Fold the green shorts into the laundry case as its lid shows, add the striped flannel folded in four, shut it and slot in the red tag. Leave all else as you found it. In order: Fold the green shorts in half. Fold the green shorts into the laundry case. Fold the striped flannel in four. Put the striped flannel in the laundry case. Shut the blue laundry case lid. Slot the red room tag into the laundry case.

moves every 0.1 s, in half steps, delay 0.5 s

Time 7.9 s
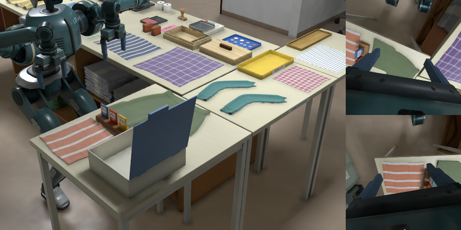C532 R378717668500600500559500581110e304676665 L434714727501600500559499581110e457673797

hold
B504499500
B513498501
B525496502
B538493502
B548491502
B555490503
B559490504
B561490504
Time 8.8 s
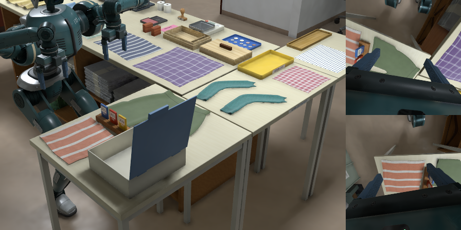C532 R381717666500600500559500581110e306676663 L436714725501600500559499581110e459673796

B559490503
B556490503
B548491503
B539493502
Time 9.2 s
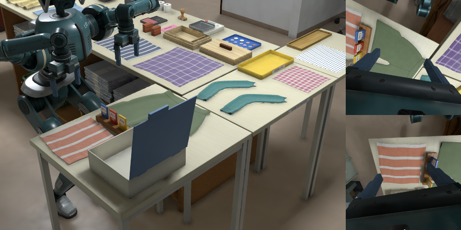C532 R397717650500600500558500582110e321676648 L452714709501600500558499582110e473673782

B528495501
B517497501
hold
hold
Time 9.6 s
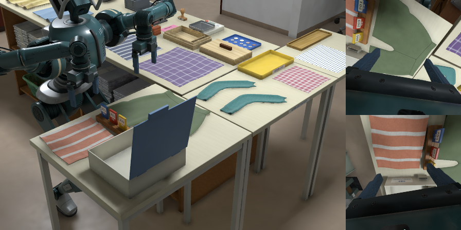C532 R417717631500600500557500582110e341676629 L472714692500600500557499582110e491673764

hold
hold
hold
hold
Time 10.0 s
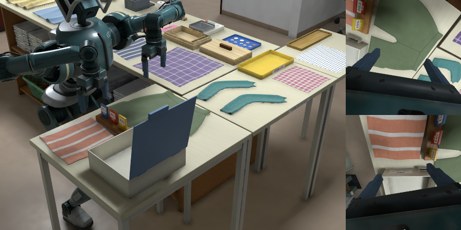C532 R426717623500600500557500582110e351676619 L480714684500600501557499582110e501673755

R506500501500504500500 L504500501500498500500
R512500501500508500497 L508500500500494500497
R524500503500514500500 L516500502500490500500
R534500505500522500496 L524502501500486500494
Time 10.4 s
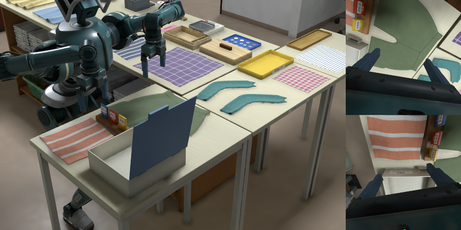C532 R425717624500600500557500582110e351676619 L479714684501600500557499582110e501673755

R544500506500528500500 L531502501500482500500
R548502505500530500496 L533502501500480500496
R552502505500530500500 L534504501500478500500
R552502507500532500497 L534504501500478500496
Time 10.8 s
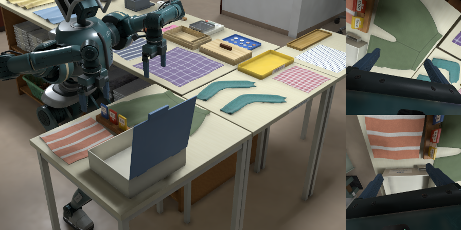C532 R427717624500600500560500580107e353675619 L480714684501600500554499584107e501673755

R550502505498532500500e546474512 L534504501500478500500
R550504505498532500496e546476514 L534506501500478500497
R550504505500532500500e546482512 L534508501500478500500
R551506503500532500496 L535508500500478500496
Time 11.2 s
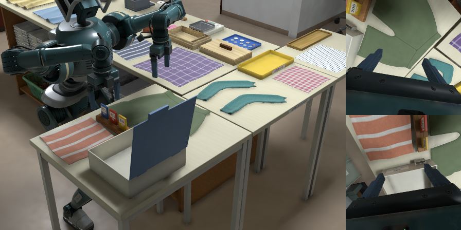C532 R437717625500600500576500565099e361670620 L487714685501600500542499591100e502673757

R549506503498530500500 L535510500498478500500
R548506505498530500496 L534512501498478500496
R548506505498532500500 L534512501500478500500
R549508503498532500496 L535512500500478500495
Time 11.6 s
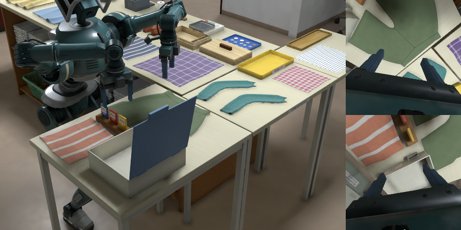C532 R448718626499600499590501545092e372665622 L495715685500600501526499597093e503674758

R549510501500532500500 L535514500500476500500
R549512501500530500496 L535516500500476500496
R549512501498530500500 L535520500500476500500
R547514500496532499495 L535520500500478500496
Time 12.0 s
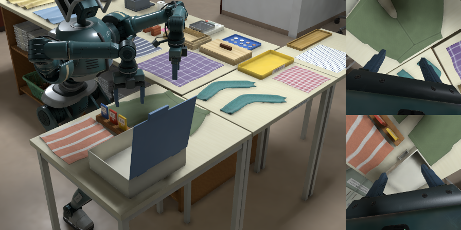C532 R459719627499600499598502522084e383662625 L502718685500600500509500600085e504676759

R548514498498532500500e548518513 L535522498500476500500
R548516498498530500495e548528506 L533524497500476500495
R546520496498532500500 L535526498500476500500
R546522494496532499495 L535528498500474500495
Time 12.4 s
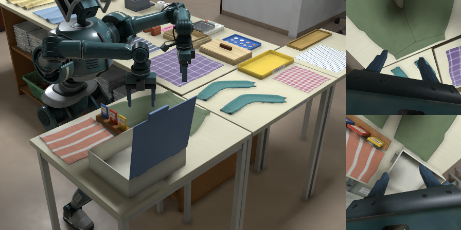C532 R470722627498600499600502498076e395662628 L510721685500600500491500600076e505678759

R544524493496532501500 L535532498500474498500
R545526491498532502494 L535536498500474498494
R543528489496530499500 L536540496500474500500
R540534486496530499496 L536542494500472500495
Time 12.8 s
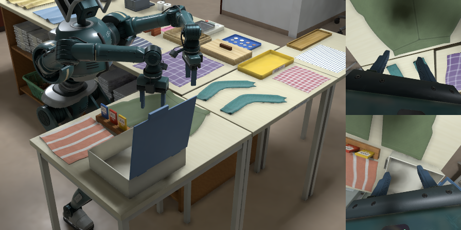C532 R480725627497600498596502473066e406666631 L518726684500600500473500596067e505680758

R536548485496528501500 L532550495500474500500
R530562486496524501497 L528558494500478500500
R523570489496518499500 L521562497500482500497
R519572490496514499500e522556501 L515560497498486500495
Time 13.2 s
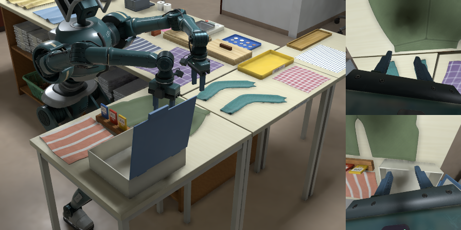C532 R490731625495600497587502450055e417671636 L526733684500600500454500589056e506684756

R514566491496510501500 L513554497498488498500
R512556492498508502497 L513546497500490498500
R507540495498506500500 L507532497500494500500
R503526497498504500500 L502520498500496500500
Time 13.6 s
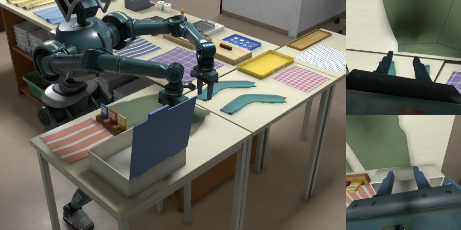C532 R498742622494600495575501434048e427681640 L533745682499600500438499579048e506690753

R502510498 L502508500
hold
hold
hold
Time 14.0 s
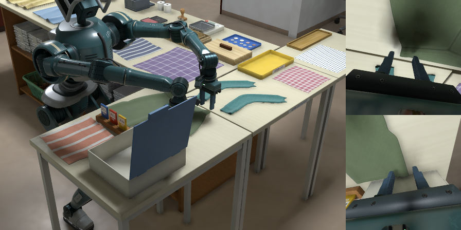C532 R500756620492599493570500428045e432692642 L535756682500600500432500573046e507696751

R500502500 L498502500
R500506500 L498506500
R498514500 L500514502
R498520502502500498500 L500520502
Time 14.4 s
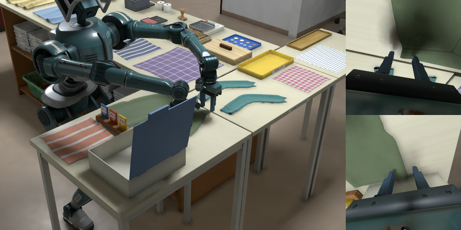C532 R501758620492599492569500428045e433694643 L536758682500600500431500572046e507698751

R498524502 L498526502
R498526502 L496528501e500504500
R497526503 L498526502
R498522502 L498520502
R500516500500500498500 L498516502
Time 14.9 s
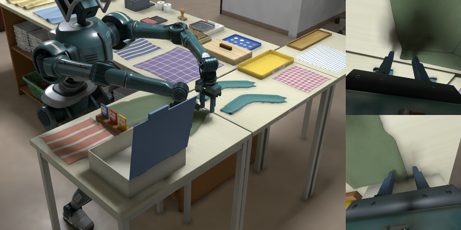C532 R501760620493599493569500428045e433694642 L535760682500600500431500572046e507698751

R500514500 L498520502
hold
hold
R500510500 L498514502
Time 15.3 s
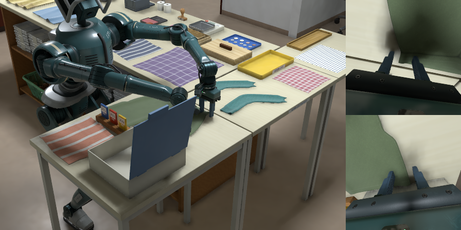C532 R500766621493600494569500428045e432697641 L535765682500600500431500572046e507700751

R500506502500500502495 L498508502500500500494
R498506502 L498506502500500500500
R497506503500500500490 L497506503500500500491
R498506502 L497508503
R498504502498500500494 L498508502500500500494
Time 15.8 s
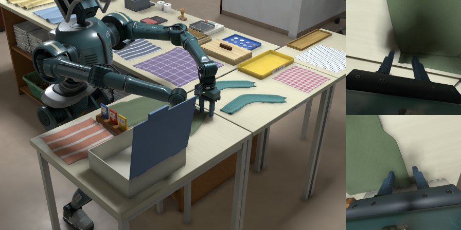C532 R500766621494600494569500427045e431697640 L535765682500600500431500572045e507700751

R497504503 L497506503
R498506502500500500493 L497506503500500500493
L497508503
R498506502500500500493 L499508504500500500494
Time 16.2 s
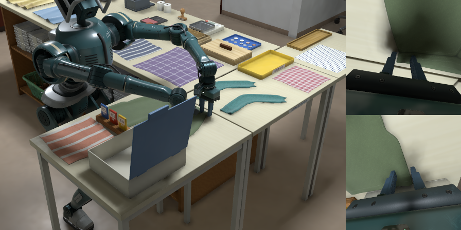C532 R499766622494600495569500427034e431697640 L534765683500600500431500572034e507700752

R497506503 L497506503
R498506502500500502495 L499508504500500500495
R495506503 L497508505
R497506503500500500497 L499508504500500500496
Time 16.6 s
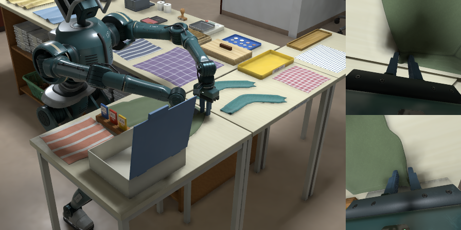C532 R499766622494600494569500427022e430695639 L533765683500600500431500572021e508699753

R495506503 L499508506
L499508506
R497506503 L497508505
R495506503 L497508505
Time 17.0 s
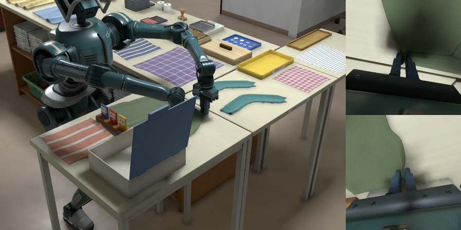C532 R498766623494600494569500427011e430695638 L533765684500600500431500572011e508699754

hold
hold
hold
hold
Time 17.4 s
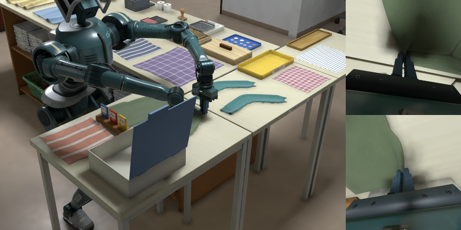C532 R498766623494600494569500427006e429694637 L532765684500600499431501572006e509699755

hold
R498498500 L500504502
R498490502 L500498502
R498474502500500502495 L499486504
R497456503 L499476504
R494444507 L497468503
R490440510 L495464505
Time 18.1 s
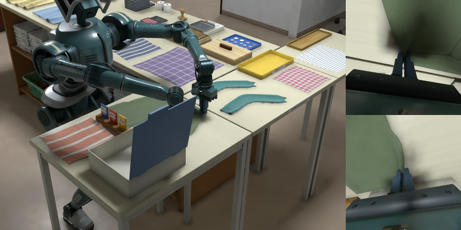C532 R497766624494600494569500427006e428694637 L532765685500600499431501572006e509699756

R487442513 L492464508
R484444517e480456498 L492466510
R479444520e476452497 L489468512500500500495
R476446523 L487468513
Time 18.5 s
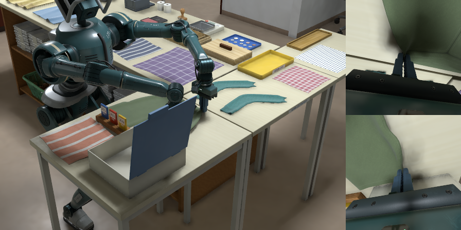C532 R497760624494600494569500427003e427691637 L532762685500600499431500572006e509697757

R474450527 L484472515
R471454530 L484474515
R468456532 L484476519
R466460533 L481476520
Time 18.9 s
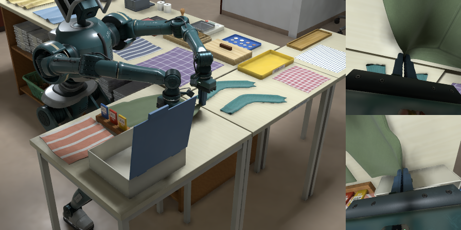C532 R494747627494600494569500427003e423682636 L530755687500600500431500572006e509693759

R465464537 L479478520
R463468539 L479482520
R460472540 L479484522
R460476542 L476486523
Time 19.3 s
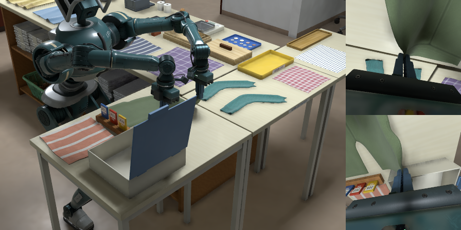C532 R488736633494600494569500427003e417673635 L527748690500600500431500572004e510689764

R460480542e471472502 L476488523
R458484542e471474504 L476490523
R458490544 L476494525
R457494546 L476498525
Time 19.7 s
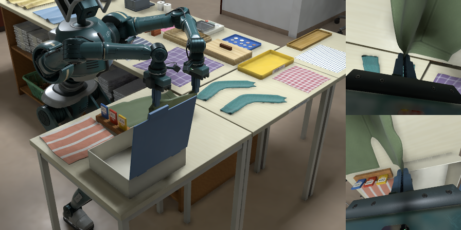C532 R481728641494600494569500427003e410666634 L523743695500600500431500572004e510686769

R457498546 L476498525
R458502544 L476500525
R460504540 L479502522
R466506533 L482504518
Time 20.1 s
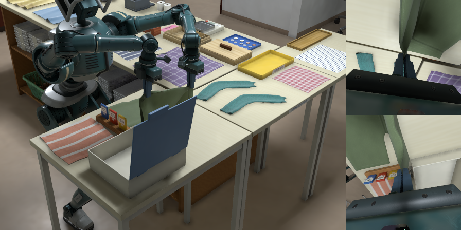C532 R472723651494600494569500427003e403660634 L517741700500600499431500572004e510684775

R476506523e491490504 L487504513
R487504513 L492502508
R494502507
hold
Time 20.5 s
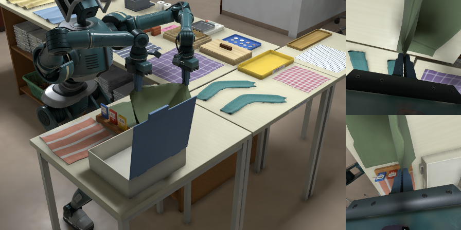C532 R462723661494600494569500427003e398657634 L512740706500600499431500572004e511684781

hold
hold
hold
hold
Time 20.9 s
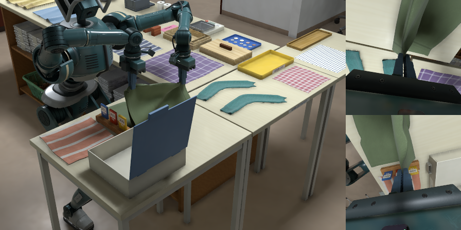C532 R457724666494600494569500427003e395655634 L509741709500600500431500572004e511684785

hold
hold
hold
hold
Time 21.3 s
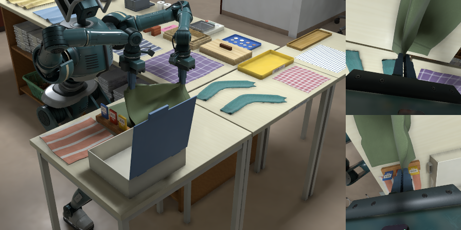C532 R457724667494600494569500427003e395655634 L509741709500600500431500572004e511684785

hold
R495500505498500500500 L498500502
R490502510 L495502505498500498500
R484506517498500498500 L492502508497500495500
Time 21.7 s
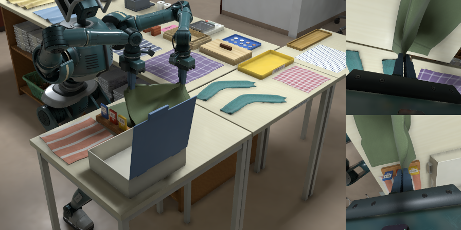C532 R457724666494600494569500427003e395655634 L509741709500600500431500572004e511684785

R476510525497500497500 L489504514495500495500
R470514532497500497500 L486504515493500494500
R468518534495500495500 L484506517492500492500
R466522533495500495500 L484508517492500492500
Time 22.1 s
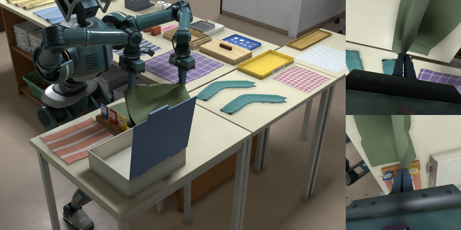C532 R456724667494600494569500427003e395655634 L509741709500600500431500572004e511684785

R466526533495500495500e497484516 L484512519492500492500
R470528532495500495500e502482521 L484514517492500492500
R471532530495500495500 L484514517492500492500
R471534528493500494500 L486516515492500492500
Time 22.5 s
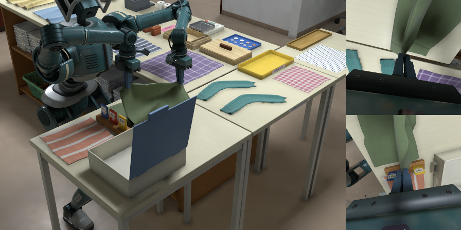C532 R451726672496600492569497427003e394653635 L506742712504600496431505572004e510684789

R474538527493500494500 L487518513490500490500e494502525
R478540524493500494500 L487520513490500490500
R479542522493500492500 L487522513492500492500
R481546520493500492500 L487524513492500492500
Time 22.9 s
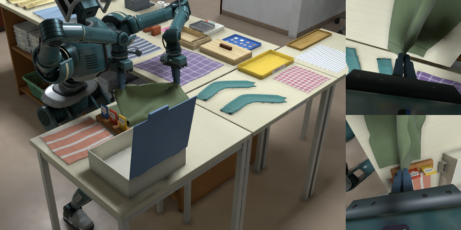C532 R444731680500599487569491428003e393650638 L503744716510599489432515572004e510685796

R484548517493500494500 L489526512490500490500
R486548515493500494500 L492528510490500490500
R487548513495500495500e542494550 L494528511490500490500
R490546510495500495500 L494526509492500492500
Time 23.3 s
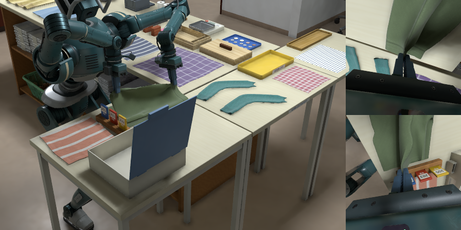C532 R438740686504598482568484428003e397647644 L499748719517597482433525570004e509687801

R492538507497500495500 L495522505493500492500
R495528505498500498500 L495516503495500495500
R498518502498500500500 L498510502497500497500
hold
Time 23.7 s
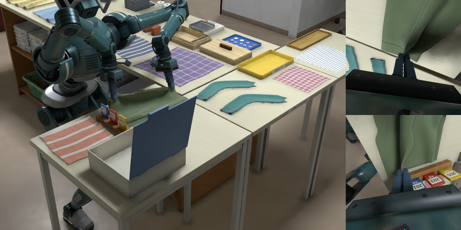C532 R435750690509597477567477429003e405646653 L497754722524594475435534568004e509690805

hold
L500500500
hold
R500500500500500500510 L500500500500500500510
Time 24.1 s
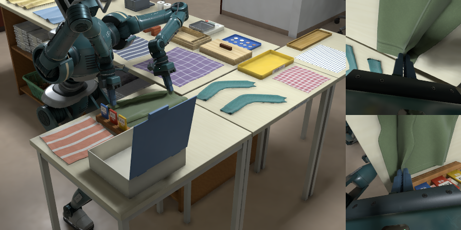C532 R433759692512596475566473430003e413646662 L496759723529591470437541566004e509693807

R498502502502500500507 L500502502502500500506
R498504502503500503512 L498504502502500502514
R498506502505500505500 L498506502503500503500
R497506503505500505511 L497506503503500503515
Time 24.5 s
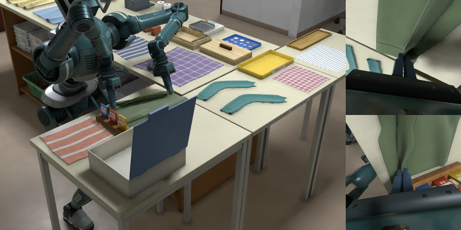C532 R433760692512596474566473430003e415647663 L495759723529591469438542566004e509694808

R492504510507500508500 L492504508505500505500
R486504515510500510505 L484502515508500510520
R484504517512500511500 L482500517510500510500
R484502517512500511500 L484502517510500510500
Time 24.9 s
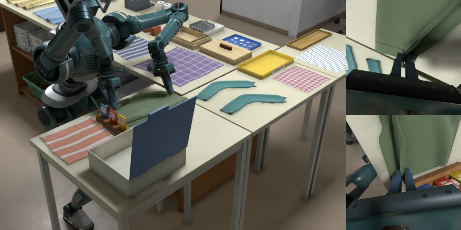C532 R432760692511596476566474430014e415647662 L495760723528591470437541566010e509694808

R484500519514500511500 L482500518510500510500
R484498519514500511500 L481496520512500511500
R482498518513500513500 L479496520512500511500
R484494517513500513505 L480494518512500511505e499486496
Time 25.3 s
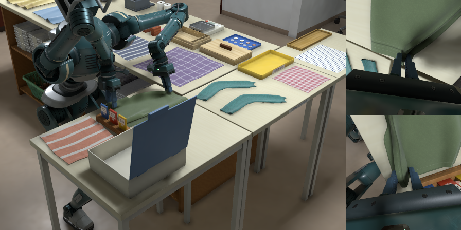C532 R431761694506598481568482429030e415649658 L493761725524594474435535568015e509694807

R491478512514500511500 L481482512512500511500
R499464504514500509507 L482466506512500513506
R512456492511500505500 L484458498510500510500
R520456484506500499500e458498468 L488458491508500508500
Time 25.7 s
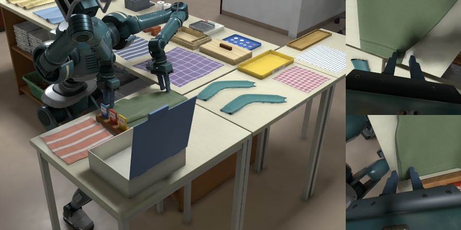C532 R427761698497600491569495428030e415653652 L489760729517597482433524570030e508693808

R515472489e474494486 L492474492
Re492498498
hold
hold
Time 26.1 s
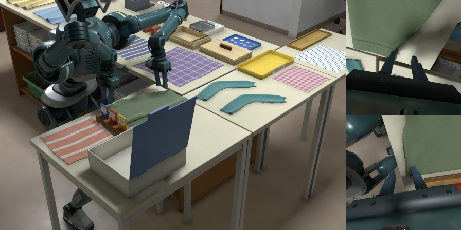C532 R425757700489599501569509428040e411656643 L485756732508599491431512572040e508690807

R505500495500504500500 L500500500500498500500
R513498488500508500503 L500500500500494500503
R521496478500514500500 L500500500500486502500
R531494472500522500500 L498498500500480502503
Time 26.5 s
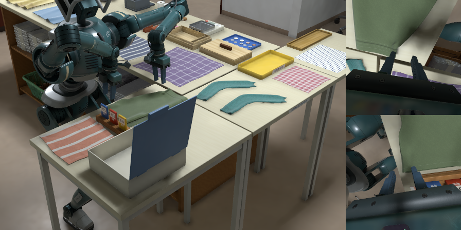C532 R428751698489599504569510428040e405656639 L483751731505600495431507572040e508686804

R540492468500528500500 L496496499500476502500
R543490464500530500500 L496496499500474502500
R545490465502530500500 L496498499500472502500
R544492467500530502504e497502495 L495498497500472502504e500488492
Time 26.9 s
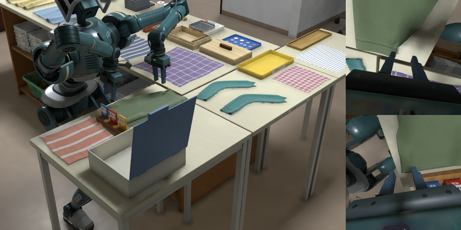C532 R429750697489599504567510426043e404656638 L484751731505600495430507571040e508686804

R544494469500532502500e502498502 L493498496500472502500
R541496472500532502506 L493498496500470502500
R540496476498530502500 L493500496500470502500
R537496480498530502500 L493500494500472502504
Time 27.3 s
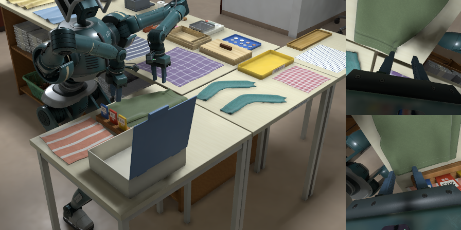C532 R437749690490599507551511414043e401658635 L483750731504600495418506557043e508686803

R536498483498532502500 L491500494500472502500
R534500485497532503504 L491498494500470502500
R533500489499530504500 L491500494498470502500
R533500491497530503503 L491500494498472502505
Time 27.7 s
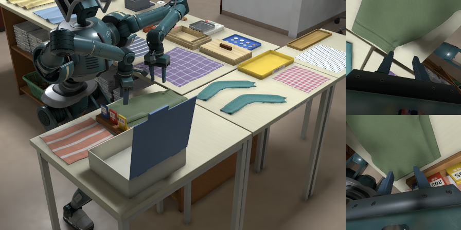C532 R447747683490599509528512405049e401659634 L482750731504600496407505537047e508684802

R535502491497532503500 L489500494500472500500
R535502491497530503503 L489500494500472500503
R534502493497530503500 L490502492500472502500e499488485
R535502498497530503503 L488502491498472502503
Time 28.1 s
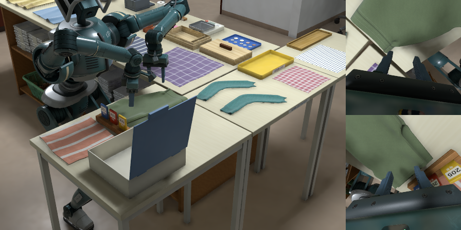C532 R455747679490599510505510401053e404659636 L480749729503600496401504516051e509683799

R535504500497532503500 L486502489498472502500
R534504501497532503500 L484502488500470502500
R534504505498530502500 L481502485500468502500
R533504509498528502503 L479502483498470502503
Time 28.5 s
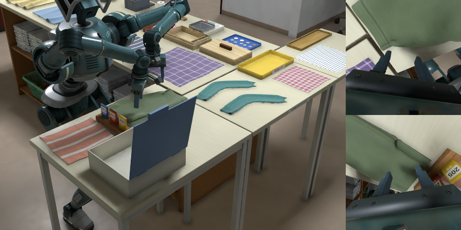C532 R462747677490599511481509402059e409660638 L478749728504600496400504494059e509682796

R530506515497528503500 L478502481498470502500
R529508519497526503500 L476504478500470502500
R528516523498524502500e529518517 L468512470500470502500
R527526524498522502500e531524515 L461520463498470500500
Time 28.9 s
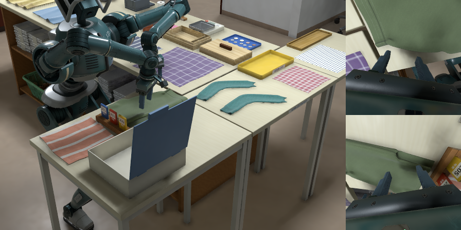C532 R470748676489599511458506410062e415661642 L474750726503600496404502471062e509680792

R525530524498516502500 L459524462498474500500
R520528523498512502500 L462524467500480502500
R513520517498508500500 L473518476500486502500
R508512510500504500500 L485510484500492502500e492498472
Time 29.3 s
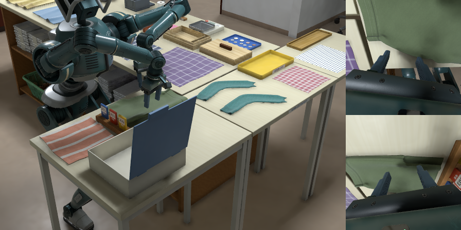C532 R477749679489599511439502420065e420662647 L469751722503600496414501450065e509678784

L493504492
R502502500
L500500500
hold
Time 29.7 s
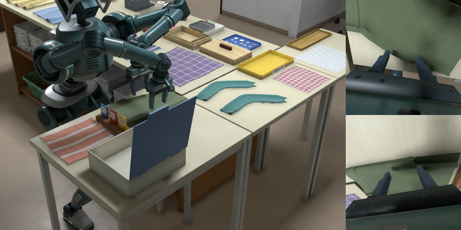C532 R482755685489599511429500429065e427667651 L461755714504600496425501434065e507677769

hold
hold
R500502500 L500502500
R498506502 L500506500
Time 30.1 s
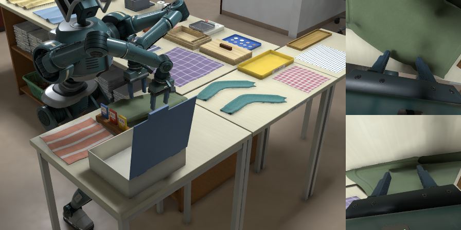C532 R483757686489599511428500431065e429668652 L459757712503600496428500431065e506677765

R498512502500502500500 L500512500
R498516502 L500516500
R497520503 L502520500
R499524504 L502524500
R499522504 L500522500
R498518502 L500518500
R498512502 L502512500
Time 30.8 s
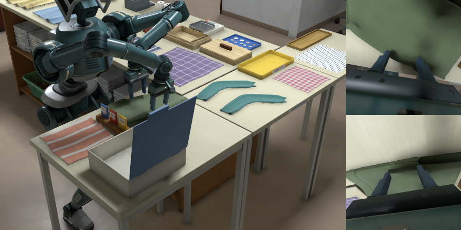C532 R483758686489599511428500431065e429668652 L459758712503600496428500431065e506678765

R500508502 L502508500
hold
hold
hold
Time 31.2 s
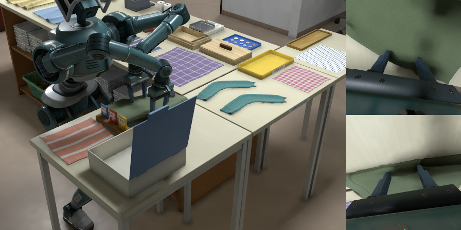C532 R483763687489599511427500431065e430670653 L459763712503600497427500431065e507680763

R500506500 L500504498
R500506500500500500493 L500506498500500498493
hold
hold
L502504500500500500504
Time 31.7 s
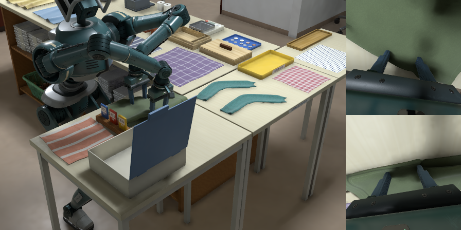C532 R482764687489599511427500431065e431671653 L459765712503600496427500431065e507681763

hold
hold
R500506500502500498496 L500504500500500500504
hold
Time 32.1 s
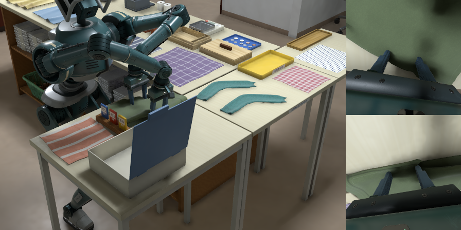C532 R482765687489599511427499431059e431671653 L459765712504600496427500431065e507681762

R500504500500500500500 L500504500500500500510
hold
L502504500500500500495
R500506500502500500494 L502504500500500500490
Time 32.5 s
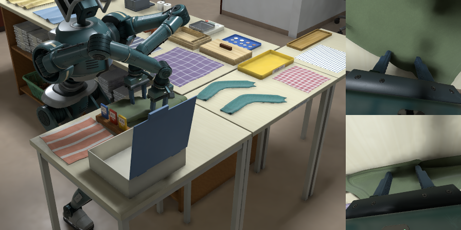C532 R482765687489599511427500431055e431671653 L459765712504600496428500431058e507681762

L500504500500500500490
hold
L500504502502500500497
hold
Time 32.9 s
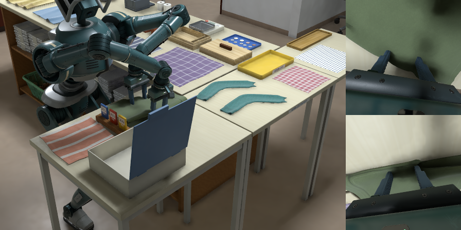C532 R482765687489599511427500431055e431671653 L459765712504600496428500431064e507681762

hold
R500504500500500500495 L500504500500500500496
hold
hold
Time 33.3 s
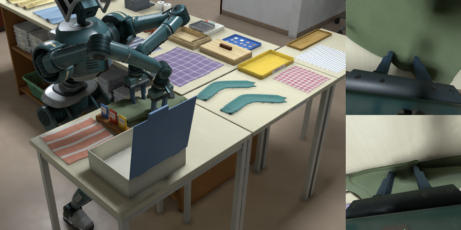C532 R482765687489599511427500431049e431671653 L459765711504600496428500431048e507681763

hold
R500504500502500498494 L502504502500500500494
hold
L500504500
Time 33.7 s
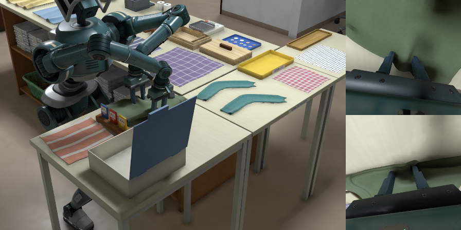C532 R482765687489599511427499431045e431671653 L459765711504600496428500431045e507681762

hold
hold
hold
R500506500500500500494 L500504500502500500494
hold
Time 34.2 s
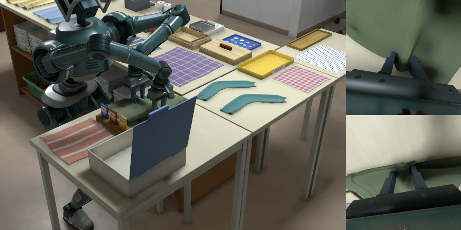C532 R482765687490599511427500431039e431671653 L459765712504600495428500431039e507681763

hold
hold
R500504500500500500494 L502504502500500500494
hold
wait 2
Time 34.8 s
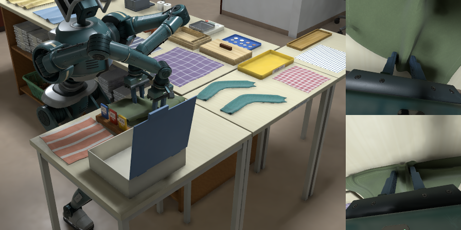C532 R482765687490599511427500431033e431671653 L459765711504600496428500431033e507681762

R500506500502500500494 L500506500500500500494
hold
hold
hold
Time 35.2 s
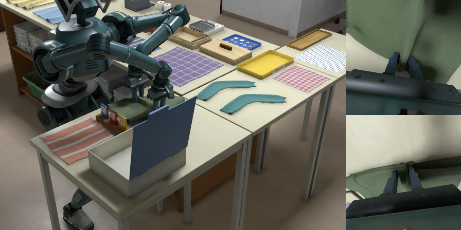C532 R483765687490599511427500431028e431671653 L459765712504600496428500431028e507681763

R500506500500500502493 L500506502502500500494
hold
hold
hold
hold
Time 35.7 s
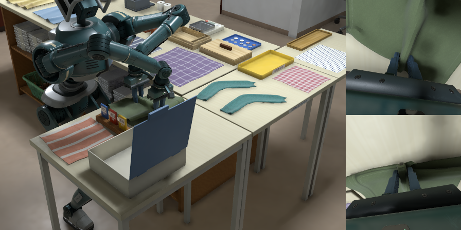C532 R483764687490599511427500431023e431671653 L459765711504600496428500431022e507681763

hold
R500500500 L500500500500500500500
hold
hold
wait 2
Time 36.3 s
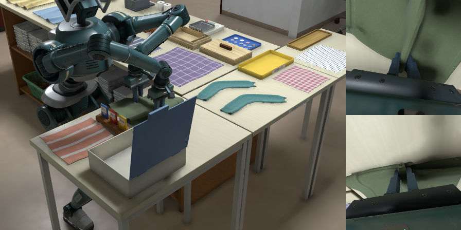C532 R483764687489599511427500431017e431671653 L459765712504600496428500431017e507681762

R500502500500500500492 L500502500500500500492
R500502500500500500492 L500502500500500500492
R500502498500500500493 L500502500500500500494
R500504498500500500495 L500504500500500500495
R500504498500500500495 L500504500500500500495
R500504500500500500495
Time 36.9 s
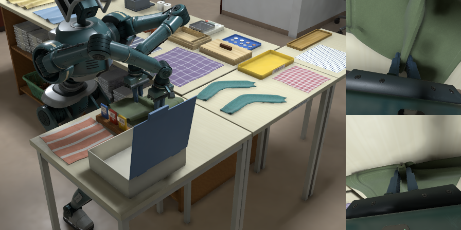C532 R483764687489599511427500431016e431671653 L459764712504600496428500431017e507681762

hold
hold
R500502498
hold
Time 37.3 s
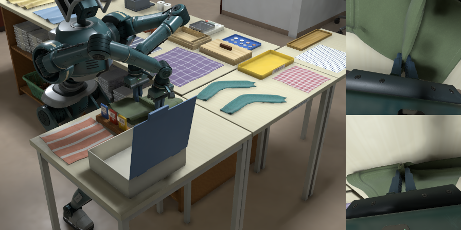C532 R483764687489599511427500431010e431671653 L459764712504600496428500431010e507681762

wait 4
R500500498 L500500500
R500494498 L500494500
R500484498 L500486500
R500476500 L500476500
R500468500 L500468500
R500464498 L500466500
R500464498 L502464500502500502500
R500464498 L502462500
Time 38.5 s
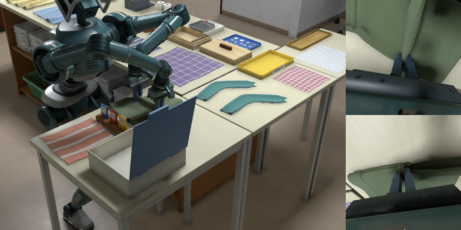C532 R483763687489599511427500431009e431671653 L459763711504600496428500431009e507681763

R502464500 L500464498
R500464500 L500464498
R500468500 L500468500
R500472500 L500472500
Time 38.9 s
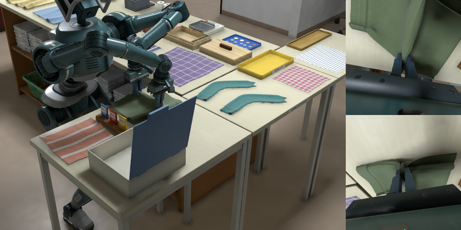C532 R483756687489599511427500431009e428668652 L459756711504600496428500431009e506678765

R500480500 L500482500
R500490500 L500490500
R500496500
L500498500
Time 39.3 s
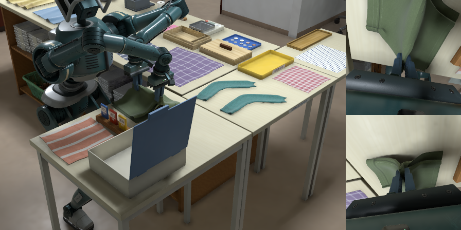C532 R483748687489599511427500431009e426664652 L460748711503600496428500431009e506674768

hold
hold
R500494498 L500494500
R500486498 L500486500
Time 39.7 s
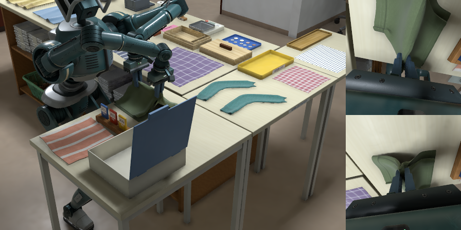C532 R483745687489599511427500431009e425662653 L460745711503600497428500431009e505673769

R500472498 L500472498
R502460498 L500458498e491478512
R503450497 L501448496e489476512
R504444493 L503444495e490478510
R504442491 L506442493500502500500e492480510
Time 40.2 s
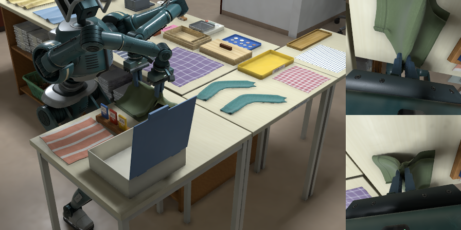C532 R483744687489599511427500431009e425662652 L460744711504600497428500431009e505672769

R503442488500502500500 L508442492500504502500e492482510
R500444482500508500500 L510444490500510502500e494488509
R497448477500516500500 L515448489500516500500
R494452472500522500500 L517454487500522500500
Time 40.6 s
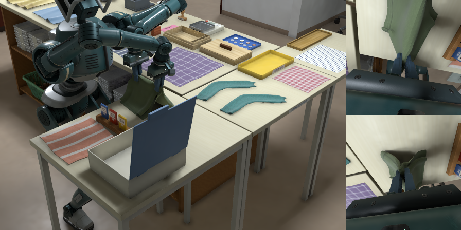C532 R483736686489599511427500431009e423659653 L460736711504600496428500431009e503668771

R492458470500526500500 L519460488500526500500
R492464470500528500500 L519464488500526500500
R492468470500528500500 L518470485500526500500
R490474469500526500500 L518474483500526498500
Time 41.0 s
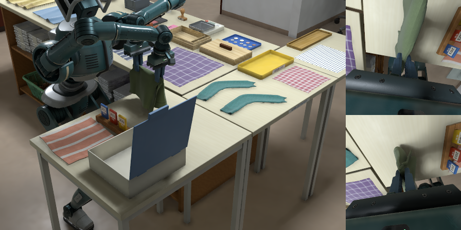C532 R484723683490599511425500434009e419656653 L462723709503600496425499434009e502665774

R490478469500526500500 L518478483500528498500
R492486472502528502500 L518484483498528500500
R492488472500528502500e483502482 L518490482498526500500
R492490472498526500500 L521492480500526500500
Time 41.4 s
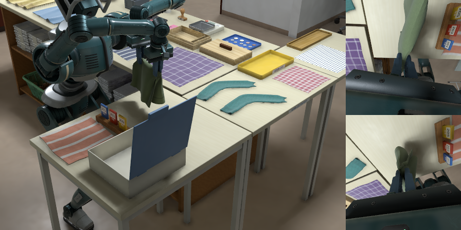C532 R482713677493599513414500449009e414652651 L466713706502600496414499449009e502665774

R490492471500526500500 L521492478500526498500
R492492474500528500500e479500483 L519492478498526498500
R492492472498528500500e480506477 L520492476498528498500
R490494471498526498500 L522494474498528498500
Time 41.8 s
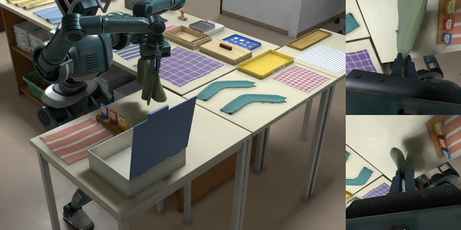C532 R480709670495599515405500468009e409650649 L470709702501600495405500468009e502666771

R490494473498526498500 L522494474498526498500
R492492474498528498500e478500487 L520494474497526497500
R492494474497526497500e480506481 L521494472497526497500
R489496475497526497500e479504483 L523496470497526497500
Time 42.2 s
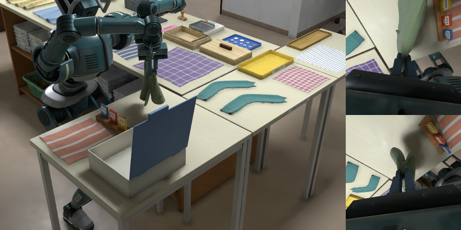C532 R478707664498599515401500488008e405650645 L474707697501600495401500488009e502668768

R491496475498526498500 L521496470499526496500
R491496475499526496500 L521496470499526496500
R491498475497526495500e475504482 L521498470497528495500
R489498477497528495500e477506483 L523498468497528495500
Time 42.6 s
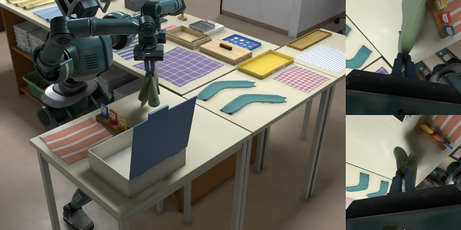C532 R476705658503599514400502509008e400650642 L479705691501600493400502509009e502670764

R489498477499526496500 L521498468497526495500
R490498479499524496500e478502489 L519498469497522495500
R492498482497520495500e483508484 L518498475499520496500
R495500487498514498500e488508489 L514500483499514496500
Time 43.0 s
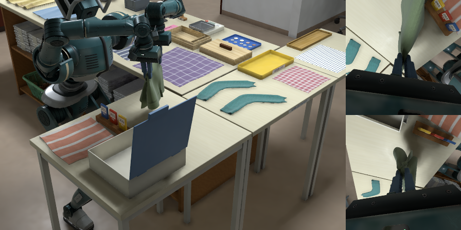C532 R474704652508599511404504529008e395651639 L483704684502600492404504528008e502671759

R495500493498508500500 L508502490498508498500
R497500495498504500500 L505500497
hold
hold
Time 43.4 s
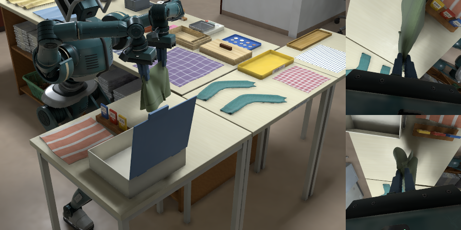C532 R472704648514599508412508547008e390651636 L488704677503599489412508547008e500672754

hold
hold
hold
hold
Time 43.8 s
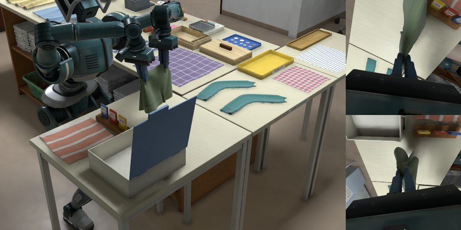C532 R471704646516599506416510553008e388652634 L490704674504599488416510553008e499673752

hold
hold
hold
hold
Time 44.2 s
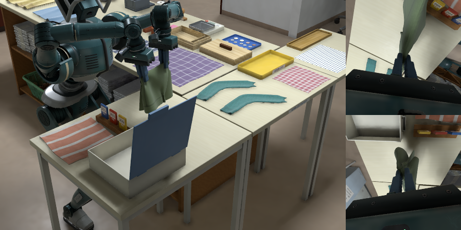C532 R471704646516599506416511554008e388652634 L490704674504599488416510553008e499673752

hold
hold
hold
hold
hold
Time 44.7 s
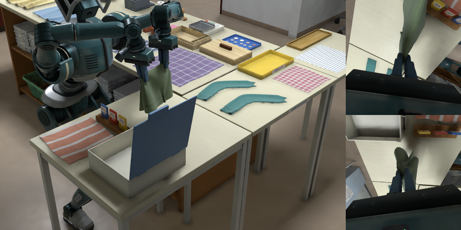C532 R471704646516599506416511554008e388652634 L490704674504599488416510553008e499673752

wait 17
B500499498
B500494492
B500487482
B500479473
B500473465
R498500498 B500470459
B499469457
B499469458
B499471461
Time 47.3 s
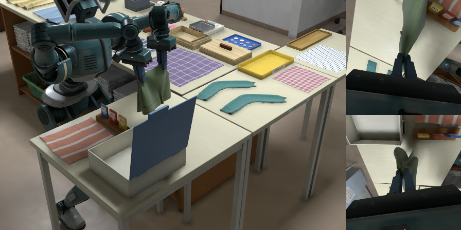C532 R468704642516599505418511556008e384652632 L487704670503599487417510555008e498673747

B500476467
L503498503500500500500 B500482475
B500490485
L505500505
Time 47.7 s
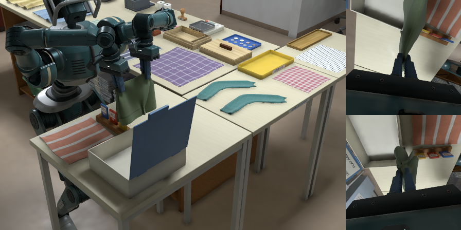C532 R447704623517599503425510565008e363652624 L469704649502599487425510565008e490673724

L505500505
hold
hold
hold
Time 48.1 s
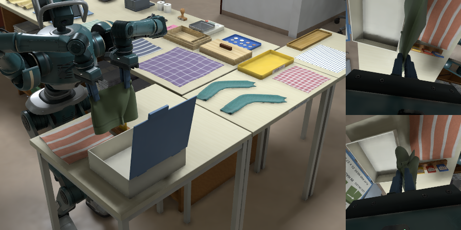C532 R428704609517599502432511573008e344652619 L452704632501599487432510572007e481673705

hold
R500500500 L500500500500500500500
hold
hold
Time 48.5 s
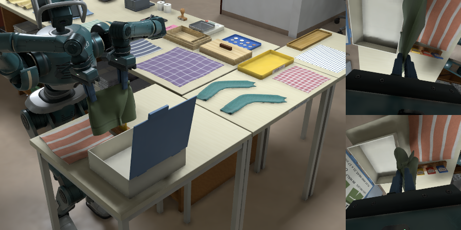C532 R427704609517599501432510573008e343652619 L452704632501599487433510573007e481673704

hold
hold
hold
hold
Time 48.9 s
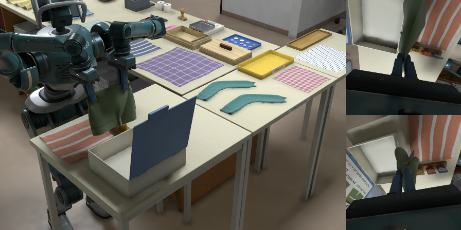C532 R427704609517599501433510573008e343652619 L451704631501599487433510573007e481673704

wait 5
R503498495 L503498497
R507498487 L508498490
R513496476498500498500 L515496479499500496500
R519494467497498495500 L521496470
R524494458497498493500 L525494462497498493500
R529496453495498493500 L530496457495498493500
R531496452493500492500 L533496454494498490500
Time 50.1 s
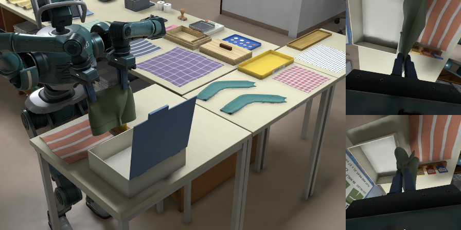C532 R427704608517599501432510573008e343652619 L451704631501599487432510573007e480673704

R533498452492500492500 L535498454494498490500
R533498452492500492500 L537498455492500490500
R535498452492500490500 L538500457490500490500
R539500455490500490500 L540502460490500488500
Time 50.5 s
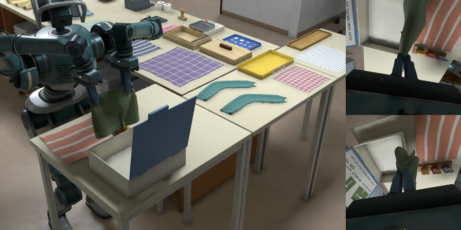C532 R431703602520598500432513572007e347654617 L456703625504599486432513572007e477673700

R539502455488500489500 L542504458488500487500
R539506455486500489500 L542508458487500487500
R538512457485500486500 L542514460487498487500
R536518459485500484500 L539520462487498485500
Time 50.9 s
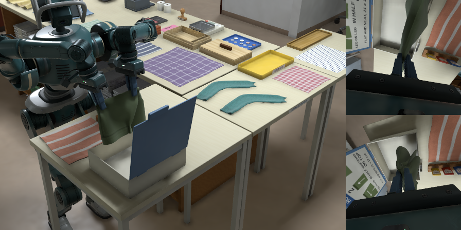C532 R438703592525597496432520571007e353657616 L463703614510598481433520571007e471673695

R536524459485502484500 L539524462485500484500
R535528461485502486500 L539528464485500486500
R533530464485500486500 L538532467487500487500
R528536467487500487500 L533538470487500487500
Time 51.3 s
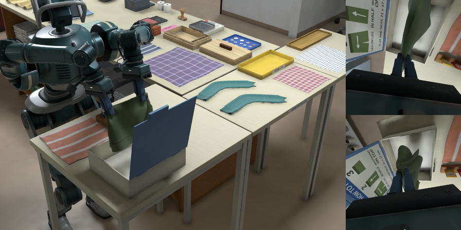C532 R447704582532594489434531569007e359660615 L471703605518595473435532569007e468674691

R523542470488502489500 L526544473488500489500
R518544475490502492500 L523544480492498490500
R514538483492500492500 L518538485493498492500
R507526487e498518489 L512526490495500495500
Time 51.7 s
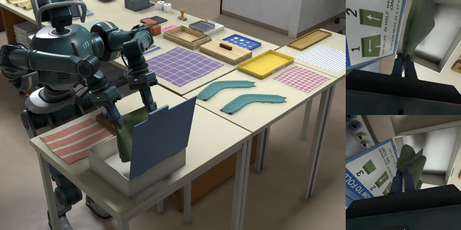C532 R455709574542588479438544565007e362664613 L479709597527589464438545565007e468678690

R504514491497500497500e498514491 L507518495497500497500
R501506494 L504508499
hold
hold
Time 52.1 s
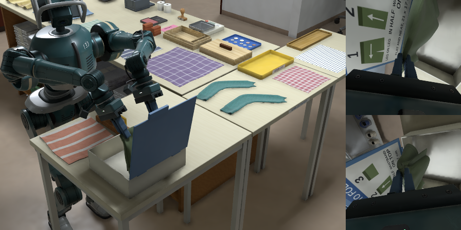C532 R460718568548583472442554561007e364668611 L484718591534584457442554561007e470683689

hold
hold
hold
hold
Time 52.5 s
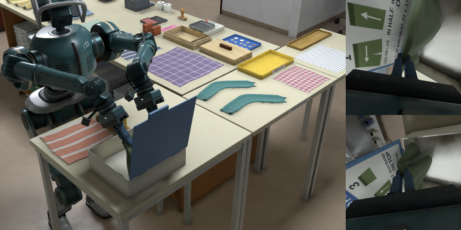C532 R462722566550581470443557559007e364671610 L486722589535582455444557560007e471685689

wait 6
R501498496 L506500499
R504498493 L509500496
R509500486498502498500 L515500489498500498500
R515500481497502497500 L520502484
R520502476497500497500 L523504480497498497500
R522504474497500497500 L525506479497498497500
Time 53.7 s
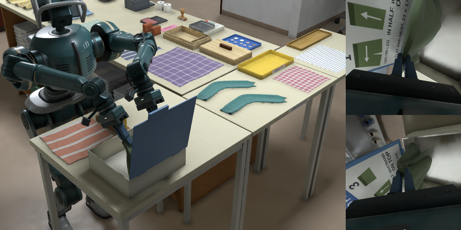C532 R462722566550581470443557559007e364671610 L486722589535582455444557560007e471685689

R520510476 L525512481
R515516481 L520520484498500498500
R507526487 L512528490
R499530496 L504528499
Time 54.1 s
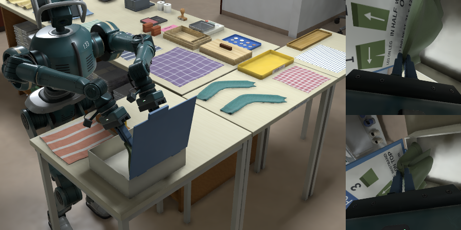C532 R464722564551580469444558559007e367673610 L488722587536581454444558559007e469686687

R488522508 L494522511
R478512518500500500500 L483514521502498500500
R475506521502500502500 L480508526503498503500
R473506521 L478508526503500503500
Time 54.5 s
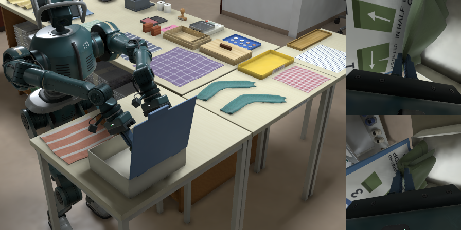C532 R468725560552580469444559558007e373678610 L492725583537580453445560558007e463690683

R475510521503502503500 L478512526503500503500
R475512521503502503500 L480512526
R475514521503500505500e473500492 L480514524503500503500
R475516521503500505500e474504490 L480518524505500503500
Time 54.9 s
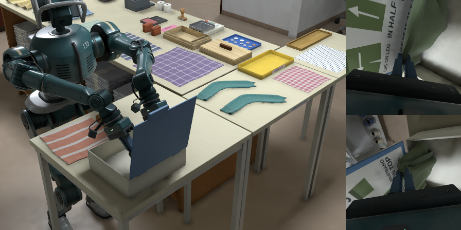C532 R467730562552580469444559558007e370678609 L491729584537580453445559558007e468691685

R478518518503500503500 L483518521505498503500
R482514515502500502500 L488516518503498503500
R488510510502500502500 L491512514
R491506504 L496508509502500502500
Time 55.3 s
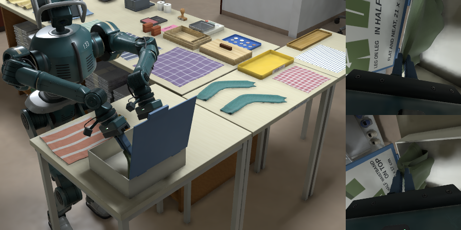C532 R462732567550581470443557560007e364675608 L486732590535582455444557560007e473689689

hold
hold
R498498498500502500500
hold
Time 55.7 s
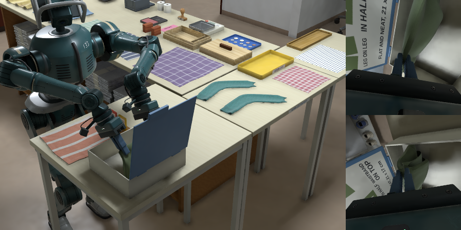C532 R457735571548583472442554561007e360675607 L481735594533584457442554561007e476689692

hold
R496502501 L499502504
R493506505500500502500 L496506507502498500500
R488510508502500502500 L493512513
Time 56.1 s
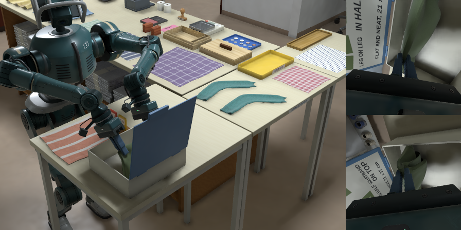C532 R457736572548584473441553561007e359675607 L481736595532585458442553562007e477690692

R483514511503500503500 L488516516503500503500
R480520516505500505500e485506495 L485520519505500503500
R478522518505500505500e482514490 L483524523505500503500
R477524520505502505500e483510492 L481526522505500505500
R477526520505502505500 L481526522507498506500
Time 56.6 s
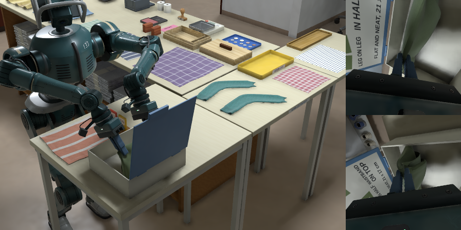C532 R456737573547584473441553561007e359675607 L480737595532585458441552562007e477690692

R477526520505500505500 L483526523507498506500
R478526518505500507500 L481528522507500506500
R478526518507500508500 L481528522507500506500
R477528520507500508500 L483528523507498508500
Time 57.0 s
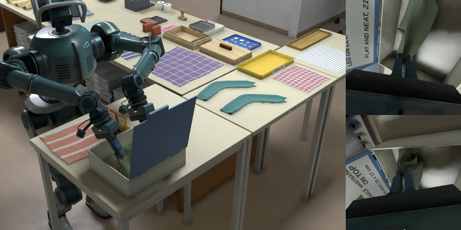C532 R453741576545586476439549563007e356676605 L477741599530587461440549563007e479691694

R478530518507500508500 L483530521508500508500
R480528516508502508500 L483530521508500508500
R482526515508502508500 L485528519508500508500
R485524513508500508500 L488524516508498508500
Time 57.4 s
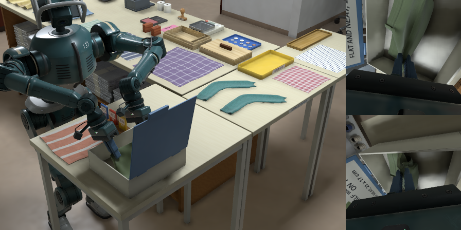C532 R448747581541589479438544565007e354677604 L472746604526590464438544565007e481692695

R488518510 L492516510507498506500
R491510504503500505500 L494512507505500503500
R494504501
hold
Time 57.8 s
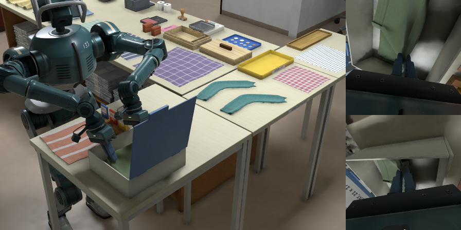C532 R444753585537592484436537567007e353679604 L468752608521593469436537567007e482695696

hold
R496506499502500502500 L499506504502500502500
R496510501503500503500 L499510506503500503500
R495510503503502503500 L499512506503498503500
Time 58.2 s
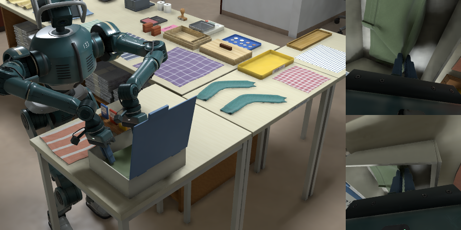C532 R442756587533594488434532568007e353680603 L466756610518595473435532569007e482697695

R496510501503502505505 L499510504503498503505
R496508501505500505500 L499506504505500503500
R498502502507500506505 L500504502507500506508
R500500502505500505500 L498502502507500508500
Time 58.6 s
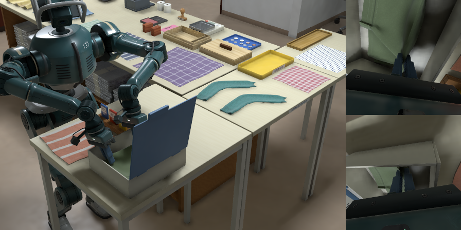C532 R441757588532594489434530568007e354680603 L466757611516595474435530569007e482697695

R502500502505500505509 L498500502505500505509
R500500502505500505500 L500500500505500505500
R498498500507500506500 L498500500507500506500
R495496503512500511500 L495496505512500511500
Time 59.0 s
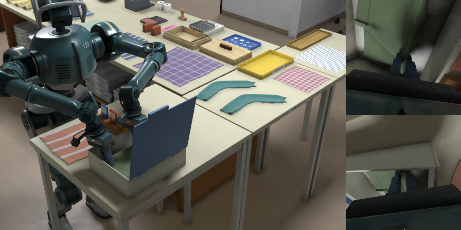C532 R441759588529595492433526570017e354682603 L465759611514596477434526570017e482698695

R492490508515500516500 L492490508515502516500
R494484509513500513500 L492484508512500513500
R496480507508500508500 L492478507508500508503
R495478505505500503500 L495476505505500505500
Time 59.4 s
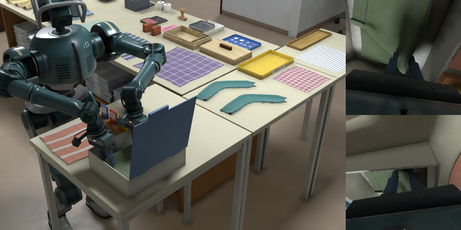C532 R441759588525597496432520571026e356682603 L465759612510598482432520571026e481699694

R495474505503500503503 L497476503503500505500
R495472503 L497474503503500503500
R497470503502500502500 L497472503
R497470503 L497468503
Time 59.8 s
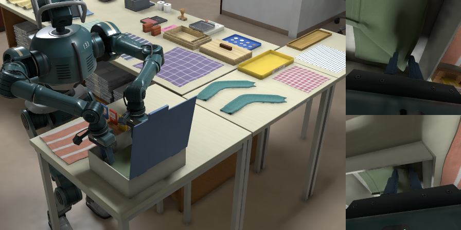C532 R439756589516599506431507572026e359683603 L464756613501600491431507572027e479699692

R499470504 L497470503
R497482503 L498482502
hold
L500500500
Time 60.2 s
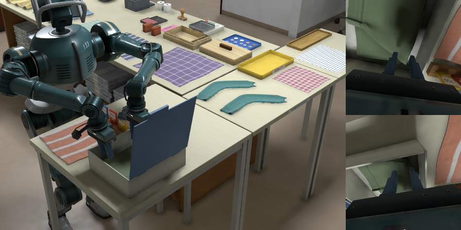C532 R438750591514599508431504572029e359681604 L463750614498600494431503573029e478697691

hold
R500498500
R498494500 L498494502
R492486500500500502503 L493486503500500500503
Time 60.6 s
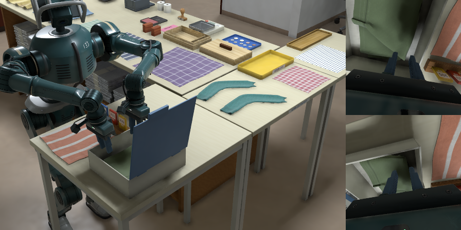C532 R438746591513599508431503572029e359679605 L463745614498600494431503572029e478694692

R479474502499500504500 L486474507502500500500
R468468505499500506504 L479468514504500499506
R454478512496500507500 L466476523504502499500
R443492518496502507503 L459492530504502499503
R436500523496504507500e446478502 L455500535504502499500
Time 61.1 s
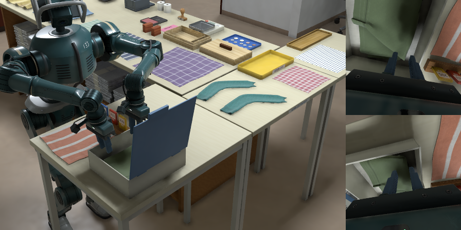C532 R438745591513599508431503573029e358679605 L462745615498600494431503573029e478694692

R435502527496506507500 L453502535504504499500
R438502531497504505500 L453502535504506499500
R440504532499504506504 L453504537504506499504e503486507
R441506534499504506500 L453506539e506490510
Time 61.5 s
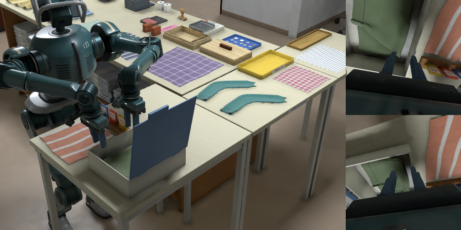C532 R431740593509599507431502572036e353675605 L457739618499600496432502573036e478691693

R443508536497502505500 L453508539e508496510
R447516537 L453514539
R449524538499500504500 L453522539
R453530537499500504500e462518498 L454532539
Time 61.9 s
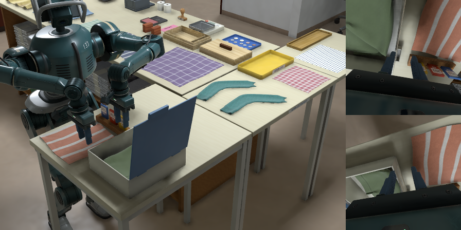C532 R417740599505600503433501575039e341671606 L447740626500600499434501575039e479689694

R455536535e462530494 L459536538
R457542536500500502500e465538490 L459540536
R460542534498500502503e473532494 L462542533500500500503
R467540530 L467540530
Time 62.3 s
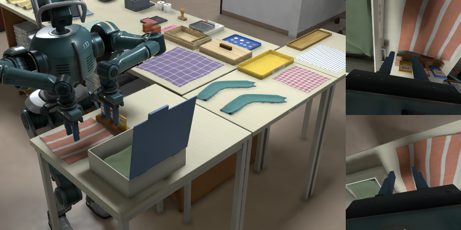C532 R404742607502600501435500576043e330670607 L437742634500600500435501576043e480688696

R474536525e484526497 L472536526
R482526517e489526495 L479526520
R490516510e493518496 L487516512
R495506505e500512498
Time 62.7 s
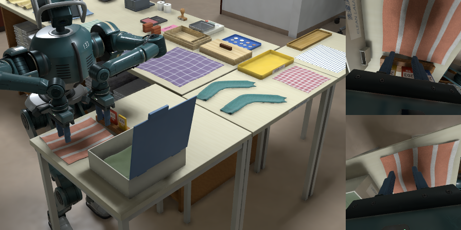C532 R394750615501600500435500576043e321676606 L428750643500600500435500576043e481690696

R498502502 L500502502
hold
hold
R500502500 L500504500
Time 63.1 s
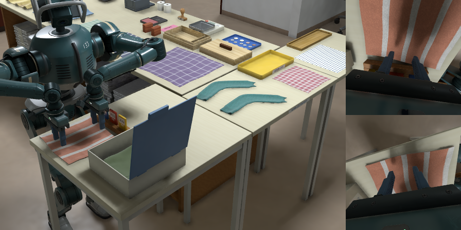C532 R388757620500600500435501576046e317682605 L421757649500600500435500576046e480693695

R500506500 L498506500
R500512502 L498512500
R500518502 L498518502
R498522502 L500522502
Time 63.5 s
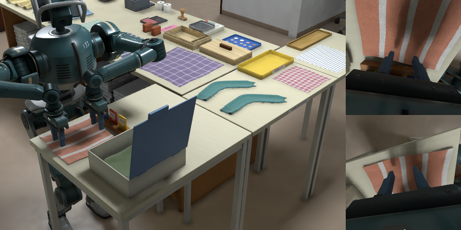C532 R388758621500600500435500576046e317683605 L421758649500600500435500576046e480693694

R495526503 L498524502
R497524503e501522494 L497524503
R498520502e503526495 L497520503
R498514500500500500497 L500514500
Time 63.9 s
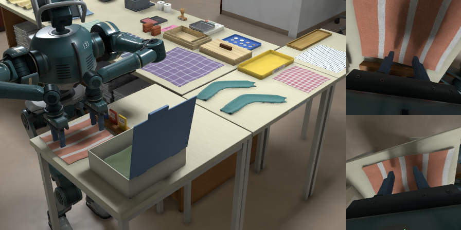C532 R387759621500600500435500576046e317684604 L421760649500600500435500576046e480694694

R498512500 L500512502500500500497
L500512502
R500512500
hold
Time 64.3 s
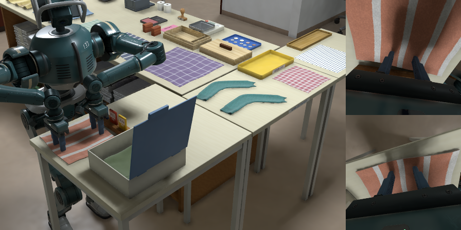C532 R387765622500600500435500576046e318687603 L420765650500600500435500576046e480697694

hold
hold
hold
R498508500 L500510500
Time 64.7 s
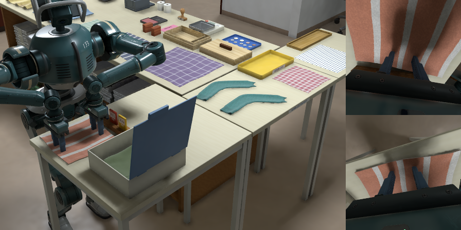C532 R387765622501600500435501576043e317688603 L420765650500600499435501576043e480697694

R498506502500500500493 L500506500502500500493
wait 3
R498506498502500500494 L500506500500500500495
hold
hold
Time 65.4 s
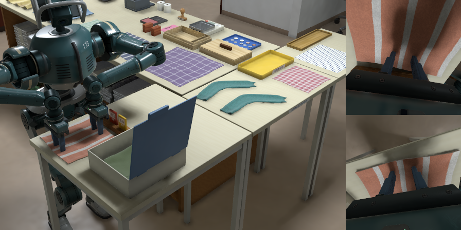C532 R387765622500600500435501576037e317688603 L420765650500600500435500576036e480697694

hold
R500506498500500502495 L500506500500500500494
hold
L502506500
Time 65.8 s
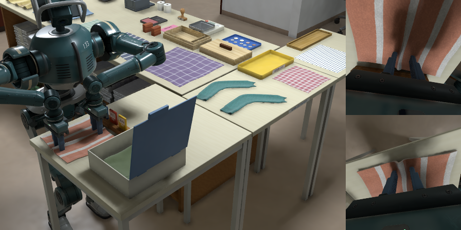C532 R387765622500600500435500576031e317689603 L420765650500600500435500576032e480697693

hold
hold
R498506500500500500494 L502506500500500500494
hold
hold
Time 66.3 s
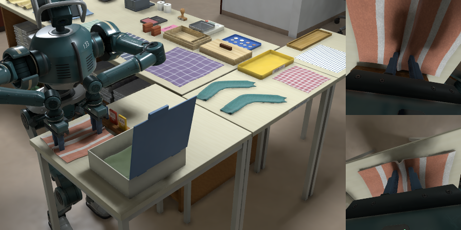C532 R387765622500600500435500576026e317688603 L420765650500600500435500576026e480697693

hold
R500506500500500500494 L502506498502500498495
hold
hold
hold
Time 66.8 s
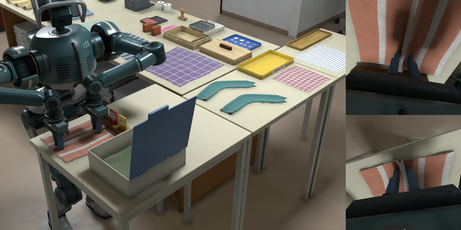C532 R387765622500600500435500576021e317688603 L420765650500600499435500576020e480697694

R498506500500500500495 L500506500500500500494
hold
R500506498
R500506498500500502496 L502506500500498500497
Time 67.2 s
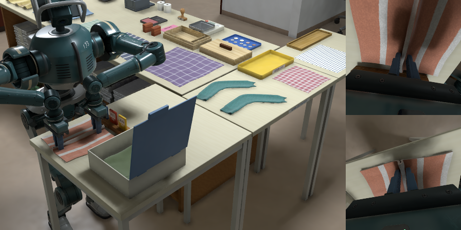C532 R387765622500600500435500576015e317688603 L420765650500600500435500576016e480697693

R500506498500500502496
hold
hold
hold
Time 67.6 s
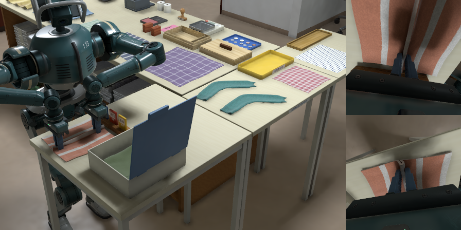C532 R387765622501600500435501576011e317689603 L420765650500600500435500576010e480697693

L502506498502500500490
hold
hold
hold
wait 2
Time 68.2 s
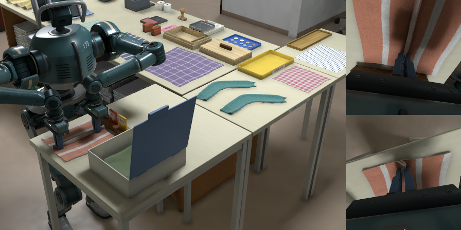C532 R387765622500600500435500576009e318688603 L420765650500600499435501576006e480697694

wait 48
R498500500 L502502500
R498494500 L502494500
R500482498 L502482498
R500468498 L502468498
R502458498 L502458498
R502454498 L502454498
R503454497 L503452497
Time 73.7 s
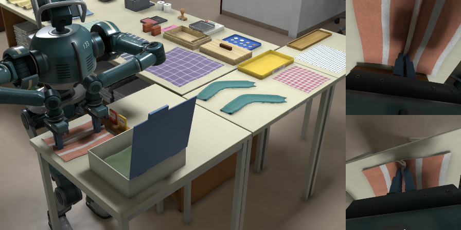C532 R387765622500600500435500576008e317688603 L420765650500600500435500576005e480697694

R505454497 L503452495
R506454493500500498500 L506452493498500500500
R508454490497498497500e496482507 L510456492497500497500
R513456487495498495500e498480508 L513458488495500495500
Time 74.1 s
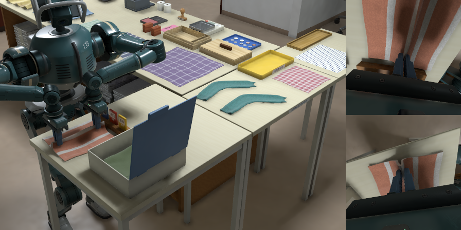C532 R387759622500600500435500576008e316686604 L420759650500600500435500576005e480694694

R516460483492498492500e498482508 L516460485493498492500
R521466478490498490500 L518462482490498490500
R524470475488498489500 L521470478487498487500
R529480472486498489500 L526482473485498486500
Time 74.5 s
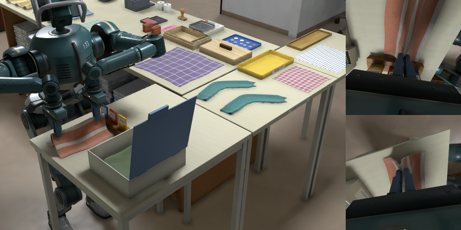C532 R388748621500600500435501576008e315683605 L421748649500600499435501576005e480689695

R532490466485498486500 L529490470485498486500
R533496464485498486500 L532494468485496486500
R533496464485498486500 L532496468485496484500
R534498467485498486500 L532498468485498484500
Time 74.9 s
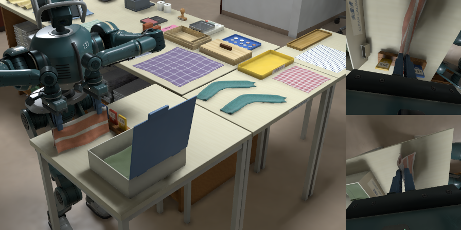C532 R391739617506600494434509575008e314680607 L424739646506600494435508575005e479683697

R532498466485498486500 L530498468485498486500
R529500470487498487500 L527498471486498489500
R524500473488498489500 L524500477488498489500
R516500481491500494500 L518500483492500492500
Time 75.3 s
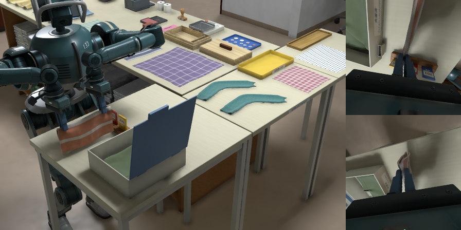C532 R398736610516597483434523572008e315679607 L430736639516597483435523572005e479680698

R510500490495500497500e504494501 L510500490495500495500
R505500495498500498500
hold
L500500500
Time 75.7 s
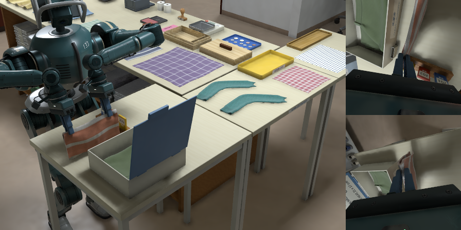C532 R405736603526593473436537567008e317680606 L437735632526593473436537568005e478679698

hold
hold
hold
hold
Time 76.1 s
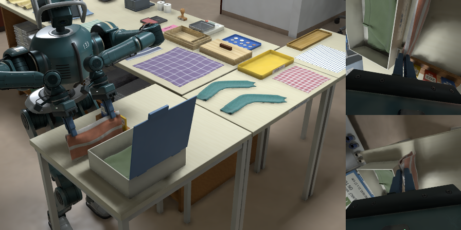C532 R408736600529591469437542566008e318680606 L439736630529591469438542566005e478678698

hold
hold
hold
hold
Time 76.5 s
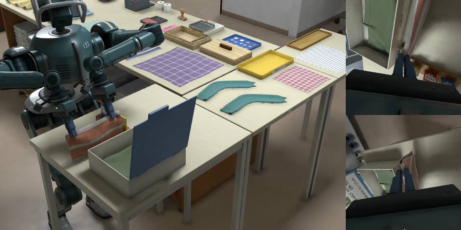C532 R408736600529591469438542566008e318680606 L439736630529591469438542566005e478678698

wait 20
R498504500 L500504500
R498508500 L498508500
R498516500 L496516499
R494524501 L496524501
R488524510 L488524510
R482518518 L482518518
R476516523 L478516524
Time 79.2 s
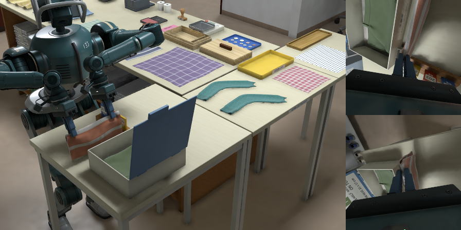C532 R408736600529591469438542566008e318680606 L439736630529591469438542566005e478679698

R476516523 L478516524e497498497
R479520522 L479518522e495496497
R479522520502500502500 L479520520
R481524520 L481524520502500502500
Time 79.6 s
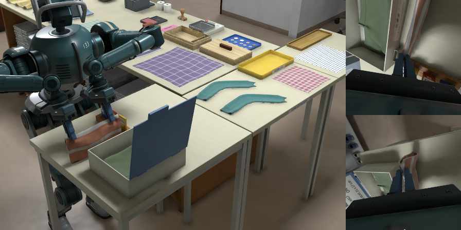C532 R406740600529591469438542566008e317682605 L438740630529591469438542566005e478680697

R482526518502500502500 L482526518
R482526518 L484526519502500502500
R482528517503500503500e496506501 L482528518503500503500
R484528517 L484528517503500503500
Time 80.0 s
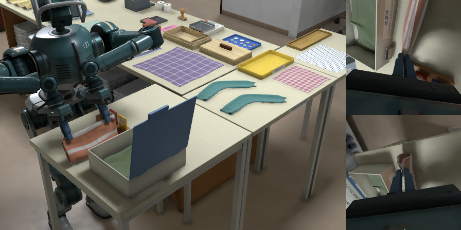C532 R401744606529591469438542566008e313684606 L433744636529591469438542566005e477680696

R484528517503500503500 L484528515503500503500
R484530517505500505500e499524496 L484530515503500503500
R487530513503500505500 L486530515503500503500
R487528512503500505500 L487528513503500503500
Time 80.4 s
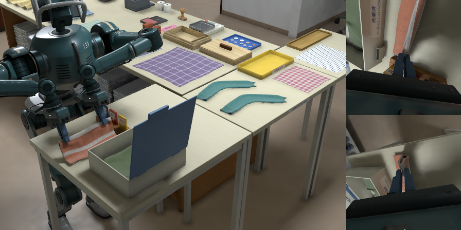C532 R397750610528591470437541566008e311687606 L429750640528591470437541566005e477682694

R489522512505500503500 L489522512505500505500
R492516508503500503500 L492516508
R495510505502500502500 L497510503502500502500
L500506502
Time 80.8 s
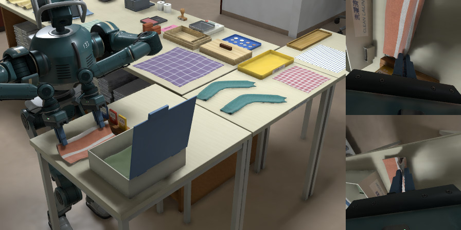C532 R394756614525593473436537567008e310690605 L425756644526593473436537567005e476686693

hold
hold
hold
R498502502502500502503 L498500502502500500510
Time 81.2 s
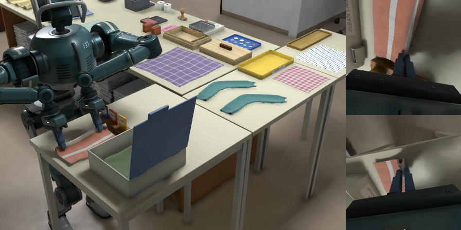C532 R392761616523594476435533568008e310692605 L423761646523594476435533568005e476689691

R498502502503500503514 L497502503503500503518
R497502503503500503500 L497502503503500503500
R495502505505500503506 L495502503505500505509
R487500512508500508500 L487498512510500510500
R481496520513500513500 L481496520513500513500
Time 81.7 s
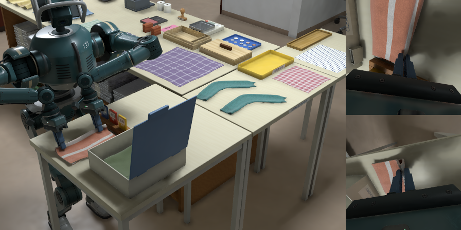C532 R391761616523594476435533568008e310692605 L423762646522594476435533569005e476689691

R480490524517500516500 L478492524515500514500
R481488522515498516503 L479488522515500514503
R489486514510496510500 L487484513510500510500
R497482503505492505504 L497480505507500508504
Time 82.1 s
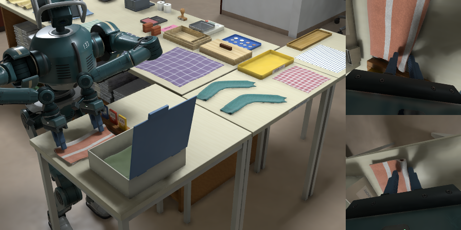C532 R390762617520596479434529569026e310692605 L422762647520596479434529570026e476690691

R504470499505482507500 L502464502507500506500
R506462499504476509503 L503454503507500506503
R508468500505472507500e514476501 L505454505505500505500
R511480498505470505500e515482499 L507460506503500505500
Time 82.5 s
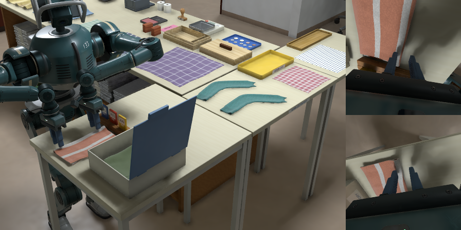C532 R386760622510599490431514571029e311691605 L418760652510599490432515572029e478692692

R513490499503470505500 L507468504503500503500
R515496499501470504504 L507474504503500503504
R515498497502470502500 L509476504503500503500
R517498496502470502500 L511476505
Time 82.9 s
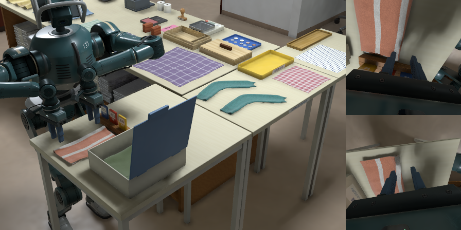C532 R386754622505600494423508563036e312688605 L418753653505600495431507572036e479690694

R519498496502470502500 L513478505502500502500
R519498498502470502504 L513480505
R521498497502472500500 L516482503502500500500
R521498497502472500500 L515484505502500500504
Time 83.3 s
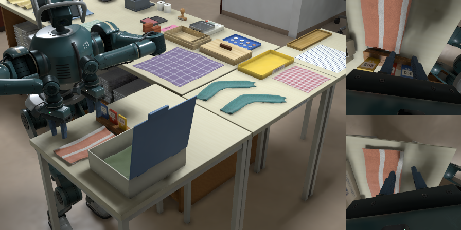C532 R389751622502600497410503544040e316686604 L419745654503600497431504573040e481687697

R521500498500470500500 L517486506
R521500498500470500500 L519486506
R523500499500470500500e525490499 L517486508502500500500
R522500501500470500503 L519488508
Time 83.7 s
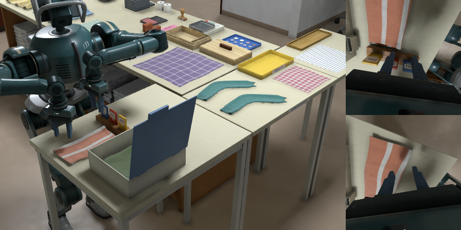C532 R393751621500600499402501522044e321685603 L422740655501600498431502573040e483686699

R520500500500470500500 L523490509
R520502502500470500504 L524492511500500500503
R520502502500470500500 L528492514
R522504503500470500505 L531492517
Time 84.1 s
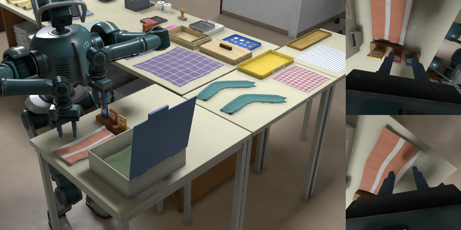C532 R398751621500600500400500499044e326685602 L426737656501600499431501573044e485685702

R521506505500470500500 L534492522
R523508505500472500500 L538492523e522496540
R523510507500470500500 L541492526
R523510507500470500500 L543494526
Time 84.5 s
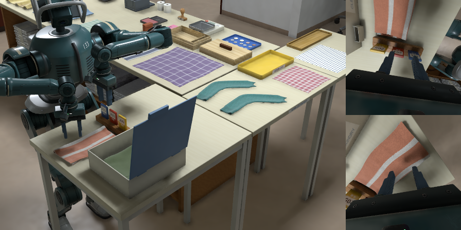C532 R402751621500600500403500476044e331684601 L430735658500600500431500573047e488684706

R523510507500470500500 L543496528
R523510507500472500500 L541498528
R517508506500480498500 L534498522
R511506505500488498500 L522500513
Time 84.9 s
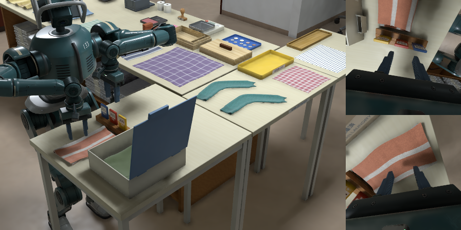C532 R407752622500600500411500455049e337684601 L438733662500600500431500572047e493684714

R504504501500494500500 L509500504
hold
L500500500
hold
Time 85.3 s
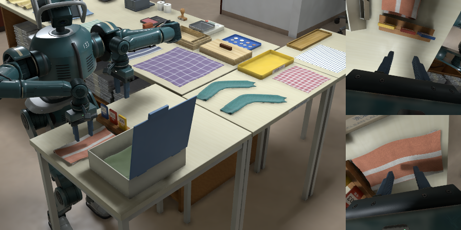C532 R412754623499600500424499435049e343685600 L447732668500600500431500572047e498686724

hold
R500502500
R500506500500500500503
R502514500
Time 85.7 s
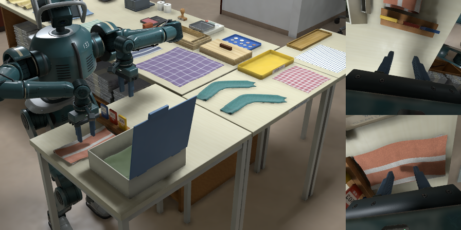C532 R414755624500600500428500431049e344686600 L450732670500600500431500572047e499686727

R503520503
R503524503
R504526501500500500503
R504526501e510502500
R502522500e506502499
R502514500
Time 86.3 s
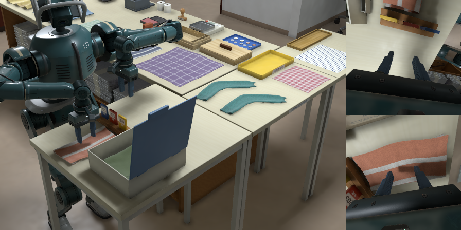C532 R414757624500600500428500431052e344687600 L450732670500600500431500572047e499686727

R502510500
hold
R500504500
hold
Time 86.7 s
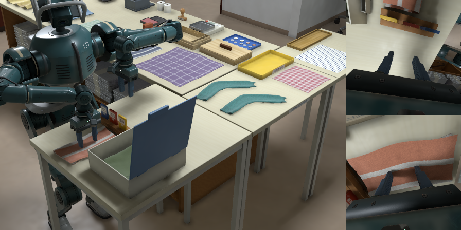C532 R415762624500600500428500431055e347688600 L450732670500600500431500572047e499686727

hold
R500504500500500500494
R500506500500500500490
hold
R500504500500500500497
hold
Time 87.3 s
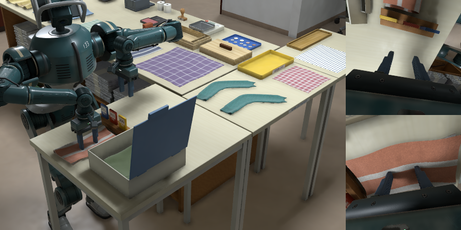C532 R415764624500600500428500431055e347689600 L450732670500600500431500572047e499686727

R498506500500500500495
hold
hold
hold
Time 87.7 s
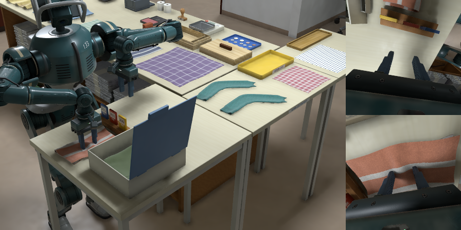C532 R415764624500600500428500431043e347689600 L450732670500600500431500572047e499686727

R498504500500500502494
hold
hold
hold
R500506500502500500494
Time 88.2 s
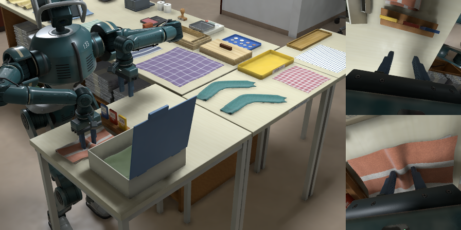C532 R415764624501600500428500431038e347689600 L450732670500600500431500572047e499686727

hold
hold
hold
R498504500500500500495
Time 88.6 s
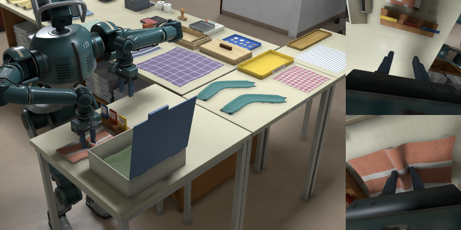C532 R415764624500600499427500431032e347689600 L450732670500600500431500572047e499686727

hold
hold
hold
R500506502500500500493
hold
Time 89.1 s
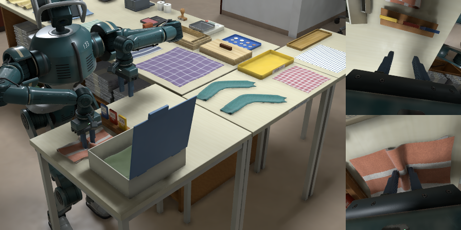C532 R415764624500600500427500431027e347689600 L450732670500600500431500572047e499686727

hold
R498504500500498502495
hold
hold
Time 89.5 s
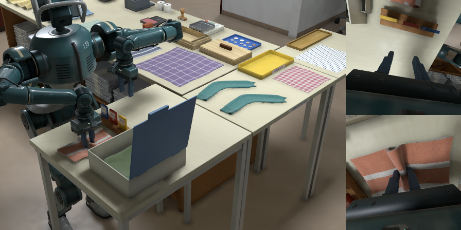C532 R415764624500600500427500431018e347689600 L450732670500600500431500572047e499686727

R498506500502500500495
hold
hold
R498506500500500500495
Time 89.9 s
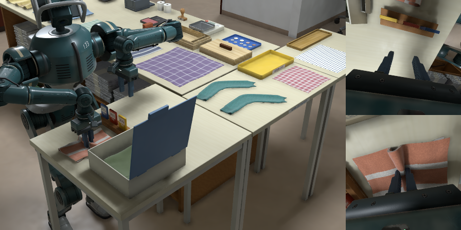C532 R415764624500600499428500431012e347689600 L450732670500600500431500572047e499686727

R498506500500500500495
hold
hold
hold
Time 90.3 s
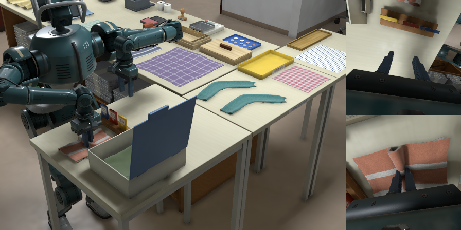C532 R415764624500600500428500431010e347689600 L450732670500600500431500572047e499686727

hold
R498500500
R498492500
R500480500
R500466502
R500454500
R500450500
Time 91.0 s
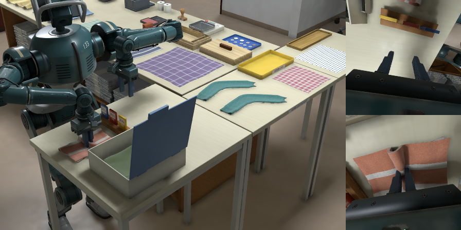C532 R415764624501600500428500431009e347689600 L450732670500600500431500572047e499686727

R500446500
R500448500
R502448498
R502448498
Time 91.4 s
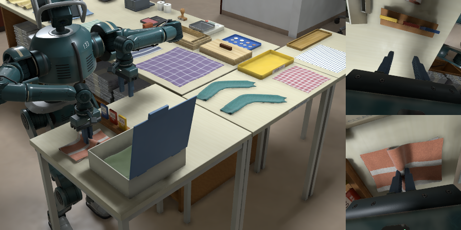C532 R415759624500600500428500431009e346688600 L450732670500600500431500572047e499686727

R504448499e500472510
R505450497
R507448495
R510450494
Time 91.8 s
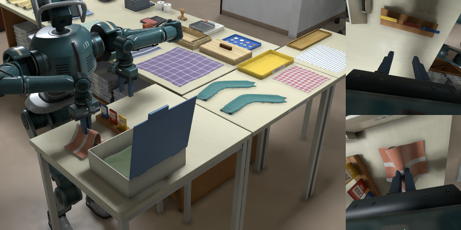C532 R415747624500600500428500431009e344683601 L450732670500600500431500572047e499686727

R512450492
R514450491
R517452489
R520454486502500498500
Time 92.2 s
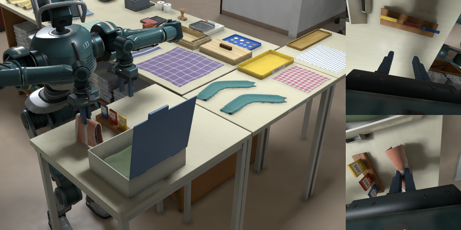C532 R416735623500600500428500431009e344678603 L450732670500600500431500572047e499686727

R524458485505500495500
R529462482505500495500
R529468482503500495500
R526474485503500497500
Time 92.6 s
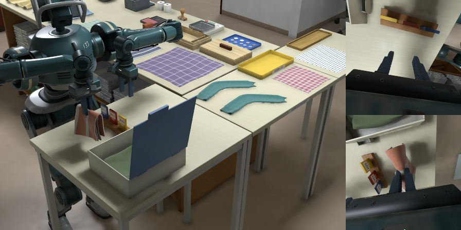C532 R419724621500600500428500431009e345674605 L450732670500600500431500572047e499686727

R517482489503500497500
R512490492
hold
hold
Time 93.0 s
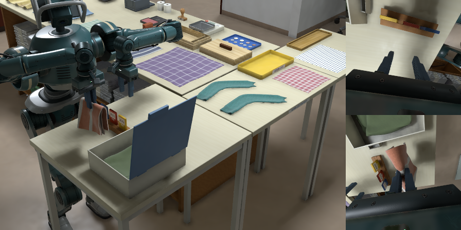C532 R425715618503600503428504431009e349672606 L450732670500600500431500572047e499686727

hold
hold
hold
hold
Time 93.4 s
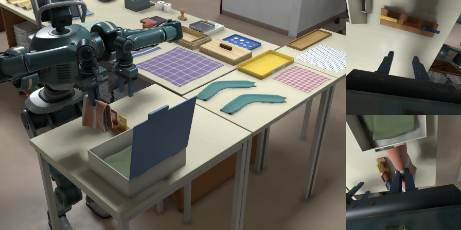C532 R428712615505600504428506431009e352671607 L450732670500600500431500572047e499686727

hold
hold
hold
hold
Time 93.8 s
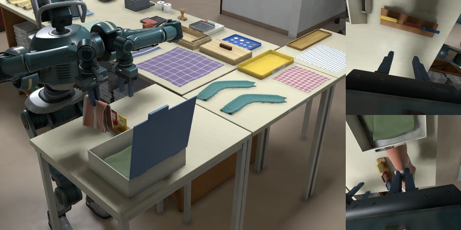C532 R428712616505600504428506431009e352671607 L450732670500600500431500572047e499686727

hold
hold
hold
hold
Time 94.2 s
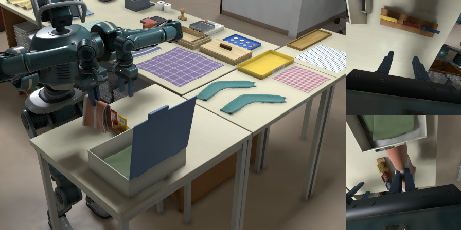C532 R428712616505600504428506431009e352671607 L450732670500600500431500572047e499686727

hold
hold
hold
hold
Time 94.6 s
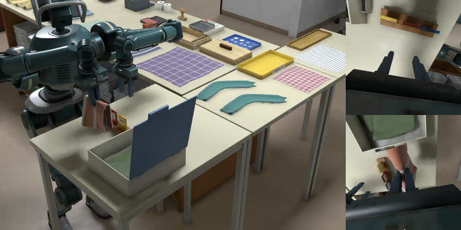C532 R428712616505600504428506431009e352671607 L450732670500600500431500572047e499686727

hold
R505498497502500498500
R512498492
R522498484503500497500
R531496480503500495500
R541494474504500493500
R547496472504500493500
R549498472506500491500
R549498472506500491500
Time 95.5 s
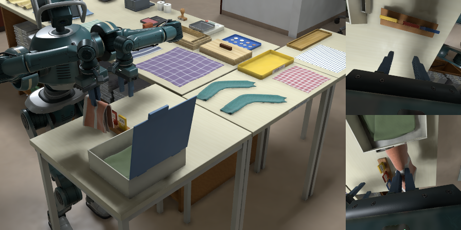C532 R429712615505600505428507431009e353671607 L450732670500600500431500572047e499686727

R549498472506500491500
R549500474505500489500
R549504474505500489500
R549504472506500489500
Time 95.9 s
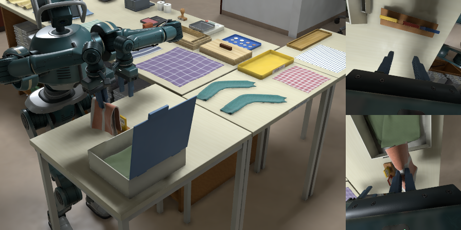C532 R438711609509599508428512432009e359673608 L450732670500600500431500572047e499686727

R549510474508500490500
R546514475506500489500
R544522479506500489500
R540530484509500488500
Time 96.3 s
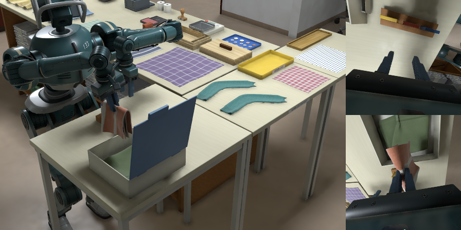C532 R448711603516598513429520432009e368675610 L450732670500600500431500572047e499686727

R531542490508500490500
R519548496506500491500
R512546501506500493500
R506540501
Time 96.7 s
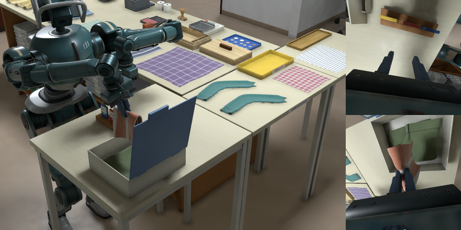C532 R459713597523596518431529433009e378679613 L450732670500600500431500572047e499686727

R502530500503500497500
R500518500
R500508500
hold
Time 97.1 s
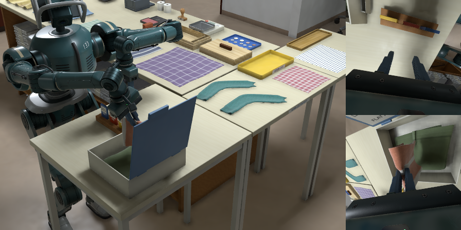C532 R466722595530593524434538435009e383686614 L450732670500600500431500572047e499686727

hold
hold
hold
hold
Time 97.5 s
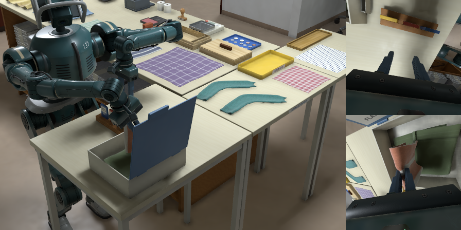C532 R466728595532591526435541436009e381690611 L450732670500600500431500572047e499686727

hold
hold
hold
hold
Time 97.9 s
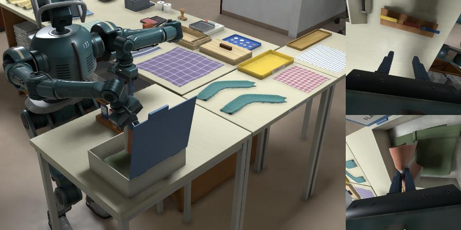C532 R466729595532591526435541436009e381690611 L450732670500600500431500572047e499686727

hold
hold
hold
hold
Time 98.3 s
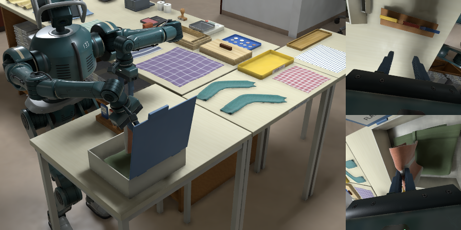C532 R466729595532591526435541436009e381690611 L450732670500600500431500572047e499686727

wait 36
R503500503
R507500508502500498500
R513500513503500497500
R518500518503500497500
R523502524505498495500
R525504526505500495500
R521510523505500495500
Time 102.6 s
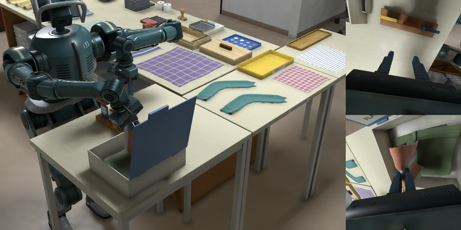C532 R467729596532591526435541436009e381690611 L450732670500600500431500572047e499686727

R515518518
R505528505503500497500
R497530495
R485524484
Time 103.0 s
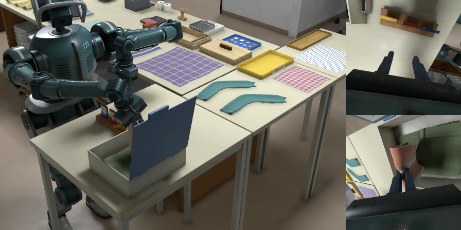C532 R471729600534590528436544437009e383691613 L450732670500600500431500572047e499686727

R476516478e477500485
R473512476
R475510474
R475514476500500502500
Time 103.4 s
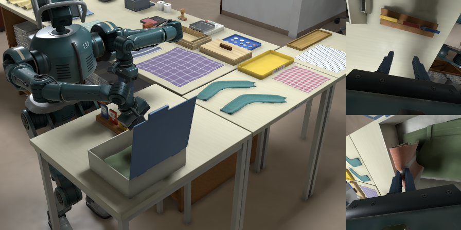C532 R473734602536588530437547438009e384693612 L450732670500600500431500572047e499686727

R475518476
R478520479497500503500
R478522479495500503500
R480524479497500503500
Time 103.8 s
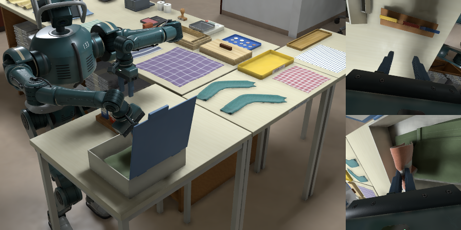C532 R469737598537588530437547438009e379695609 L450732670500600500431500572047e499686727

R478524479497500503500
R480526481495500505500
R482526482495500505500
R482526482495500505500
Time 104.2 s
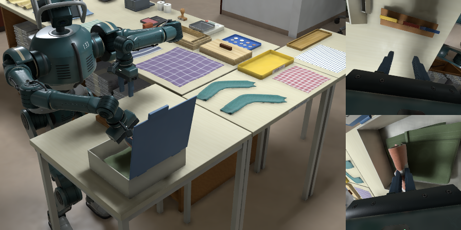C532 R463741593535589529436545437009e376696607 L450732670500600500431500572047e499686727

R482526482495500505500
R485526484495500505500
R488524487495500505500
R492518492
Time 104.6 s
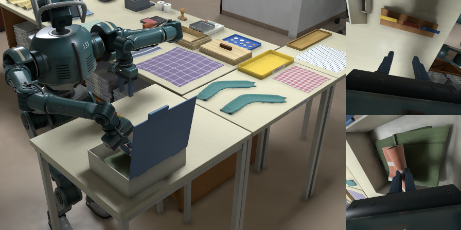C532 R459747589532591526435541436009e373698605 L450732670500600500431500572047e499686727

R493510494497500503500
hold
hold
hold
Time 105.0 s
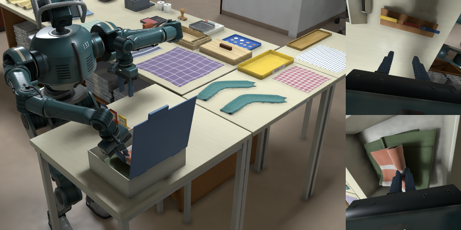C532 R455753585529593523434536435009e372700605 L450732670500600500431500572047e499686727

hold
R500500500498500502500
R498502498498500502510
R498502498497500503508
R498504498497502503510
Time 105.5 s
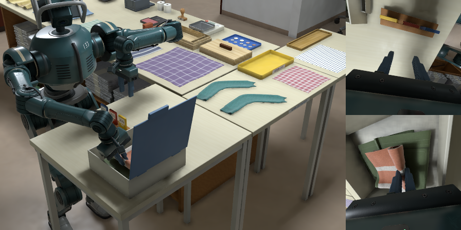C532 R454755584527594521433534434009e371700604 L450732670500600500431500572047e499686727

R498502498497502503500
R495502497495500505510
R490498492490500510500
R485494484484500517500
R483486484484500517500
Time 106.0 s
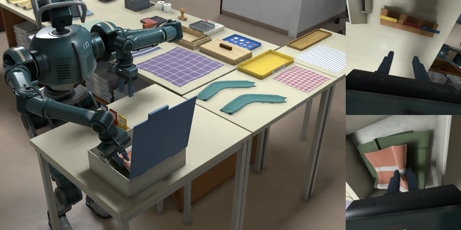C532 R454755583526595520433532434017e372700605 L450732670500600500431500572047e499686727

R483478484487502513500
R488462489486502509500
R493446494485500505512
R497432503482500500500
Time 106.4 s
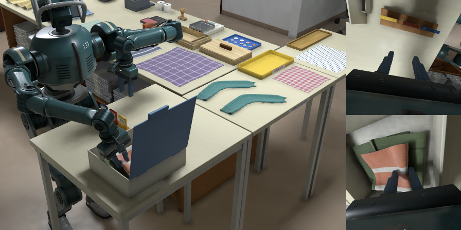C532 R452755582521597515431526433028e372699605 L450732670500600500431500572047e499686727

R500428508482502496521
R504432509483502494500
R506444510485500493500
R507468506491500494500
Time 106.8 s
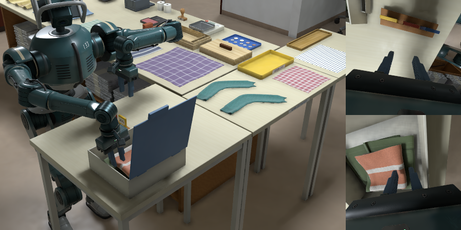C532 R449750579511599504428511431028e374694606 L450732670500600500431500572047e499686727

R502490502
R500500500500500500500
hold
R500500500500500500503
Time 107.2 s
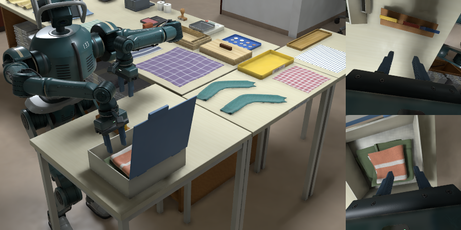C532 R449735580513599490428503431050e370684607 L450732670500600500431500572047e499686727

R502494498496500499500
R505484497495500497507
R509466498490500492500
R513452495485500486507
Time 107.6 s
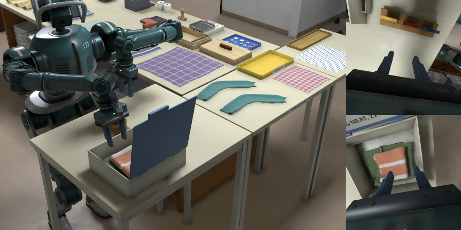C532 R450730581516598486428502431050e369682607 L450732670500600500431500572047e499686727

R518440492480500481500
R521436490478500481508
R523436491478502481500
R525438489478502479507e488470510
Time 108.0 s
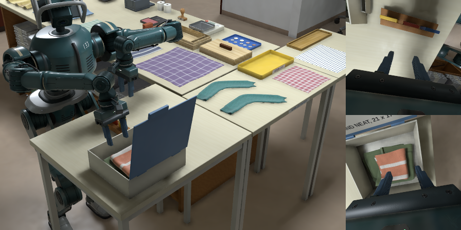C532 R451728581518597483428501431058e369681607 L450732670500600500431500572047e499686727

R525438487478500479500
R523440487478500479507
R525444487478500479500
R527444488478500479507
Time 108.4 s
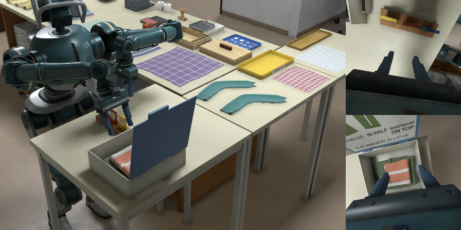C532 R455714579530590468428500431073e365675608 L450732670500600500431500572047e499686727

R528446486476500478500
R528446484476500478506
R533450481478500479500
R536456475478500479503
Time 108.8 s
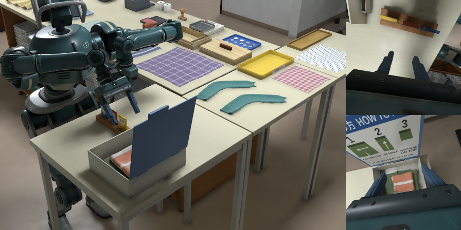C532 R460701576544577454427500431087e363670610 L450732670500600500431500572047e499686727

R542464466478500479500
R546470461480500479500
R546476461483500484500
R539482464486500489500
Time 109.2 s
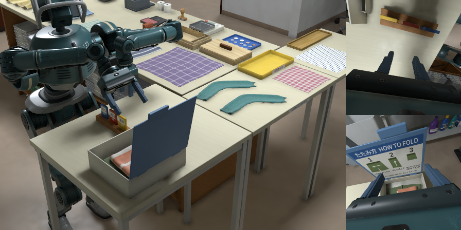C532 R467689573555560442428500431100e362667612 L450732670500600500431500572047e499686727

R528490474492500492500
R518496483495500495503
R508496492
hold
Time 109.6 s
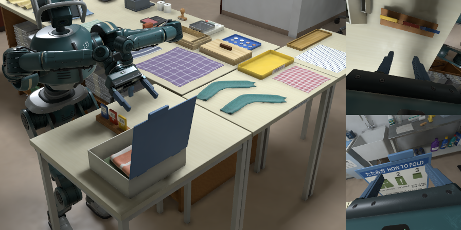C532 R476681565563542434428500431103e367668613 L450732670500600500431500572047e499686727

hold
hold
hold
hold
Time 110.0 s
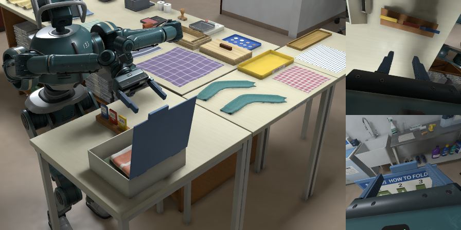C532 R482679560565535432428500431106e374671614 L450732670500600500431500572047e499686727

R502502498
R505504495500500498497
R508506490
R511506486500500500497
R516508483
R520510482500500500497
R518510482
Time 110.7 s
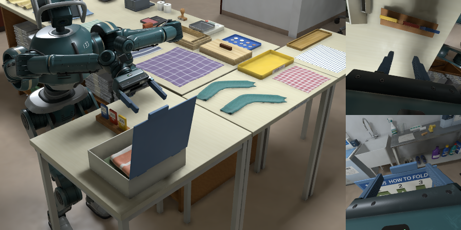C532 R482679560565534432428500431106e374671614 L450732670500600500431500572047e499686727

R514506485
R510504490
R508504493
hold
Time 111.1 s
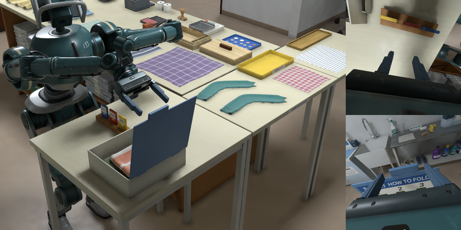C532 R485681557565534432428500431100e378674615 L450732670500600500431500572047e499686727

hold
R500500500500500500497
hold
R500500500
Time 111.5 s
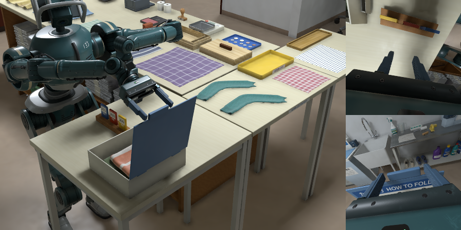C532 R488683554565534432428500431097e383677617 L450732670500600500431500572047e499686727

R500500500500500500497
hold
R498500500500500500497
hold
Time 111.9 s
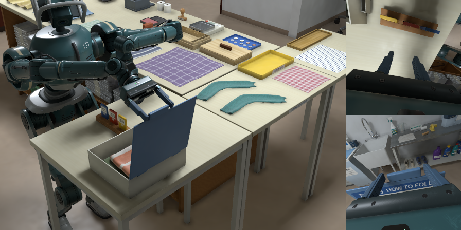C532 R488683553565534432428500431094e384677618 L450732670500600500431500572047e499686727

R500500500498500500497
hold
R500500500500500500497
hold
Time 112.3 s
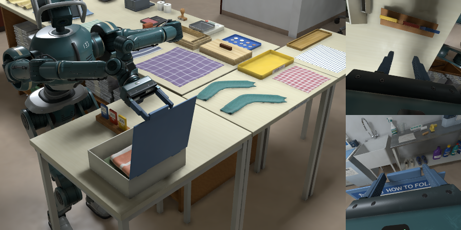C532 R488683553565534432428500431088e384677618 L450732670500600500431500572047e499686727

R500500500500500500497
hold
R500500500500500500497
hold
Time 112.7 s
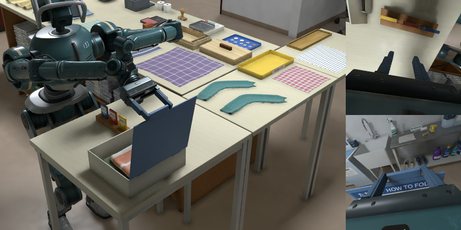C532 R488683553565534432428500431082e383677617 L450732670500600500431500572047e499686727

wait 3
R497498505
R492498510
R482496518
R474494527498500500500e456472486
R466496533498500498500
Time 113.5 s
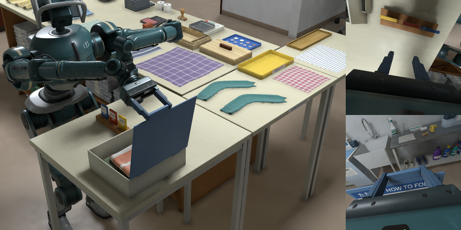C532 R488683553565534432428500431080e383677617 L450732670500600500431500572047e499686727

R463498539498500498500
R460502540498500498500
R460504540498500498500
R461506538498500498500
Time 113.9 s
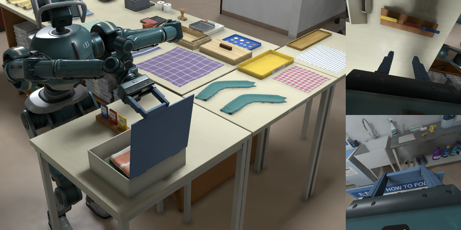C532 R485682556565533432428500431080e380675616 L450732670500600500431500572047e499686727

R463508537497500497500
R463512537497500497500e461490493
R463514537498500498500
R463518537
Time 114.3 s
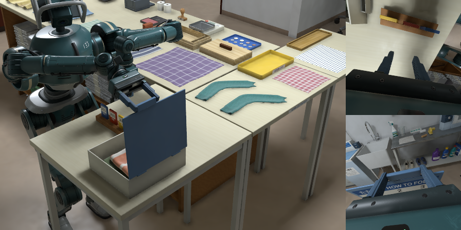C532 R477682565566530431428500431080e368670612 L450732670500600500431500572047e499686727

R464520535500500500500
R464524535498500498500
R464526533
R466528531500500500500e476500497
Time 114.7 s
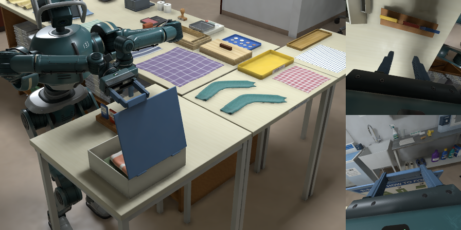C532 R469683574567526430428500431080e358668610 L450732670500600500431500572047e499686727

R468530532500500500500
R468534532
R469536530
R474534525
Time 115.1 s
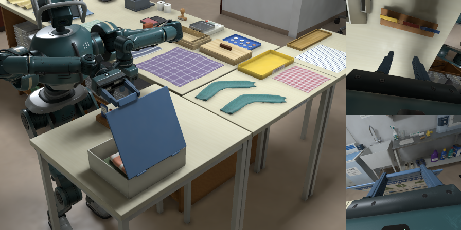C532 R461688582567523429428500431080e351668608 L450732670500600500431500572047e499686727

R479530520
R485524513
R492516507e498498500
R498508502
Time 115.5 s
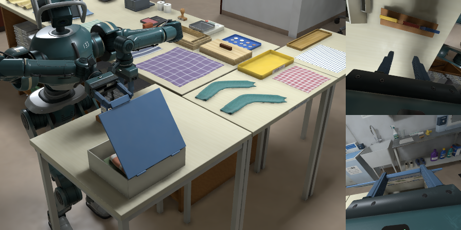C532 R453694590567522429428500431080e346669607 L450732670500600500431500572047e499686727

R500504498500500500500
hold
hold
R500504500
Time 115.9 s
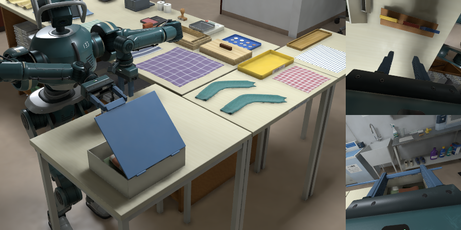C532 R449699594567522429428500431080e344671606 L450732670500600500431500572047e499686727

R498506502
R495512505502500502500
R490516508503500503500
R487524513503500503500
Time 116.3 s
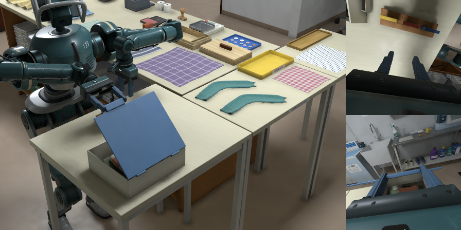C532 R449700595568522430428500431080e344671606 L450732670500600500431500572047e499686727

R484528517503500503500
R482534518503500505500
R482536518503500505500e500504498
R482538518503500505500e502504498
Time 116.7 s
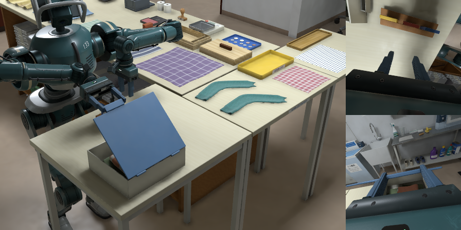C532 R448701596567523430428500431080e344671606 L450732670500600500431500572047e499686727

R484538517503500505500e505508497
R484540517503500505500e505512495
R484542515503500505500e507514495
R487542513503500505500e509514496
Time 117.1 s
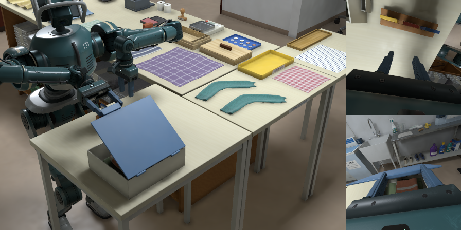C532 R444708600567526430428500431080e343673605 L450732670500600500431500572047e499686727

R489542512503500505500e510518494
R490544510503500505500e511518494
R490544508503502503500e513518495
R492546508503500503500e513520495
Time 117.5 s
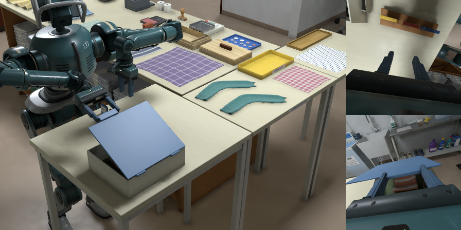C532 R440717604566529431428500431080e344675604 L450732670500600500431500572047e499686727

R492546507503500505500e513520495
R495544505503500505500e517520498
R495546505e515522495
R497544503501500504500e517520498
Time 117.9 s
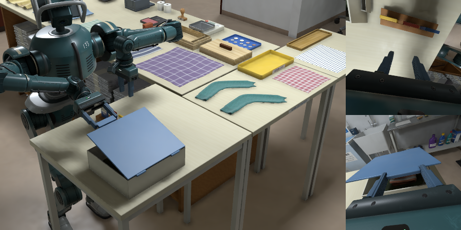C532 R438726606565533432428500431080e346679603 L450732670500600500431500572047e499686727

R498538502e520506502
R500532502e532478511
R500524500e540454521
R500516498e534460522
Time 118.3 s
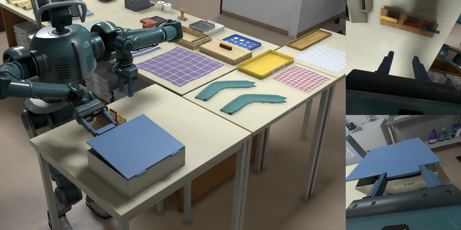C532 R436736608565536433428500431080e348683601 L450732670500600500431500572047e499686727

R500512498e521474515
Re511490506
hold
hold
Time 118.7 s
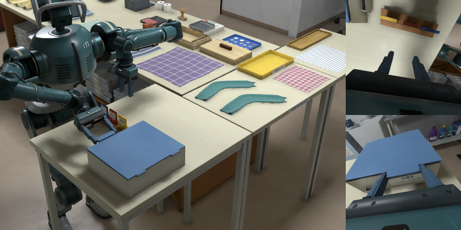C532 R436744609565537433428500431080e353684602 L450732670500600500431500572047e499686727

R500510500503500503520
hold
R500508498
hold
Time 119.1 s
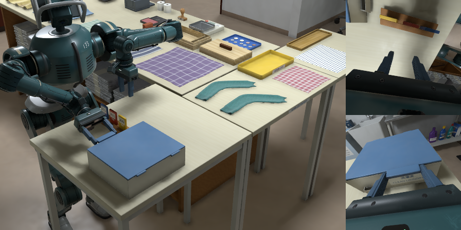C532 R436745608565536433428500431080e358678605 L450732670500600500431500572047e499686727

hold
hold
hold
hold
R495496505 L500500500500500500503
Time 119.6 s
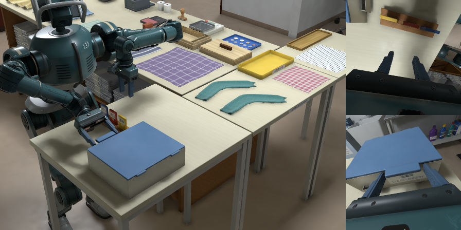C532 R436746608564537433428500431100e358678605 L450732670500600500431500572047e499686727

R490492510502500500500
R482484517503502503500
R477478521507502508500e482470508 L498500500
R473468521512500513500e462456512 L497500497
R470460514515500516500 L497500495
R466458499519500516500e417474504 L493502492
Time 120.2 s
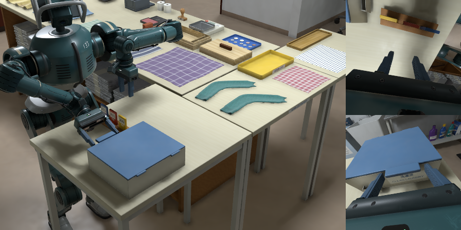C532 R435746609564538433428500431100e357678605 L450732670500600500431500572049e499686727

R466460486520500519500e405486502 L488502489
R464464478522500519500 L485502486
R464466476522500519500 L485504486
R468470477520500521500e436500510 L483506486
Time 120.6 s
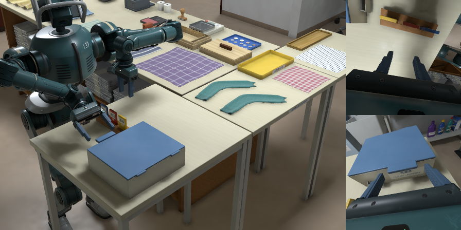C532 R431741613562545435428500431100e353672606 L450732670500600500431500572050e499686727

R473472476520500521500e452510504 L481506484
R475476476522500521500e467508503 L480510481
R478478479522500521500 L480516481
R484480480522500521500 L478524479
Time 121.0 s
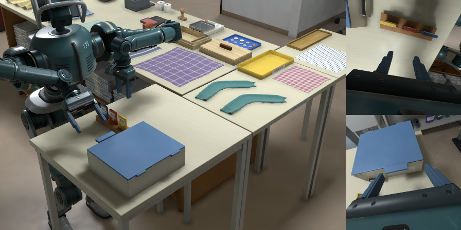C532 R423732610554562443428500431100e333667608 L448732668500600500431500572050e498686723

R486480480520500519500 L477528476
R489484483519500516500 L476530478
R493490486517500516500 L478526481
R496494489512500513500 L485520486
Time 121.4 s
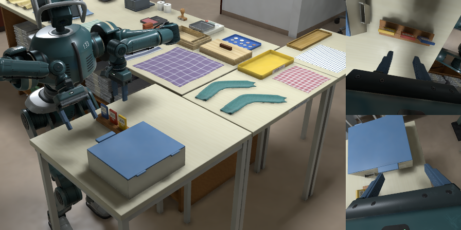C532 R416726605544577454428500431100e322668610 L443734664500600500431500572050e495686718

R497498493507500508500 L492512492
R498500498 L497506495
hold
hold
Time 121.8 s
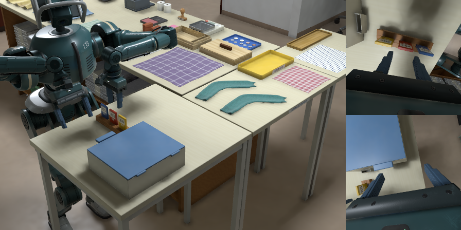C532 R413721601532589467428500431100e321668610 L438740659500600500431500572050e493688712

hold
L498502502500500498500
L498506502503500497500
L498510502505500495500
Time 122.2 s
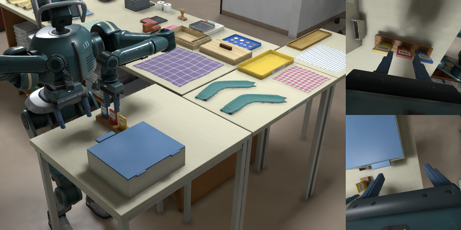C532 R412721599526593473428500431100e323667610 L436743657500600500431500572050e491689709

L497512503505500495500
L499510504505500495500
L500508502
L500504500502500498500
hold
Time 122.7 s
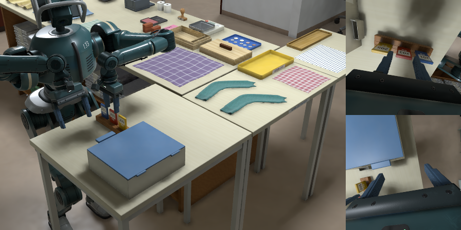C532 R413721599526593473428500431100e323667610 L436743657501600501431500572050e491689708

hold
L500502500
L500506500
L500512502
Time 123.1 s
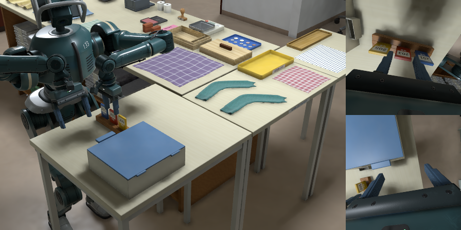C532 R413721599526593473428500431100e323667610 L435745658505600504431500573050e489689706

L500514500
L502514500
L502514500
L502512502
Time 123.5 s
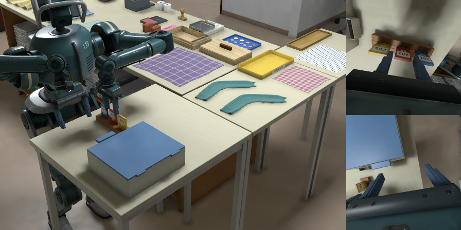C532 R413721599526593473428500431100e323667610 L435746658505600505431500573050e489689705

L500510500
hold
hold
hold
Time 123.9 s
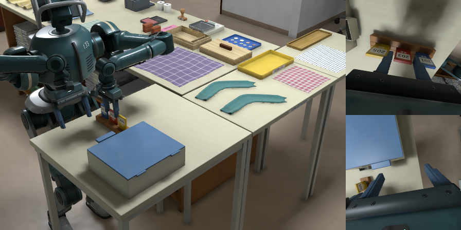C532 R413721599526593473428500431100e323667610 L436749658505600505431500573050e489691705

L500500500498500500460
L500500500498500500460
L500500500500500500460
L500500500500500500490
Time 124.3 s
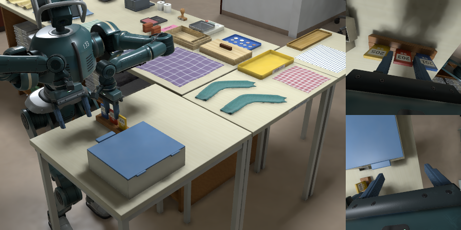C532 R413721599526593473428500431100e323667610 L436751658505600505431500573050e489692705

L500500500500500500490
L500500500500500500490
hold
hold
hold
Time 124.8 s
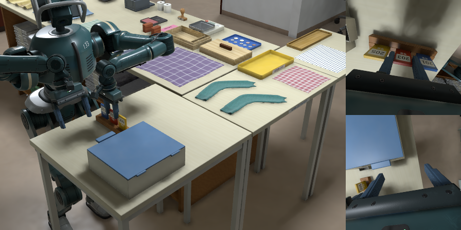C532 R413721599526593473428500431100e323667610 L436751658505600504431500572043e489692705

hold
L500492500
L500484500
L500474500
L500468500
L500466502e495476503
L500468500
L500474500
L500480500
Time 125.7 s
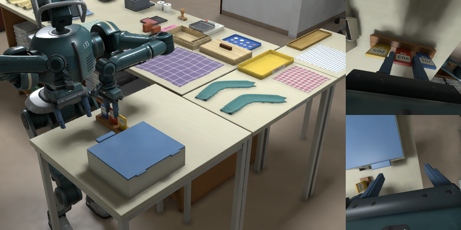C532 R413721599526593473428500431100e323667610 L436748658505600504431500573043e489691705

L500482500
L500478498500502500500
L498462498500506500500
L499450496500510500500
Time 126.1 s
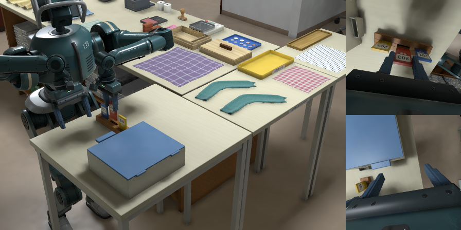C532 R413721599526593473428500431100e323667610 L436741658505600504431501572043e489687706

L502456492500516500500
L503468486502524500500
L506482483500528500500
L508490481500530500500
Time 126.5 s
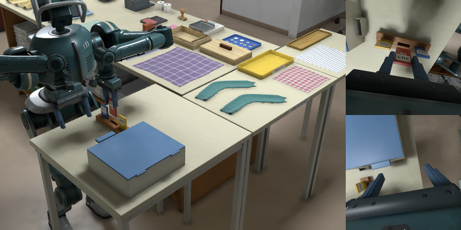C532 R413721599526593473428500431100e323667610 L436736658505600504432500573043e488685707

L512494482500532500500
L513496480498530500500
L513496480498530500500
L513496480500530500500
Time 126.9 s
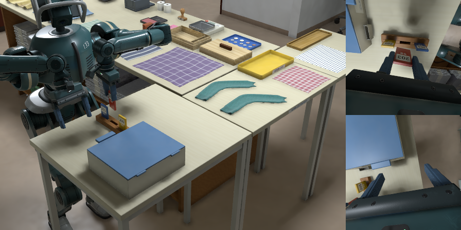C532 R413721599526593473428500431100e323667610 L436727656506600504443500582043e487681706

L513498480500530500500
L515500481500530500500
L515500481500530498500e496488501
L515498481500530498500e493478503
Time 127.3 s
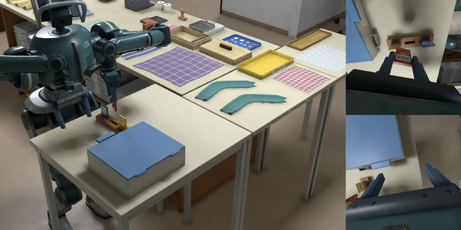C532 R413721599526593473428500431100e323667610 L438726651506600502464500593043e486682705

L513498480498530500500e496488501
L515500479498530502500
L517502479500530500500
L517502479500530498500
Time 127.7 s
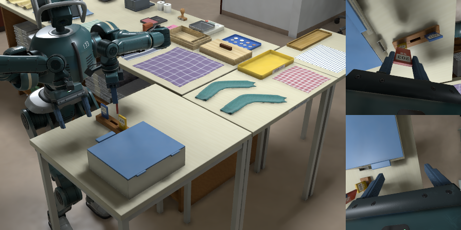C532 R413721599526593473428500431100e323667610 L442726647507600501487500599043e486684704

L517502479500530500500
L517504479500530500500
L517506479500530500500
L517506479498530500500
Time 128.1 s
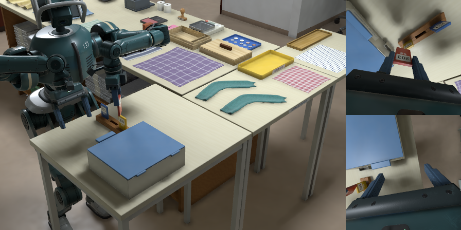C532 R413721599526593473428500431100e323668610 L445726642507600499510501599043e485681704

L517506479498530500500
L516508481500530500500
L516512483500530500500
L516516483500530500500
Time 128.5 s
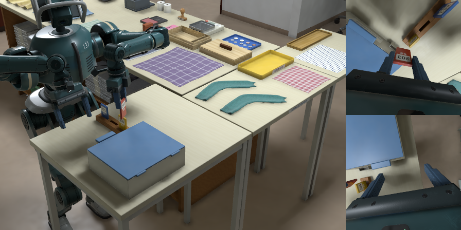C532 R413721599526593473428500431100e323668610 L448726638507600498533500594043e484683702

L513530487500528500500
L510542490498526498500
L508538493498518498500
L503524497500510500500
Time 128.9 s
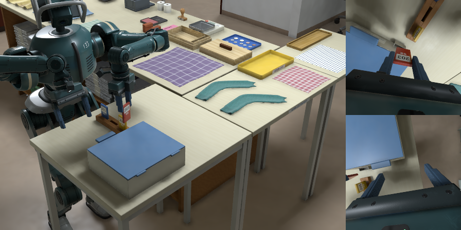C532 R413721599526593473428500431100e323668610 L452728633506600496554500584043e484685701

L500512498
hold
hold
hold
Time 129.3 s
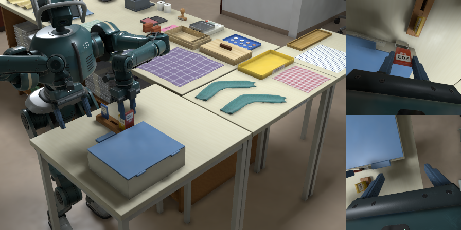C532 R413721599526593473428500431100e323668610 L455735630505600495570500571043e485690700

L500502498
L501508494
L502510492
L502510492
L501510496
L500512498
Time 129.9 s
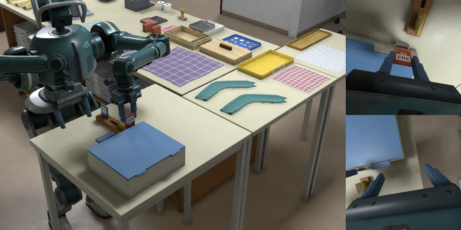C532 R413721599526593473428500431100e323668610 L455737630505600495572500569043e485691700

L500512500
L500510500
L502508500
L502508500
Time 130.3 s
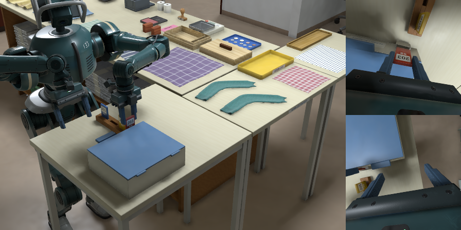C532 R413721599526593473428500431100e323668610 L455739629505600495572500569043e485692699

L500508500
L500506500
L500506500
L500508500
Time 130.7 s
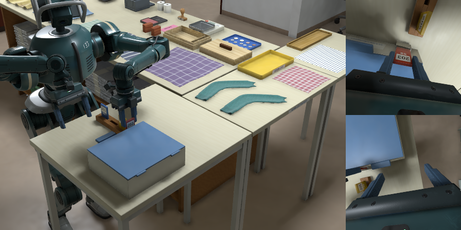C532 R413721599526593473428500431100e323668610 L455742628505600495572500569043e485694699

hold
hold
hold
L500504500
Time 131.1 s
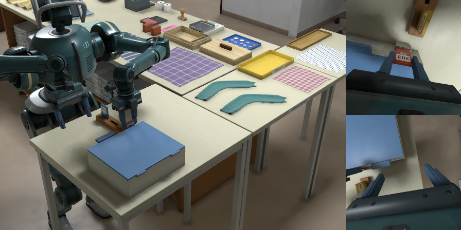C532 R413721599526593473428500431100e323668610 L455743628505600495572500569043e485694699

L500510500
L500514500
L500512500
L500512500
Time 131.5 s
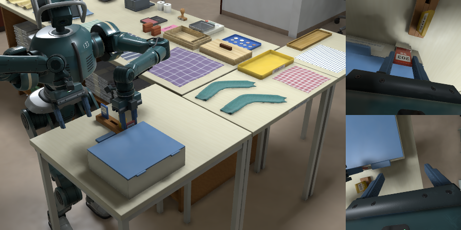C532 R413721599526593473428500431100e323668610 L455744628505600495572500569043e485695699

L500512500
L500508500
L500506500
L500506500
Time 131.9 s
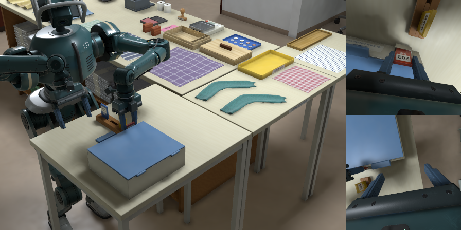C532 R413721599526593473428500431100e323668610 L455747628505600495572500569043e485696699

L500506500
L500504500
L500504502
hold
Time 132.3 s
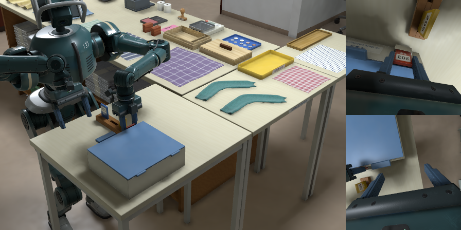C532 R413721599526593473428500431100e323668610 L455749628505600495572500569043e485697699

L500504500
hold
hold
L500504500500500500519
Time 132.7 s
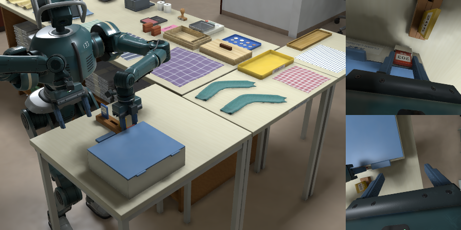C532 R413721599526593473428500431100e323668610 L455750628505600495572500569043e486698699

hold
hold
hold
hold
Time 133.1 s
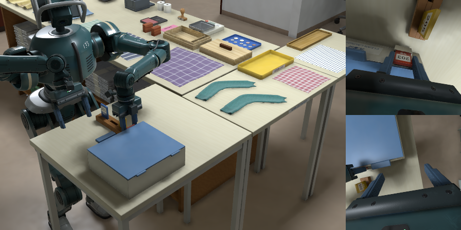C532 R413721599526593473428500431100e323668610 L455750628505600495572500569043e486698699

hold
L500496500
L498490502
L497476503500500500503
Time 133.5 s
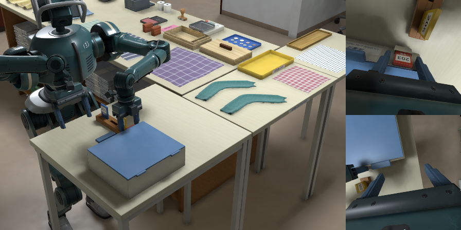C532 R413721599526593473428500431100e323668610 L455750628505600495572500569062e486698699

L495460505
L494448509500500500511
L491442514
L489440524502500502515
L489444532
L491450539503500503516
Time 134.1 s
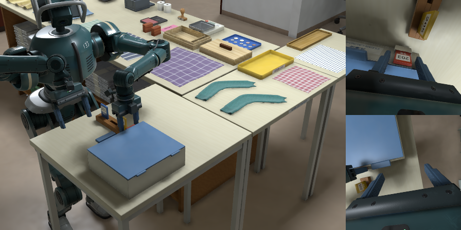C532 R413721599526593473428500431100e323668610 L455748629505600495572500569063e486697699

L492454547
L490462553503502503509
L494468556505500503500
L496474556505500503503e517478536
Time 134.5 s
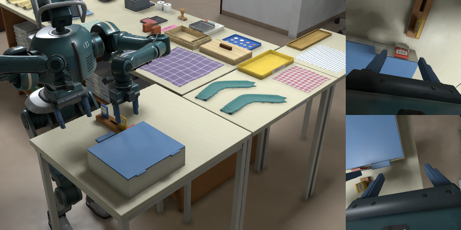C532 R413721599526593473428500431100e323668610 L453735632504600495572500569082e486691701

L497482553503500503500e513466542
L497488540502500502500e511474535
L498494528502500502500e507490522
L499498514
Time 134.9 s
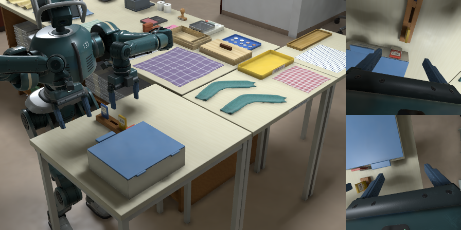C532 R413721599526593473428500431100e323668610 L451725642503600497573500569106e489686707

hold
L500500500502500500500
L500500500
hold
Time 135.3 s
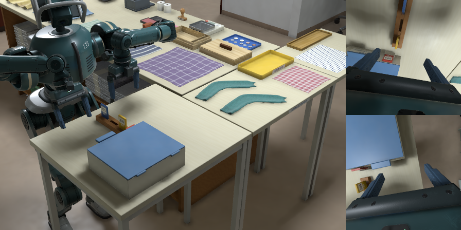C532 R413721599526593473428500431100e323668610 L450721654501600499572500569109e492681715

hold
hold
hold
hold
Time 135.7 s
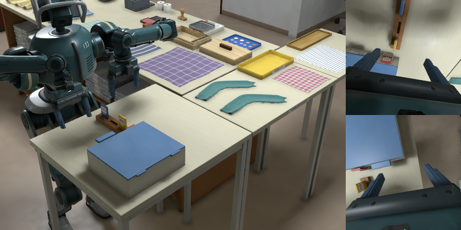C532 R413721599526593473428500431100e323668610 L450720656500600500573500569109e493680716

hold
hold
hold
hold
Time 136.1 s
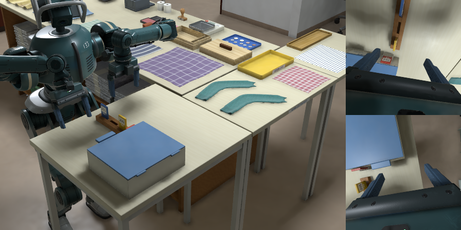C532 R413721599526593473428500431100e323668610 L450720656500600500573500569109e493680716

hold
hold
hold
hold
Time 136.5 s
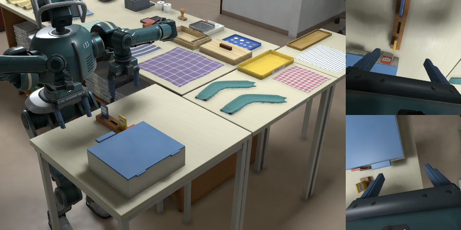C532 R413721599526593473428500431100e323668610 L450720656500600500573500569109e493680716

done
